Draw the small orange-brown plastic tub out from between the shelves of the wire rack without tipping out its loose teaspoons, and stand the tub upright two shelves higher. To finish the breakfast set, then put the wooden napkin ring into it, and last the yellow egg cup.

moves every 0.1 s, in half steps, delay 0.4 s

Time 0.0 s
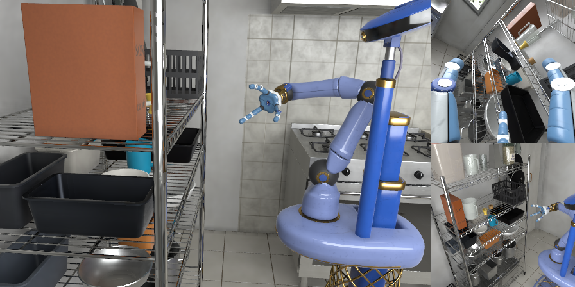C515 R535553565444516418419468549142t500418647i571541647m429541647e637536569

hold
R494508494503502497500t500506500i495497500m505497500
R486522488507506496500t500512500i490494500m510494500
R474542478514510492500t500511500i490494500m510494500
R463558467520516489500t500509499i491495499m509495499
R456570459523520486500t500506500i491495500m509495500
R454578455523520484500t500505500i490495500m510495500
R453580454524522482500t500506500i496498500m504498500
R453580454524522482500t500507500i496498500m504498500
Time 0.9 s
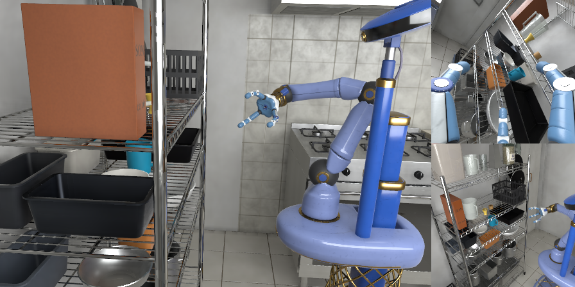C515 R531560561441525423420468551124t500430647i561535647m439535647e637537568

R457582452523524484500i500499500m500499500
R457584452522524485500t500504501i487492500m513492500
R459584451519524485500t500498500i498499500m502499500
R460586449517524486500t500501500i499500500m501500500
R462586451514524489500t500502500i504503500m496503500e448486492
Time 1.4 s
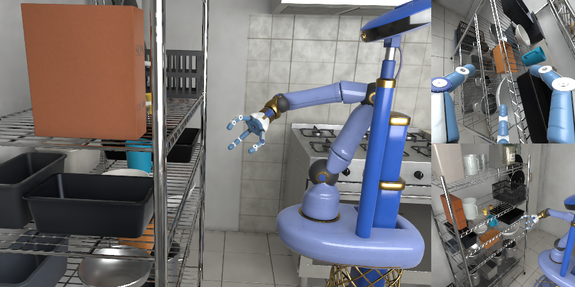C515 R518582549434549443425468558104t500439647i552530647m448530647e637537564

R462586451512524492500t500503500e434484494
R463582452509522497500e422480514
R466574458504520502500e404478547
R468572467503520506500e382484562
R463574469501518513500
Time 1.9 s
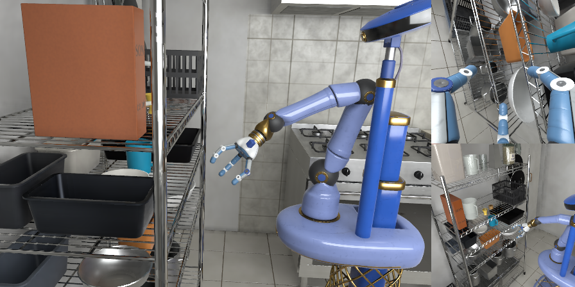C515 R508605537431565467435466568097t500442647i548528647m452528647e627534561

R458572468498516521500
R451558469494514528500
R444542476492512532500
R442526483491510534500
R444512487491508534500
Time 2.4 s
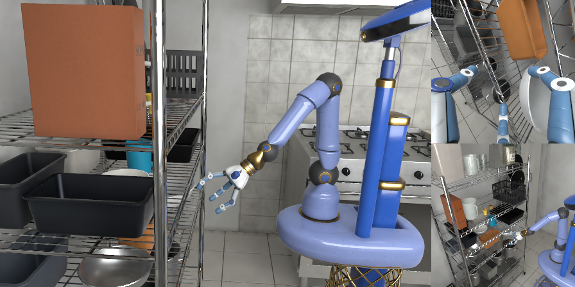C515 R497626528423562482450460577098t500443647i549529647m451529647e599530571

R456504492492506527500
R472502494494504517500
R487502498497502508500
R494502500498500504500
hold
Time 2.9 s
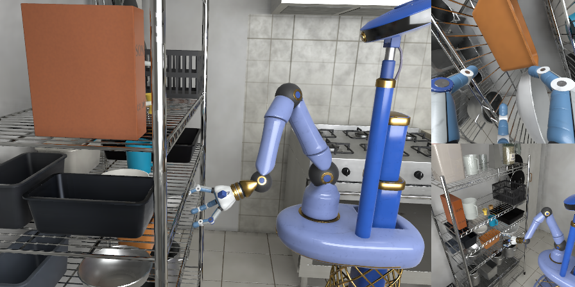C515 R483633523408537486470455584098t500443647i549529647m451529647e564540571

hold
R484496501500502503500
R466492499501502504500
R449490496500502506500
R439488497498504507500
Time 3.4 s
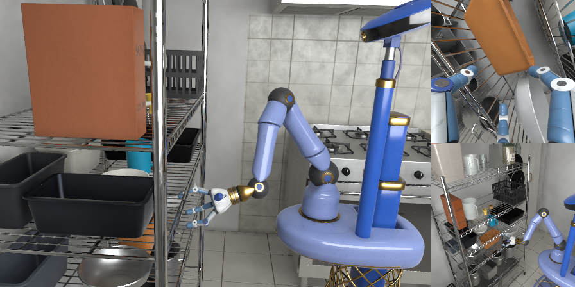C515 R480633522406531486473456586098t500443647i549529647m451529647e558544570

R435492498
R441496499
R458502499502500496500
R473508501503500492500
R487510501503500489500
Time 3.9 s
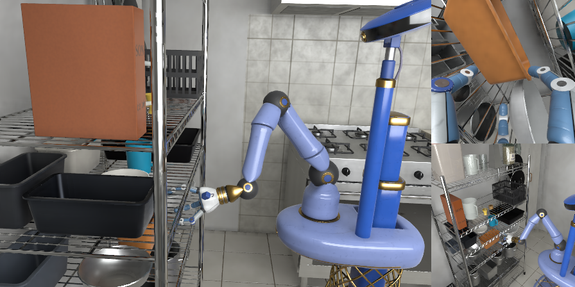C515 R468631521404527489478455586098t500443647i549529647m451529647e554548570

R491510503503500489500
R496510501503498489500
R497510503502498487500
R497508503502500487500
R500506503503500489500
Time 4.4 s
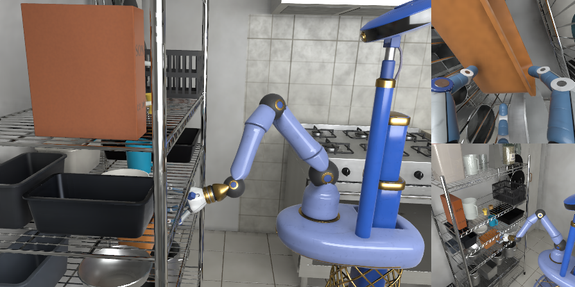C515 R459633521406533490475454585098t500443647i549529647m451529647e550550570

R511504500503498492500
R523500498
R530498497
R533498497500498500500
R530498497
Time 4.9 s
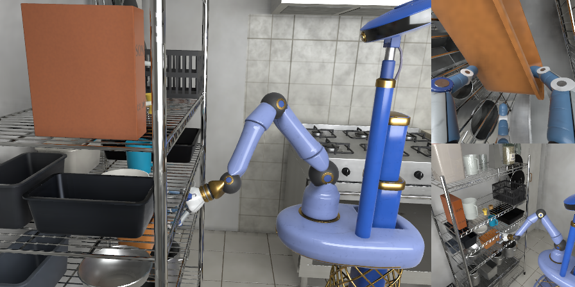C515 R459636522410543490470455584098t500443647i549529647m451529647e552549570

R526498498
hold
hold
R500500500
hold
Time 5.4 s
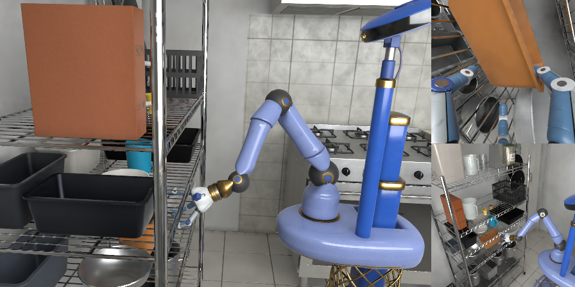C515 R466635521411544489468455583098t500443647i549529647m451529647e555546570

R503500500
R516500493500498500500
R531500487500496500500
R543502481500494500500i500499500
R547502477500494500500
R549500470500492500500i500498499
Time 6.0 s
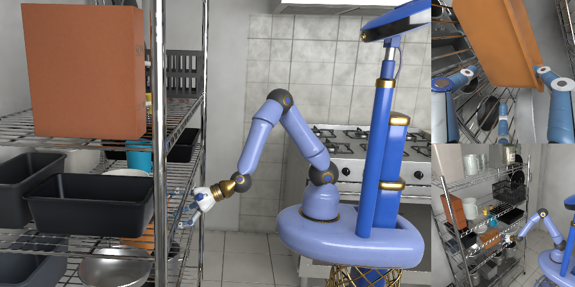C515 R468635521411544489468455583098t500443647i549529647m451529647e556546570

R548500466500490500500
R543500461501490499500
R541500459501490499500
R538500456500490500500
R532500456500490500500
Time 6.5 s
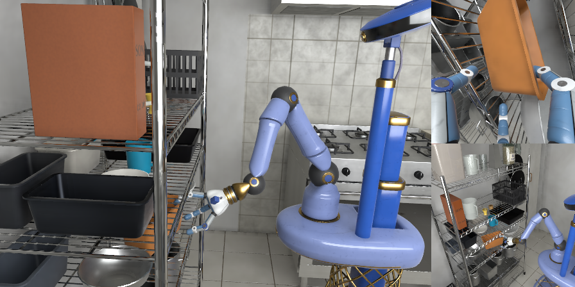C515 R480635514412543483463455581098t500443647i549528647m451529647e560543568

R529500458499490499500i500500501
R526496464500490500500t500497500i502501501m497501500
R516482479500494503500
R506468494498496504500i503501500m498501499
R500474514497490508500t500495500i506503500m496502500
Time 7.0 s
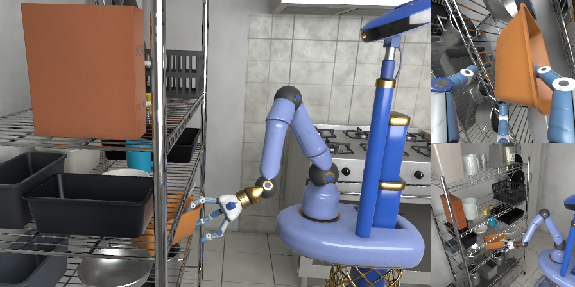C515 R490635503414544475455455577098t500443647i550529646m451529647e563542564

R498488530495482513500t500497500i503502500m498501500
R498500538494478514500t500493500i506504500m494503500
R498506541493478515500t500498500i501501500m499501500
R495508538493478515500t500494500i505503500m495503500
R492510535491476517500t500499500i501500500m499501500
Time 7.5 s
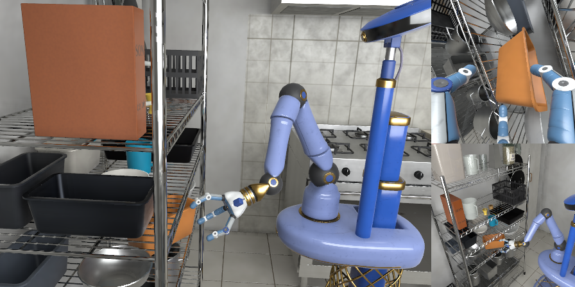C515 R493630501414539468451454574108t500438647i554531647m446531647e567540565

R491512534490476515500t500493500i505503500m494503500
R488512534488478517500t500498500i501501500m498501500
R488510534488478517500t500495500i505503500m495503500
R488510531490478515500t500499500i502501500m499501500
R491508522491484511500t500497500i503502500m497502500
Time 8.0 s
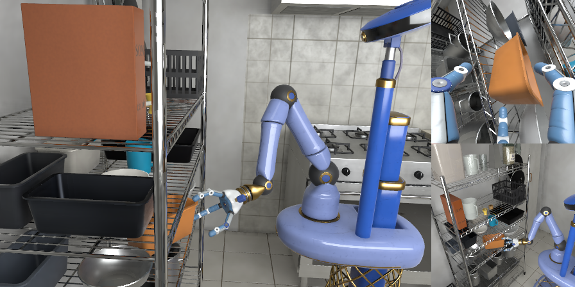C515 R492631510419524447443452566119t500433647i559534647m442534647e561542575

R493506515494488508500
R497504508497494506500
hold
hold
hold
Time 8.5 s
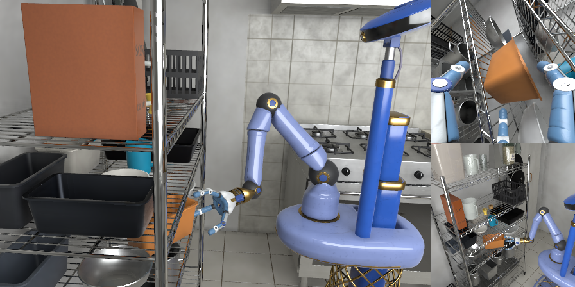C515 R490633517427509432438451561130t500427647i563537647m437536647e550552588

R484500507500494500500
R467500512500490500500
R453502514500486500500
R446502510500484500500
R446502499500484500500
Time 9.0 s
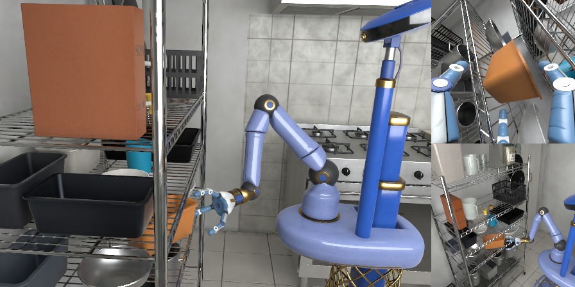C515 R489634518429507430437450560132t500426647i564537647m436537647e548554590

R452502487500488500500t500501500i501500500
R464500476500494500500i500499500m501500500
R472498471
R479500473
R482498478
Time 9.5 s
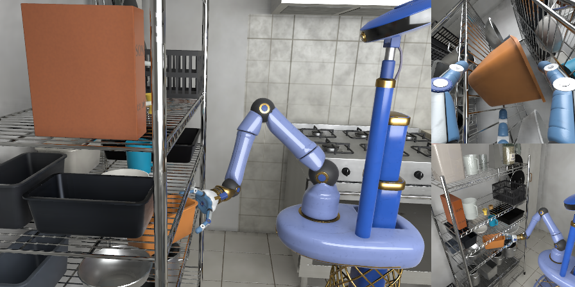C515 R476634519438507421430450551132t500426647i564537647m436537647e545558595

R490498487
hold
hold
Rt500502500i499500500m501499500
Rt500507500i494497500m506496500
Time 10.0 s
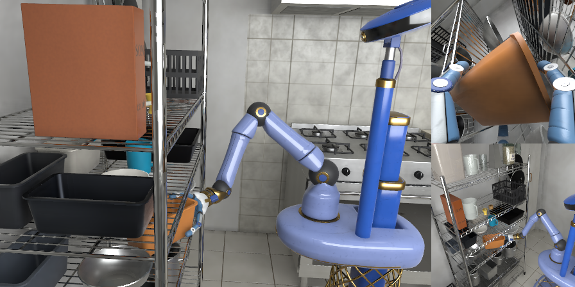C515 R470634512440507420429450550131t500427647i564536647m437537647e541562592

Rt500511500i491495500m509494500
Rt500509499i491495499m509494499
Rt500495500i491495500m509494500
Rt500491500i490495500m510494500
Ri490494500m500501500
Ri490494500m497502500
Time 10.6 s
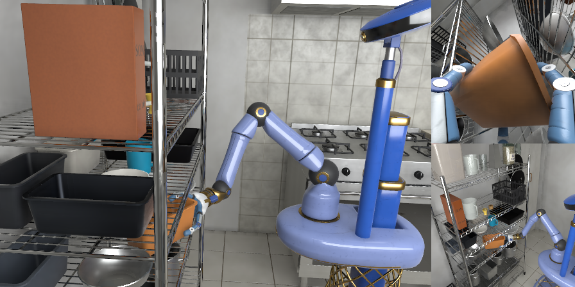C515 R470634512440507421429450550115t500435647i557533647m443533647e541561592

Ri490494500
Rt500512500i495497500m510494500
hold
Rt500513500i496498499m513493499
Rt500510500i493496499m512493499
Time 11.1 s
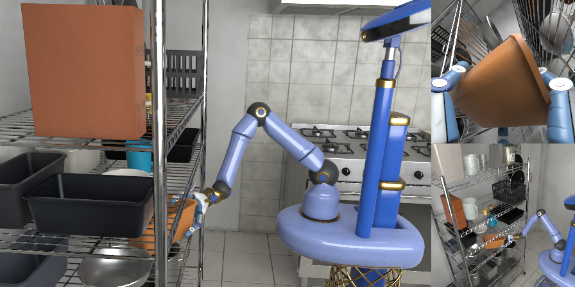C515 R470634512440507421429450550107t500427647i544525647m447531647e541561592

Rt500510501i491495499m513492500
Rt500511500i492495499m514491499
Rt500512501m515490499
Rt500514501i494495500m517489499
R500498500t500514501i494495500m518488498
R504488499t500516501i493495500m519487498
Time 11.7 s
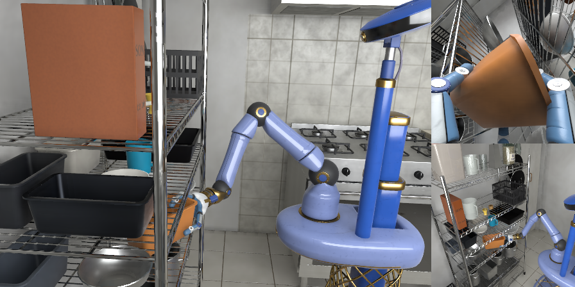C515 R470634512440507421429451550095t500434646i538523646m452529647e541561592

R513478496i492494499m520486497
R529480481t500518501i491494499m522486497
R546488464499502501500t500519501m523485497
R561494451499504501500t500520500i492494499m524484496
R571496444500506500500t500521500i491494499m525483495
R572496440500506500500
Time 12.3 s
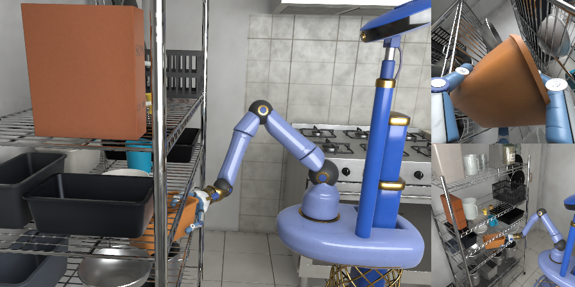C515 R472632511439507421429450550092t500434646i534521645m452529647e543559591

R572496437499504501500
R572496437499504501500t500521501m524482496
R572496437499504501500
R572496434497506500500
R571494435499506499500
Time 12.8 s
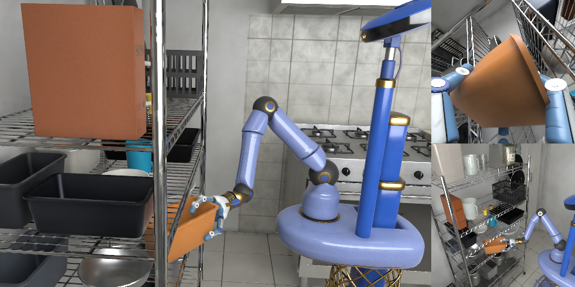C515 R489630497436508424431450553090t500435646i532520644m452529647e546554583

R571492435500508500500i494495500m523482496
R574490438499510501500
R574488438499510501500
R572484442499512501500
R566484448499512499500
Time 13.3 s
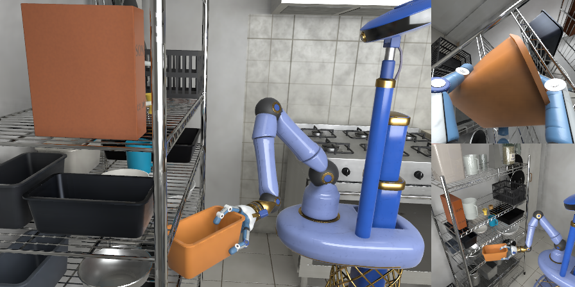C515 R510629479431507428435450557090t500435646i531520644m452529647e547554564

R556486458499510499500t499522500m523481495
R540488470499508501500
R527492479499506501500
hold
R503498497
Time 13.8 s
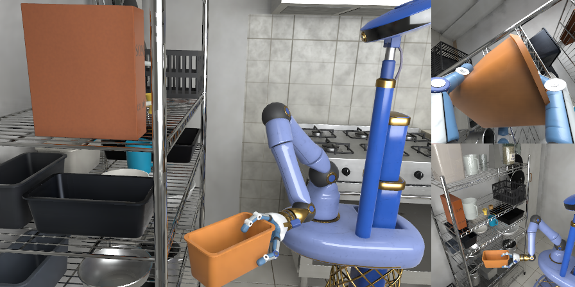C515 R527626466424508435441450563090t500435646i532520644m451528647e551555550

hold
hold
R500498500t499521500i495495500
R500492500e497494500
R500480500t499521500e497482500
R501468501t499522500i495495500e499470499
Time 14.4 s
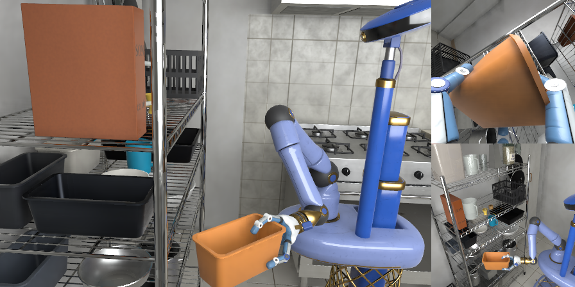C515 R532625462422507438443450566090t500435646i532520644m451528647e553556543

R501458501t499522500e501460501
R500448500t499522500i496495500e506452506
R499448501t499522500m522481495e506452506
R500454500t499522500e501456501
R500458500t499522500e499460499
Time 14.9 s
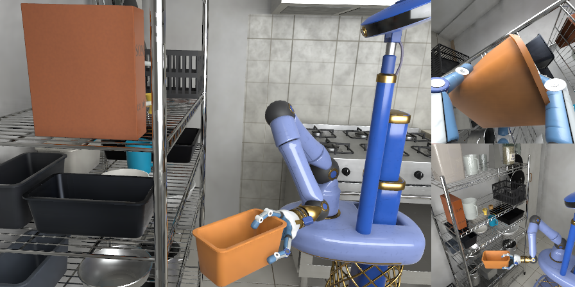C515 R532620462422507438443450566091t500435646i532520645m451528647e553552543

R500458500t499522500e499460499
R501458501t499522501i496496501e500460500
R501460501t499522501e499462499
R500460500t499522500e499462499
R500460500t499522501e499462499
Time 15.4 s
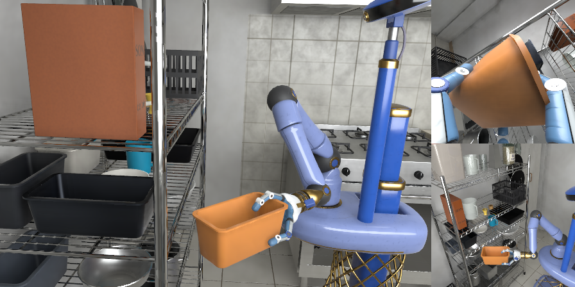C515 R531608462422507438443450566091t500435646i533520645m451528647e554540544

R500458500t499522500i494495499e500460500
R501456501t499522500e500460500
R501460501t499522500e499462499
R500462500t499522501e499462499
R500462500t499522500i496496500e497464497
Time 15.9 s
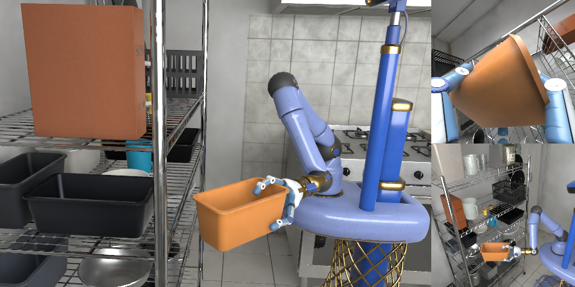C515 R532597462422507438443450566092t500435646i534521646m451528647e554529544

R500470500t499522500e492470491
R500484500t499522500m522480495e492484491
Rt499522500
Rt499522500
Rt499522500m522481495
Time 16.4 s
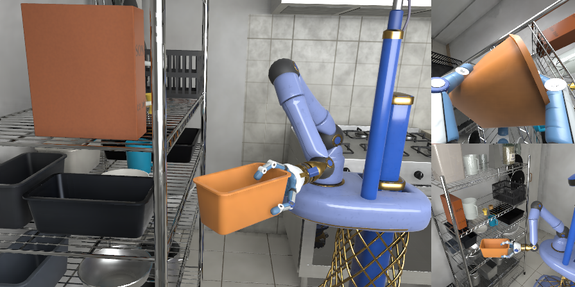C515 R532586462422507438443450566091t500435646i533520645m451528647e554519544

Rt499522500
Rt499522500
R503492506499502501500t499522500
R505484514499508501500t499522500
R508472523499514501500t499522500
R511460531500520500500t499522500
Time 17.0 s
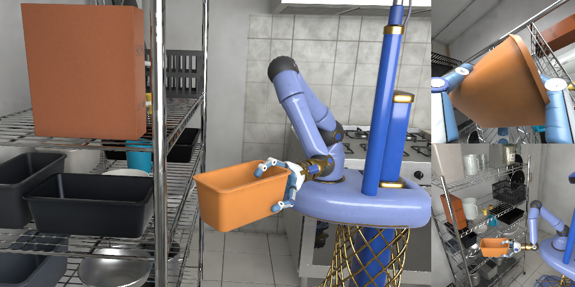C515 R532586462422507438443450566091t500435646i533520645m451528646e553517543

R513446540500526500500t499522500
R516434546499532501500t499522501
R517426544499532501500t499522501
R516418540499530501500t499522501
R513410534499528501500t499522500e557458540
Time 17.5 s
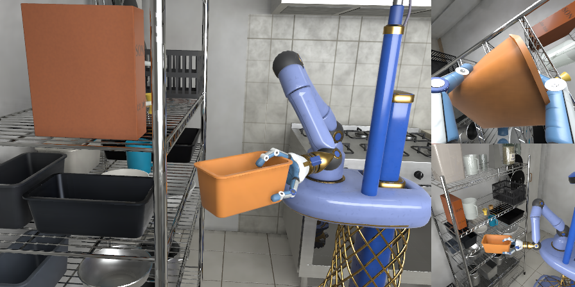C515 R533579468415508448451450572091t500435646i533520645m451528646e557513545

R509406524499524501500t499522500e557462542
R505402514499518501500t499522501e563464545
R501400510499514501500t499522501e567466547
R497408511499510501500t499522501e570472544
R493422515499508501500t499522501e574476540
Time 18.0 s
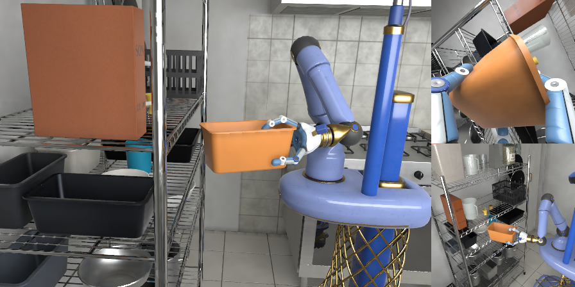C515 R537556480404507474474450582091t500435646i533520645m451528646e575499555

R491432517499506501500t499522501e609478534
R488442522500506503500t499522501e675490519
R485448534500508503500t499522500e678506510
R482446545499508501500t499522500
R472452563499510501500t499522501
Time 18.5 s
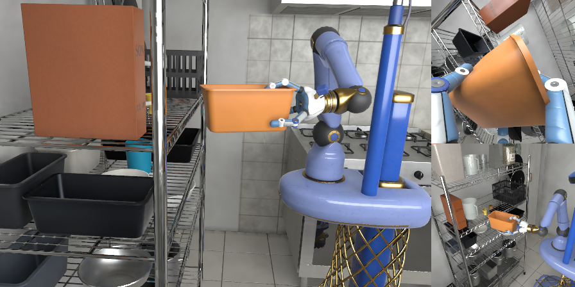C515 R535535483402508483481450585091t500435646i533520645m451528646e590492565

R466462577499512501500t499522501
R465472585499514501500t499522501
R464482587499514501500t499522501
R464488587500514500500t499522501
R465492585500516500500t499522501
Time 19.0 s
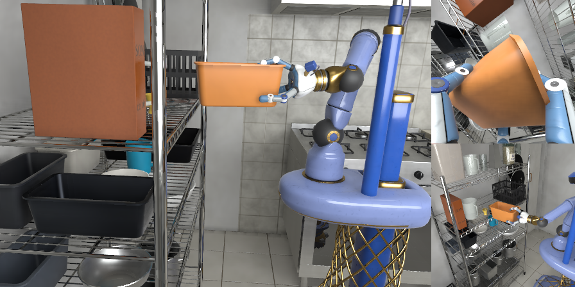C515 R529522495401507491488450586091t500435646i533520645m451528646e626493569

R470494576500514503500t499522501
R474494563500512503500t499522501
R480496546500508500500t499522501
R488498531500506500500t499522501
R495498515t499522501i495496501
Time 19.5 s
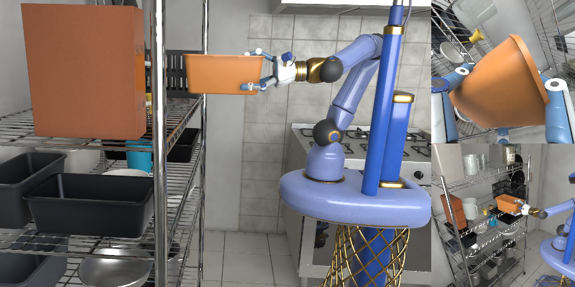C515 R519518520400507504500450587091t500435646i533520645m451528646e637497574

R498498504t499522500
Rt499522500
Rt499522501i494495500
R499500501t499522500
R487500504t499522500
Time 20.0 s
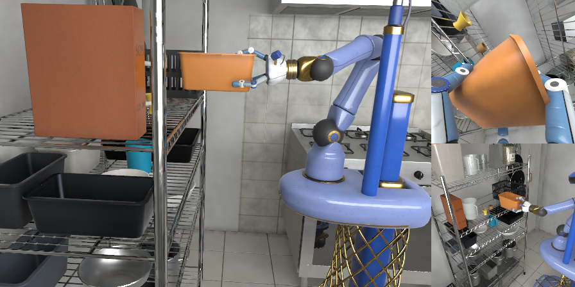C515 R516518528401507508504451587092t500435646i534521646m451528646e638497575

R472502508501502501500t499522500m523482495
R452504513t499522500
R436506517t499522500
R423506521499502501500t499522500
R417508521499504501500t499522500
R419512519t499522500
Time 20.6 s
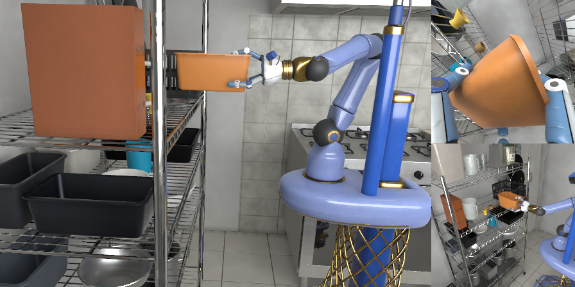C515 R511519529401507510505450586092t500435646i534521646m451528646e636496573

R423512518501500501500t499522500
R425512516t499522500
R428514514t499522500
R429516512t499522500
R433514511t499522500
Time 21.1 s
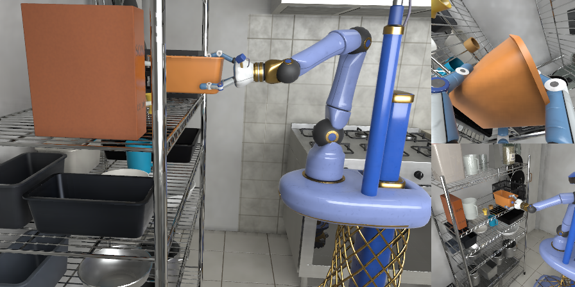C515 R490521534401507512507450587092t500435646i534521646m451528646e618491570

R447516509t499522500
R463518508t499522500
R479518504t499522500i493494499
R489516503t499522500
R497510500t499522501
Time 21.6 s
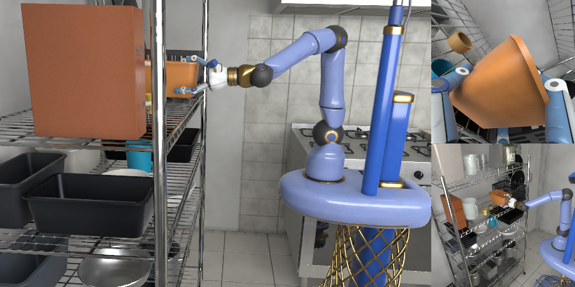C515 R471526537401507512506450586092t500435646i534521646m451528646e598491571

R500502500t499522501i495495500
Rt499522500
Rt499522500
R500500500t499517501i495496500m519486497
Rt499506501i498499500m507494500
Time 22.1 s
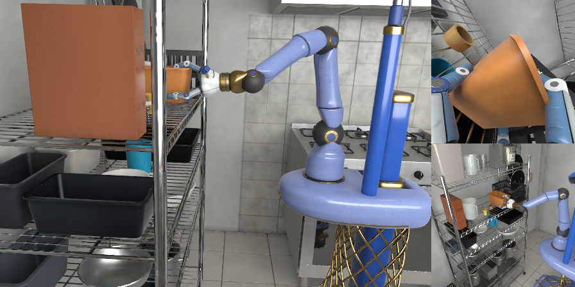C515 R467530538401507511506450586091t500435646i533521645m451528646e591491572

Rt500499500i499500500m499500500
R500500500t500499500i501500500m499500500
Rt500499500i501500500m498500500
Rt500498500i502501500m498501500
Rt500496500i505503500m496502500
Rt500494500i517509501m491505500
Rt500493500i527515499m491505500
Rt500498501i527515498m494503500
Rt500503501i512506499m499500500
Rt500506501i500500501
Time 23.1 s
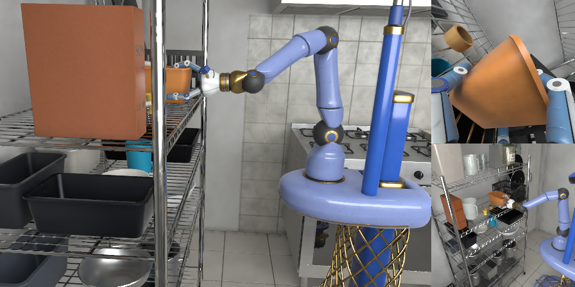C515 R467530538401507511506450586100t500431646i538523646m448531646e591491572

R503500500t500505500i495497501
R514496498
R528492495i497498500
R541488494
R551488493
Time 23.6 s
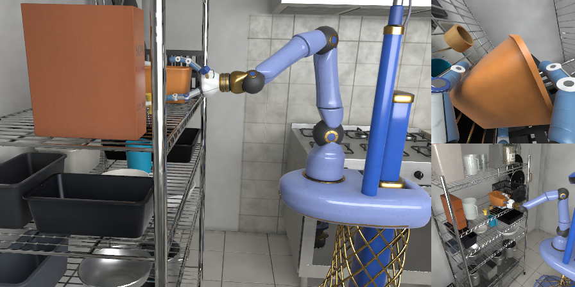C515 R467530538401507511506450586127t500429647i564537646m441534647e591491572

R558488489
R561488486
R550490489
R533494491
R516498496
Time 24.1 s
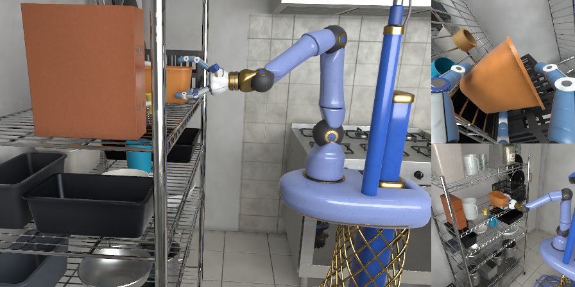C515 R475528536401506511506450586121t500431646i559534646m441534647e599490571

R504500499
hold
hold
R496494484496504496500t500501500i497498500m502499500
R491490467492508491500t500507500i492496500m507496500
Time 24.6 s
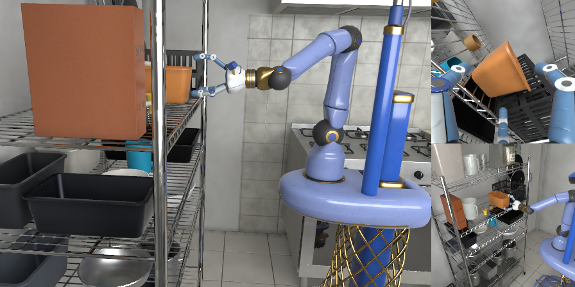C515 R487526534401506511506450586121t500431646i559534646m441534647e610491570

R487488452488512487500t500511500i488493500m511494500
R484486443483514485500t500510500i488493500m511494500
R480484439482514484500t500507500i489493500m511494500
R479484440483514483500t500505500i489494500m511494500
R475484444485514481500t500505500i489494500m510494500
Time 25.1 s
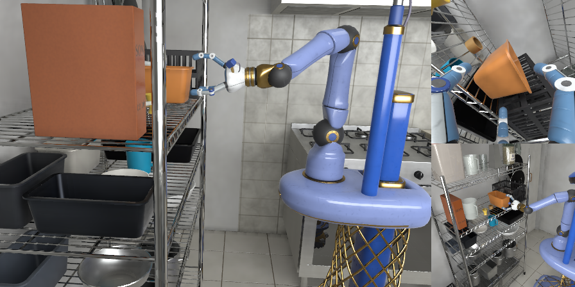C515 R486525531401510514507452588116t500433646i556532646m443533647e607490570

R467482448488514481500t500507500i491495500m510494500
R456484454489512480500t500508500i496498500m504497500
R444486462491510479500t500510500i497498500m504497500
R434488477495508477500t500504500i499500500m501499500
R425494491501504477500t500504500i492496499m508496499
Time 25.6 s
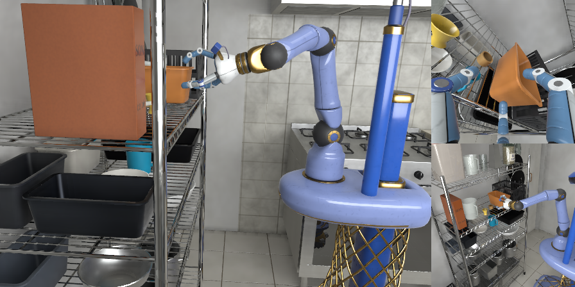C515 R480521514408531525514465593080t500446646i538522646m460523647e580495565

R428504505505498479500i499499500m502499500
R437512513509494480500t500505500
R456512514510494488500t500502500i501500500m501500500
R473512512507494493500t500507499i492495498m508495498
R487506507t500502500i501501500m499501500
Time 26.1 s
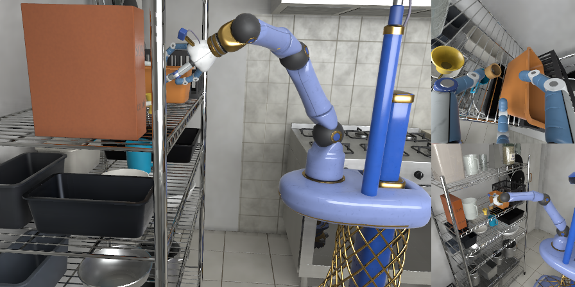C515 R466519507420551530514467593066t500455647i533520646m466520646e561506554

Ri503502501
hold
R500498500500500500500
hold
hold
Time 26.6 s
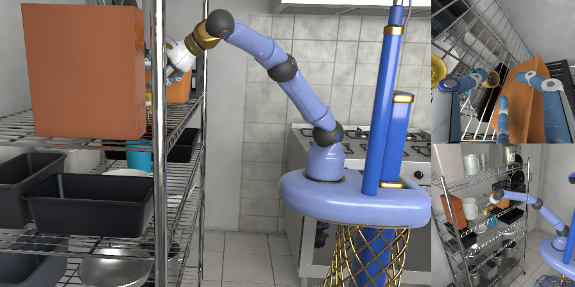C515 R456523509425559530505460591053t500462646i528516645m472516645e553514548

R493510504
R484522510499502499500
R478532512
R477538511500502497500
R481536509
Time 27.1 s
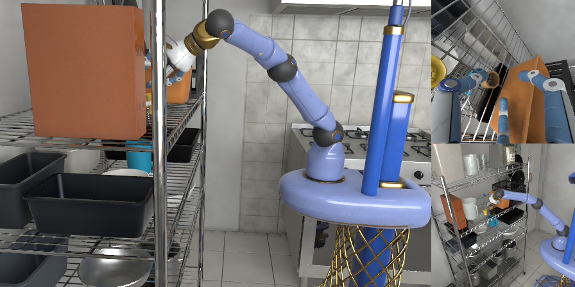C515 R456523509425559530505460591062t500461647i534520647m467520646e553514548

R486530505
R490524504
R491520503
R494512503
hold
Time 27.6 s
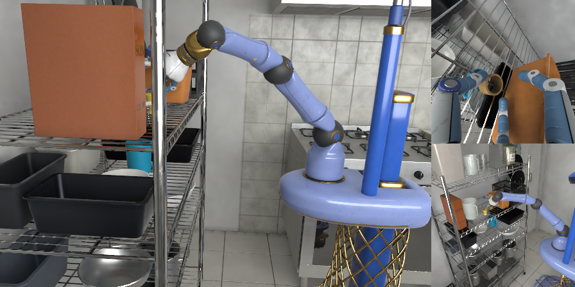C515 R451531512427560531506460591062t500461647i534520647m467520646e550516550

hold
Rt500503500i497499500m502499500
Rt500508500i493496500m507496500
R500500500t500512500i490494500m510494500
Rt500512500i490494500m510494500
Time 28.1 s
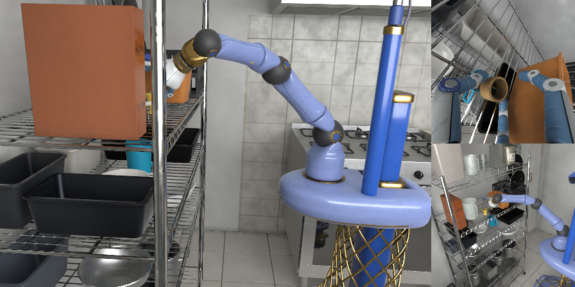C515 R449536512427560531506460591062t500461647i534520647m467520646e549517551

hold
Rt500501498i498499498m503497498
Rt500503497i496497497m507493496
Rt500506497i494496496m509491495
Rm508493496
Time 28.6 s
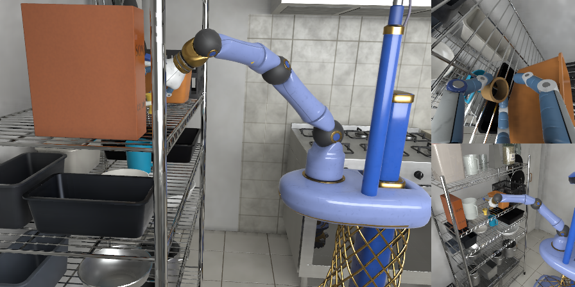C515 R449536512427560531506460591042t500471647i524514647m474516647e549517551

Rt500509498i495497499m508492497
Rm507491497
Ri498499500m507490497
hold
R501496499
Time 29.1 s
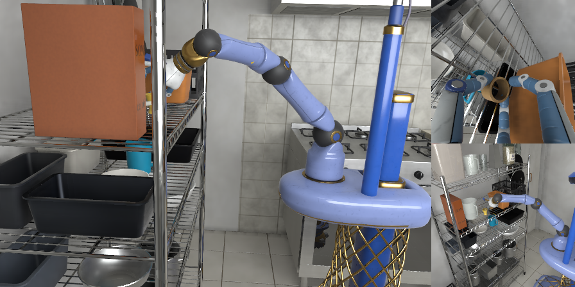C515 R449536512427560531506460591035t500471646i517510643m477516646e549517551

R506482497
R510464496t500508497m507489496
R512446486504494504500
R512434475510486507500m506488496
R512422478515478507500
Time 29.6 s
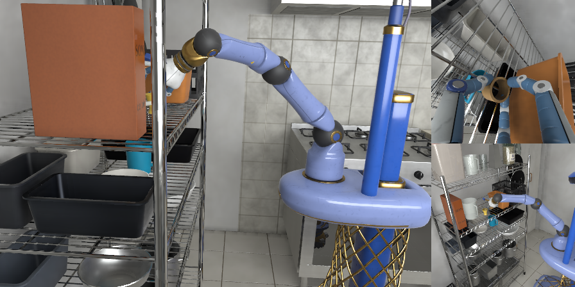C515 R449534512427560531506460591033t500472646i515509643m477517646e549517551

R509418489518474508500
R504424510521472505500
R499434531523472501500
R493446551523472498500
R489458563524474496500
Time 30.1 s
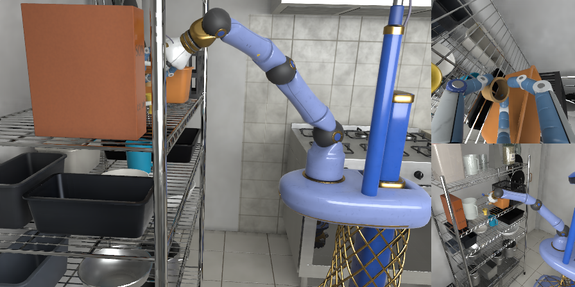C515 R452518507421555526496453588033t500472646i515509643m476516646e551516547

R488472569524474496500
R488486569523472495500
R487496570523472495500
R484506568521474493500
R479524550520476492500
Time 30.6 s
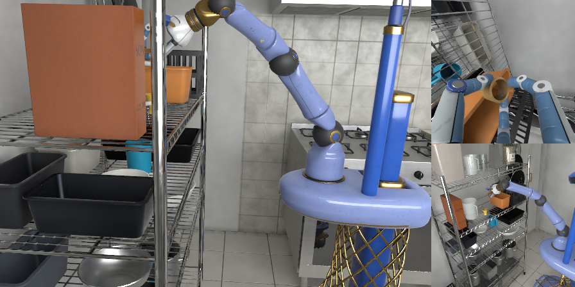C515 R450503519416551516475436572033t500472646i515509643m476516646e555509556

R474540530517478492500m506488497
R477540514513482493500
R484530504509488495500
R493516498
hold
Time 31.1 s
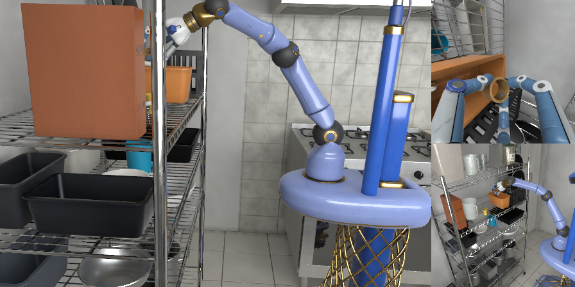C515 R445506534416554506455425549033t500472646i515509643m476516646e559504574

hold
R501498501500500500500
R500500500
R497508500500502494500
R494518503499504490500
R491528503500504486500
R490532504500506483500m509489495
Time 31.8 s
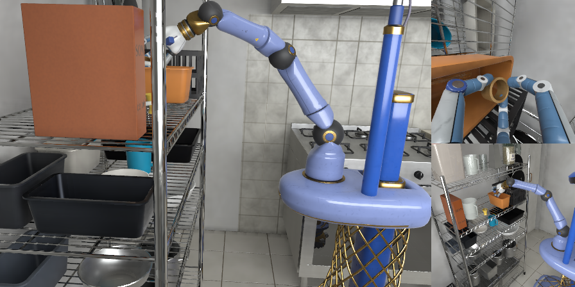C515 R442511535417556503450424541034t500472646i515509643m475515647e557505577

R490534501500506483500
R492534500499506484500
R496530501499506487500
R497530500499504490500
R499526501500502492500
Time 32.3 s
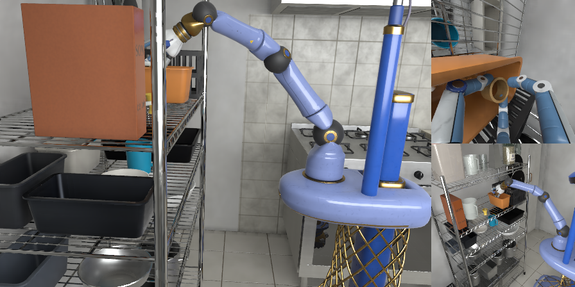C515 R441518536425566506443431544034t500472646i515509643m475515647e550511572

R500522503499502493500
R500512500
R500504500499500499500
R500500500
hold
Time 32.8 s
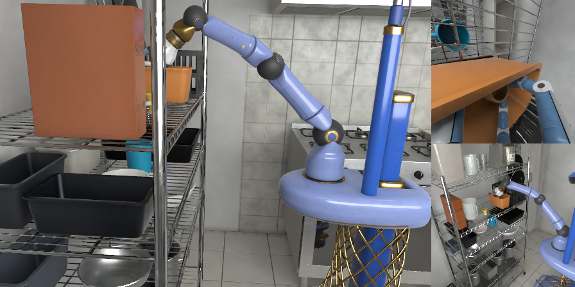C515 R440526536432573508438437546034t500472646i515509643m475515646e546515569

Rt500506498m507492497
Rt500502499m502497499
Rt500499500m499500500
Rt500499500i501501500m498500500
Rt500498500i502501500m498501500
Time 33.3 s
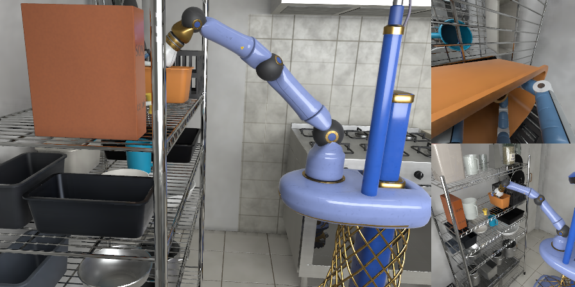C515 R440527536433574507437438547034t500472646i515509643m475515646e545515569

Ri503501500m498501500
hold
Ri501501500m497501499
R500496500t500498499
R501482501500500506500m496501499
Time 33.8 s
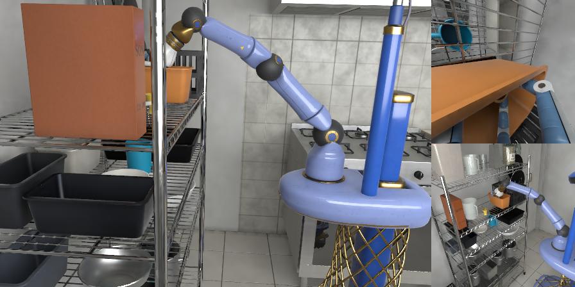C515 R440527536433574507437438546036t500470646i516509643m475516647e545515569

R503466500503498511500
R507454502502498517500m497501500
R510450499502498520500t500501501i504502502m501500501
R517444498499498523500i507504503
R521442496494500522500i508504503m502499501
R526448492484502518500i506503502m501499500
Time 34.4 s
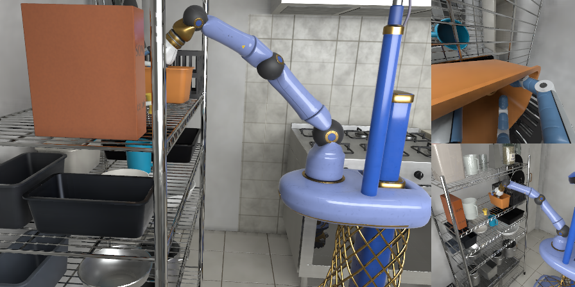C515 R440524536430571508439435545041t500468645i517510643m472517646e547514570

R524460488478502512500i504502501
R519474491480502505500
R513484493486502502500
R506492497i501501500
R503496500497500500500
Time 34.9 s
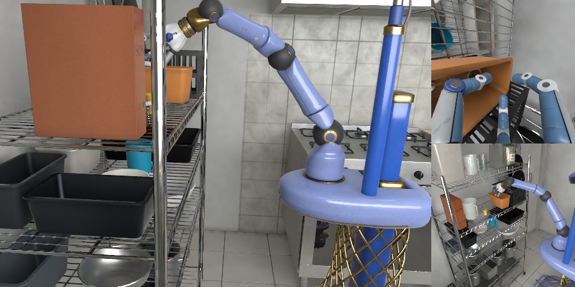C515 R444509535418557505452427549045t500469646i525514646m473516647e557505575

hold
R500500500
R502500496t500497500i503501500m497501500
R508494482494500500500t500493500i506503500m494503500
R515488464486500497500
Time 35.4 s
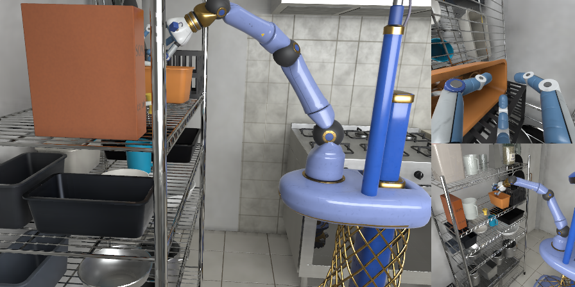C515 R447505533416555500455431557047t500469646i527516646m473516647e560503577

R526492437478502494500
R533502416472502491500
R538516406471502487500
R538528406471502484500
R535542409472502482500
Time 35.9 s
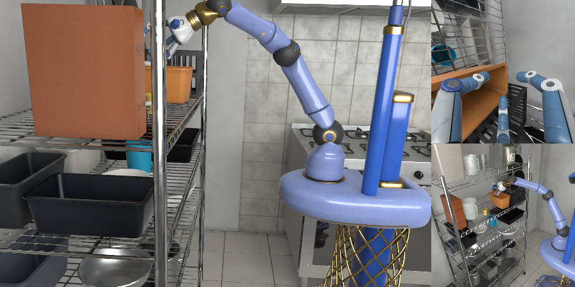C515 R449504529417556497455435561057t500463646i531518646m469518647e560503575

R533552413474504481500
R532556420475506480500
R529554431476506481500
R521542450483504485500
R515528466489502488500
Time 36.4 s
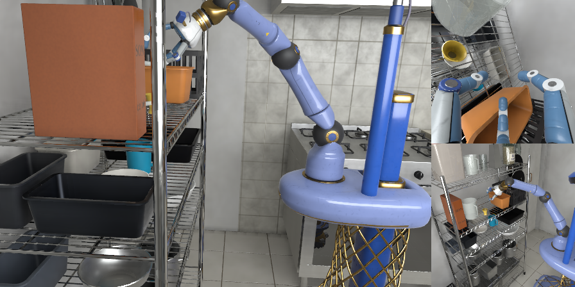C515 R459510505424563484450459576060t500462646i533519646m467519647e558505567

R507514485
hold
hold
hold
R493514496
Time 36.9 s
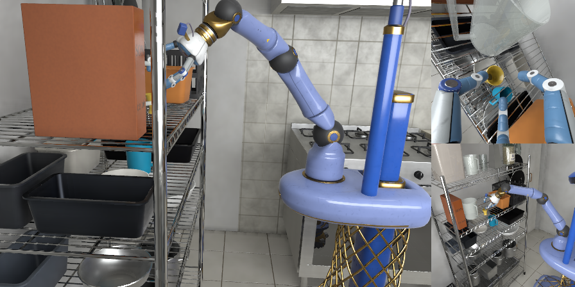C515 R466522488433571476450481584060t500462646i533519646m467519647e555508562

R486530491
R480540488
R479540487
R480532491
R483524494
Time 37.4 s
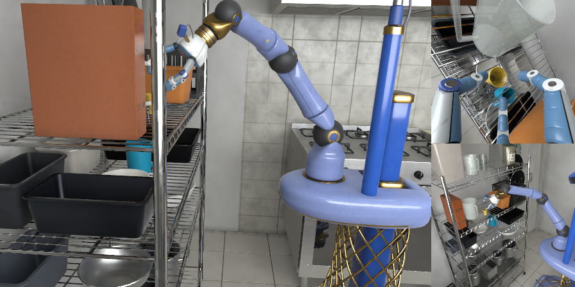C515 R466524487434571476450482584060t500462646i533519646m467519647e555508562

R492512497
hold
hold
Rt500505500i495498500m505497500
R499500501t500511500i490495500m510494500
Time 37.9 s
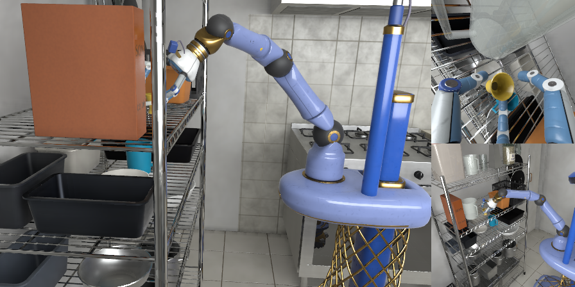C515 R461533484434571476450482584060t500462646i533519646m467519647e551511561

Rt500512500i490494500m510494500
Rt500512500i490494500m511494500
Rt500501500i498499500m502499500
Rt500503498i496497498m505497497
Rt500504497i494496496m507496496
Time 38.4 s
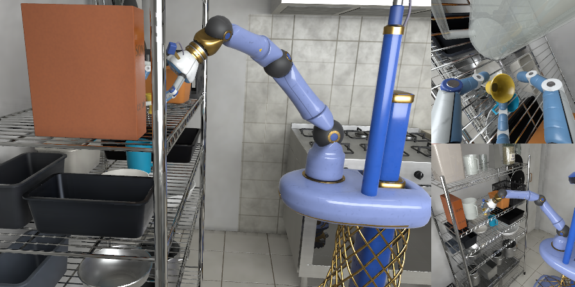C515 R460534484434571476449482584052t500466647i529517647m471517647e551511561

Rt500505498i494496497
Rt500506499i493497498m507496498
hold
Ri494497498
Rm506496498
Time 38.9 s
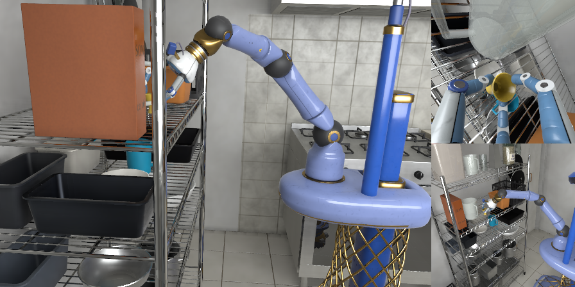C515 R460534484434571476449482584034t500475646i522512646m478513646e551511561

hold
R504490502
R507474504
R510456516497504500500i497499500
R506446536493512501500t500503499i498499500m503498499
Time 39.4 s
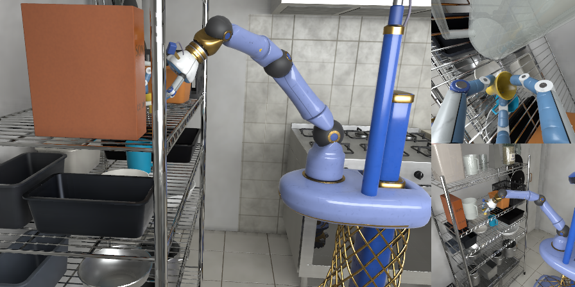C515 R460533484434571476449482584031t500477646i520511645m480512646e551511561

R504438557491518503500t500498502i504502503m497502503
R504434571489520503500t500498501i503502502m497502502
R504446562490518501500t500496502i504502503m496502503
R502472534t500500501i500500501m500499500
Rt500504499i495497498m505497498
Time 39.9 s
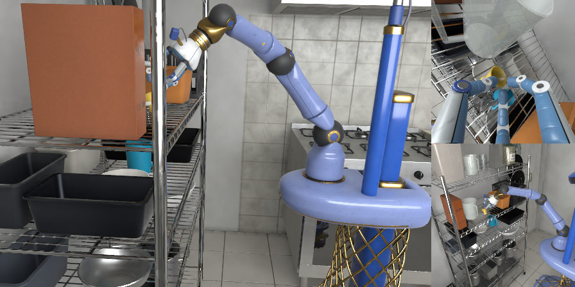C515 R462524490432570477455484588019t500481644i514508644m486508644e553509562

Rt500502500i499499500m501500500
Rm499501501
Rt500497501i504502502m496502502
R503500494501498499500t500492501i508505501m492504501
R507502485506496497500t500487500i512507500m488507500
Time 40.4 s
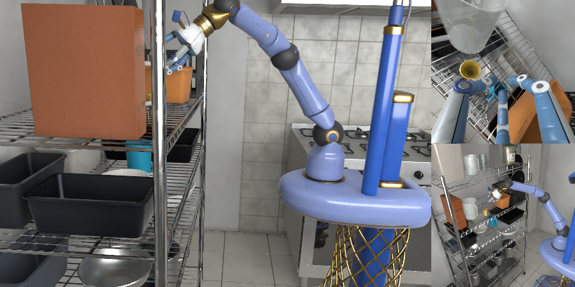C515 R462515500429568480463489592021t500481646i516509646m485508645e557505567

R511504473510494496500t500484500i515509500m485509500
R514506465513492496500t500485500i513508500m486508500
R512508464514492495500t500491500m491505500
R511508465513492496500
R509512463513492496500
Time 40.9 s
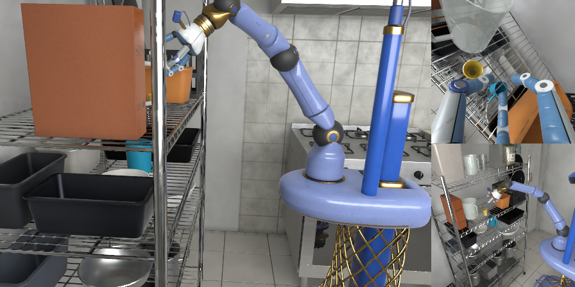C515 R463515498431570481461487591041t500471647i524514647m476514647e557506565

R508514468511492495500
R506512472510494496500
R503508480507496499500
R503504489504498499500
hold
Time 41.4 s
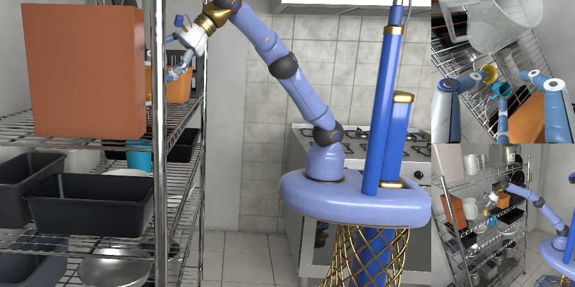C515 R466518488435575484453478586065t500459647i535521647m465520647e554512552

hold
hold
hold
R493516498
R483534497
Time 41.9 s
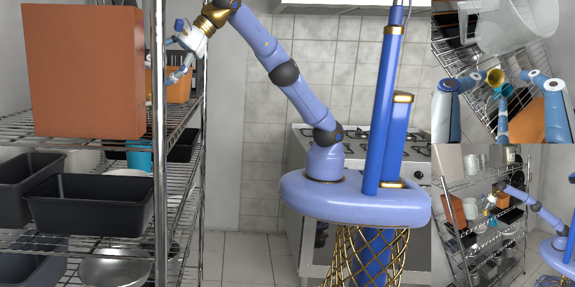C515 R467519484437577486450475583066t500459647i535521647m465520647e553517542

R476542495
R478540494
R480534494
R483526497
R490514498
hold
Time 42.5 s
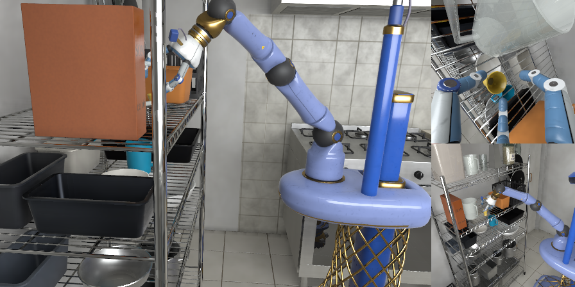C515 R464527483437577486451475583066t500459647i535521647m465520647e551517545

R501498501
Rt500503500i497498500m503499500
Rt500509500i492495500m508496500
Rt500512500i489493500m511494500
Rt500512500i489493500m511494500
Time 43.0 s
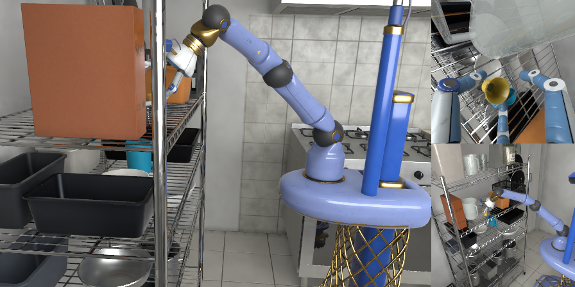C515 R461531483437577486451475583066t500459647i535521647m465520647e549519546

Rt500502499i497498499m503498499
Rt500504498i495497497m506496497
Rt500507497i492496496m509492495
Rt500509497i491495496m510492496
Rt500509498i493496498
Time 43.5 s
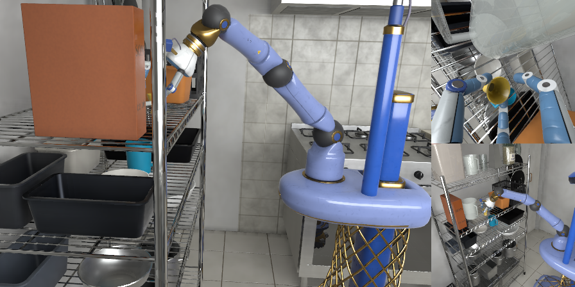C515 R461531483437577486451475583044t500470647i524514647m474517647e549519547

Rt500509498m508491497
hold
Ri499499500m507489497
Rt500508498i498499500m508489497
R500496500
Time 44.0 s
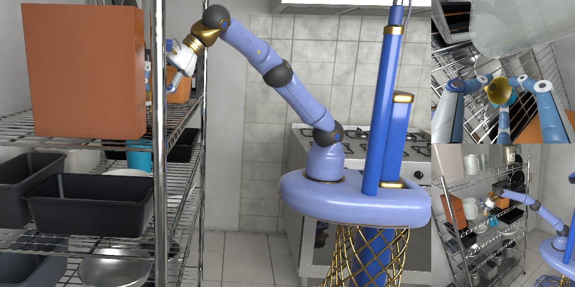C515 R461531483437577486451475583034t500472646i516509643m477517646e549519547

R501482501
R504466507
R505454526496506501500t500505498i501502501m504491497
R505450545491512503500
R504446565487516504500
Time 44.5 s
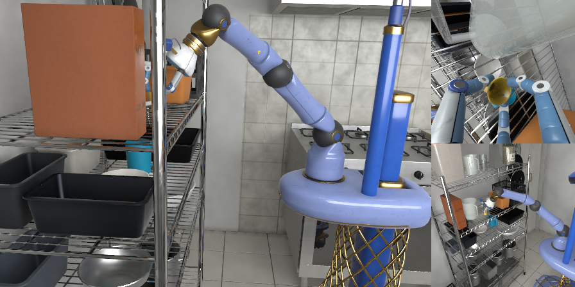C515 R461530483437577486450475583030t500474646i514508643m478515646e549519546

R504444574487518504500t500506498i501500500
R505444575487520504500
R504446574484520504500
R504448579483520505500
R504452582484520504500
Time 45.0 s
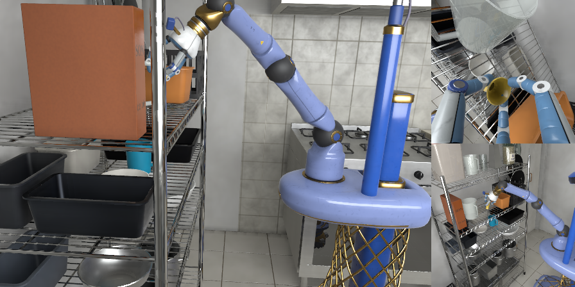C515 R461517494434574487459480589032t500473646i515510644m477515647e551515550

R505458584484522504500
R502468584482522504500
R501484588482524504500
R496504586482524501500t500507498i499499500m506491497
R492528573483524500500
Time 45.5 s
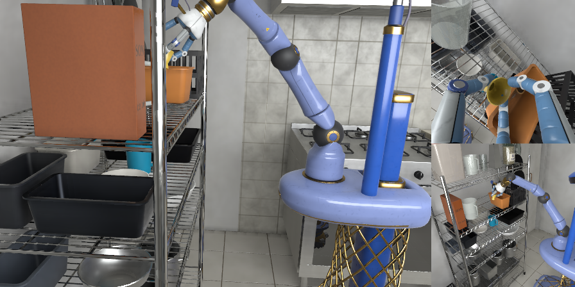C515 R462503515429569489478492597032t500473646i516509644m477515647e557506565

R491544561484522498500i499499499m507490496
R495544541487516498500t500508498i499499499
R497532525493510498500t500508497i498499498m509489495
R498516513i498499499
hold
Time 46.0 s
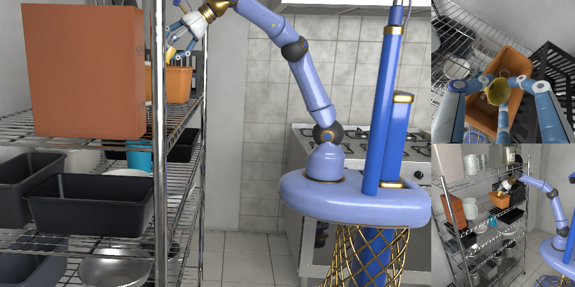C515 R461505537425566494500509600031t500474646i515508644m477515647e568499580

R500500500500500500500i499500500
hold
Rt500505498i502502501m505491497
R500500500499500499500
R499508499499500496500
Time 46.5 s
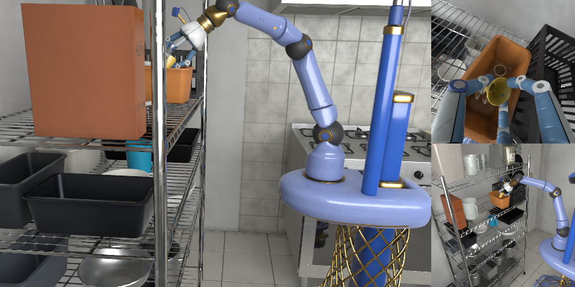C515 R460511542426567496506513599030t500474646i514508643m477514646e572497584

R496516496497500491500t500506498
R492526494496500487500
R490532493495500483500
R489536494496500482500t500505499i502501501m504493498
R492536494496500484500
R496534496499502487500
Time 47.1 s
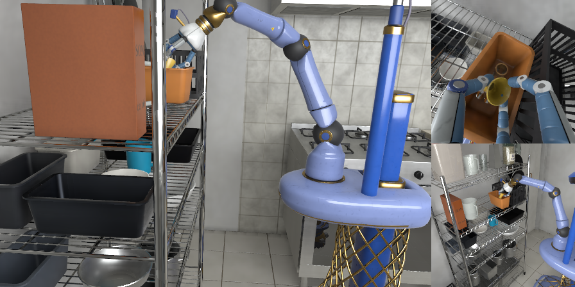C515 R460513541429570495507515599032t500473646i516510643m477514646e570498584

R499530499500502489500
R497528500499500490500
R499522501499500493500t500504499m503495498
R501512501t500501500m501498500
Rt500499500m499500500
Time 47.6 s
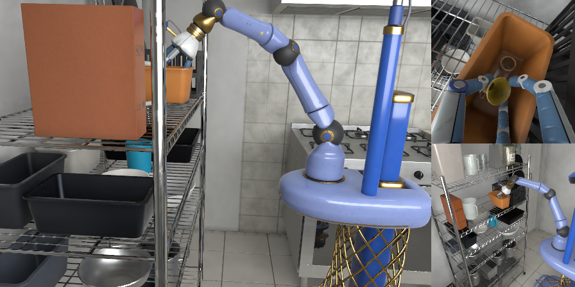C515 R458523539440579494510516598034t500473646i517510644m476514647e561503583

Rt500499500i501501500m499500500
Rt500498500i502501500m499501500
Rt500497499i503502500m498501499
Rt500494500i507504501m495502500
Rt500493499i509505501m495502499
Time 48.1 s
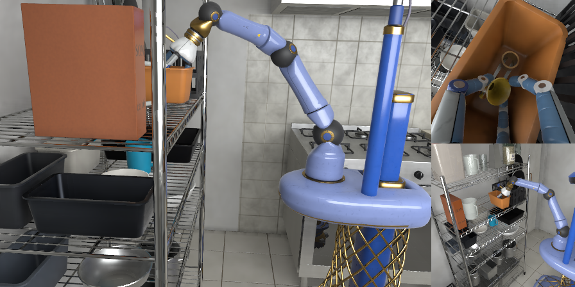C515 R458527540443582493511516598036t500472647i517511644m475515647e559504583

Rt500494500i508504502m495502500
Rt500495500i506503501m496502499
Rm497503500
Rm498504500
hold
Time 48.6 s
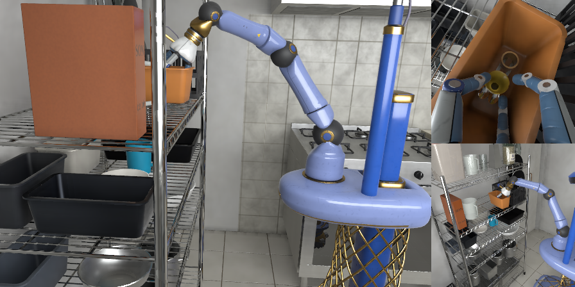C515 R458527540443582493511516598048t500466646i525515645m470516647e559504583

Rt500499500i499499500m502502500
Rt500504500i494496499m507498499
Rt500508498i490494497m511496497
R500498500t500509498i489494497m512495497
R499492501t500508498i491495497m510495497
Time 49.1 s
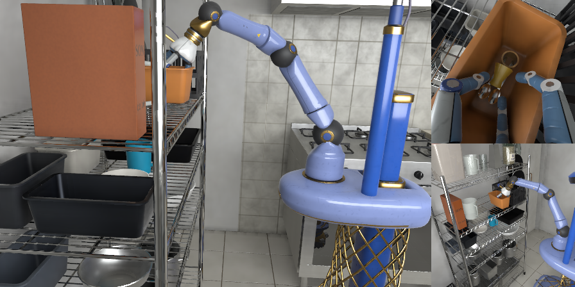C515 R458527540443582493511516598053t500465646i529517646m469516646e559504583

R500480500501500504500t500506499i494496498
R501476499500500508500t500495502i506503503m495503503
R501484499t500496503
Rt500497502
R499500501
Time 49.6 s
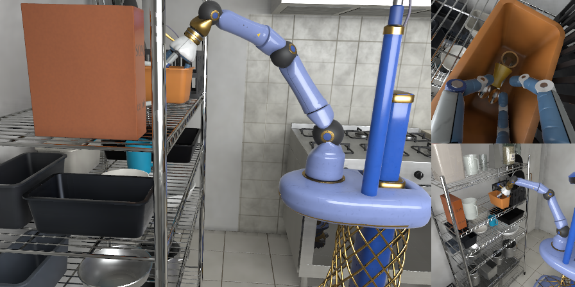C515 R458526540443582493511516598029t500474644i517510643m482511643e559504583

R501494499500500503500
R504480499500500508500
R508466500500500514500
R511452500497500520500
R514446495499498523500
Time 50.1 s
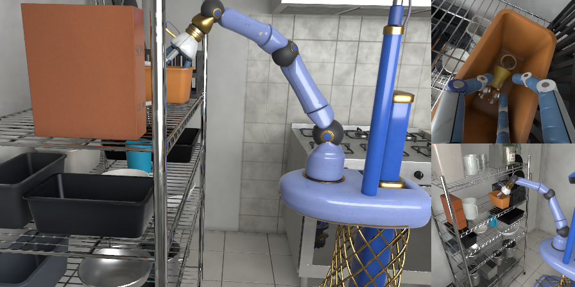C515 R458523539440580493511517598040t500472646i524513646m476514646e560503583

R516450479507494521500
R519454462514488520500t500496500i504503500m496502500
R524460444521484519500t500490500i509505500m491505500
R534466432522484518500t500485500i513508500m487507500
R547472419521488519500t500486500i513507500m487507500
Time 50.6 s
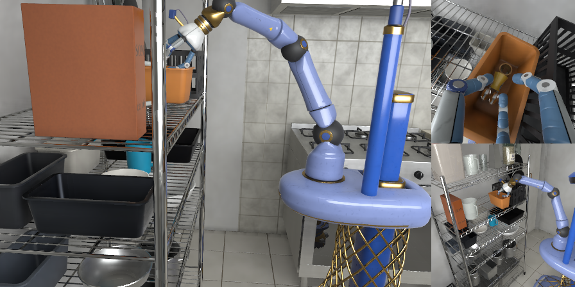C515 R460511538428569492507518598040t500472646i524514646m476514646e568499584

R559482414514494517500
R566494413500502514500
R569506418488508511500
R566516427481512509500t500499500
R560520438479512507500
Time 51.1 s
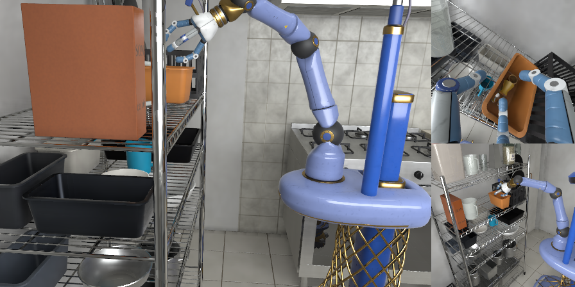C515 R469502521418557494493500600070t500457646i537521646m463521647e576495577

R544518456484510504500
R526512475490506501500
R510506488494502500500
R503502497
hold
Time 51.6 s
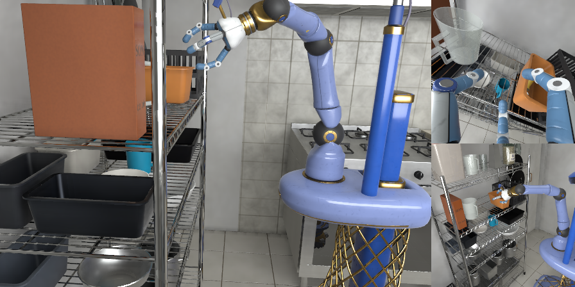C515 R486505502412548495501512599076t500454646i540523646m460523646e586493570

hold
hold
hold
hold
hold
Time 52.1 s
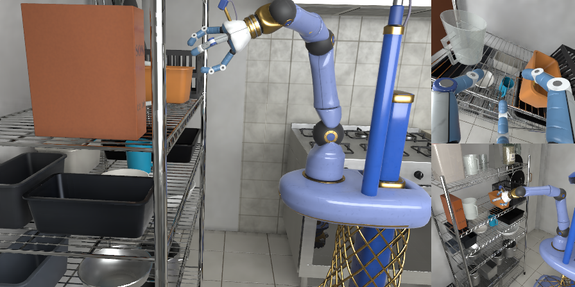C515 R488506499412547495503516599076t500454646i540523646m460523646e587492569

hold
hold
hold
hold
hold
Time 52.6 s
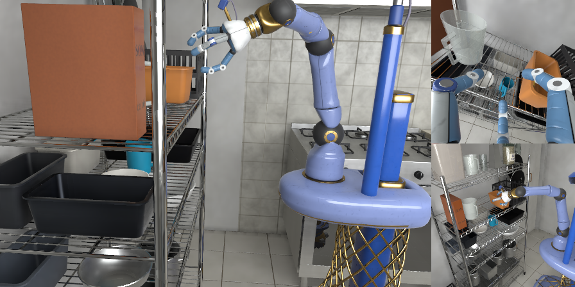C515 R488506499412547495503516599076t500454646i540523646m460523646e587492569

hold
hold
hold
hold
hold
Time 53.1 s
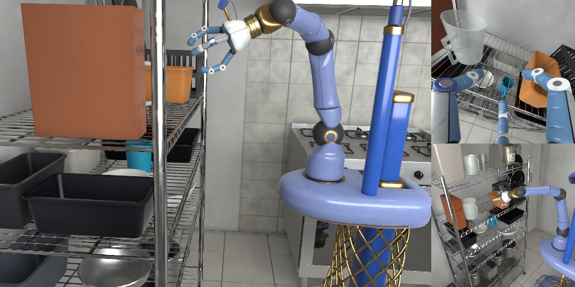C515 R488506499412547495503516599076t500454646i540523646m460523646e587492569

done
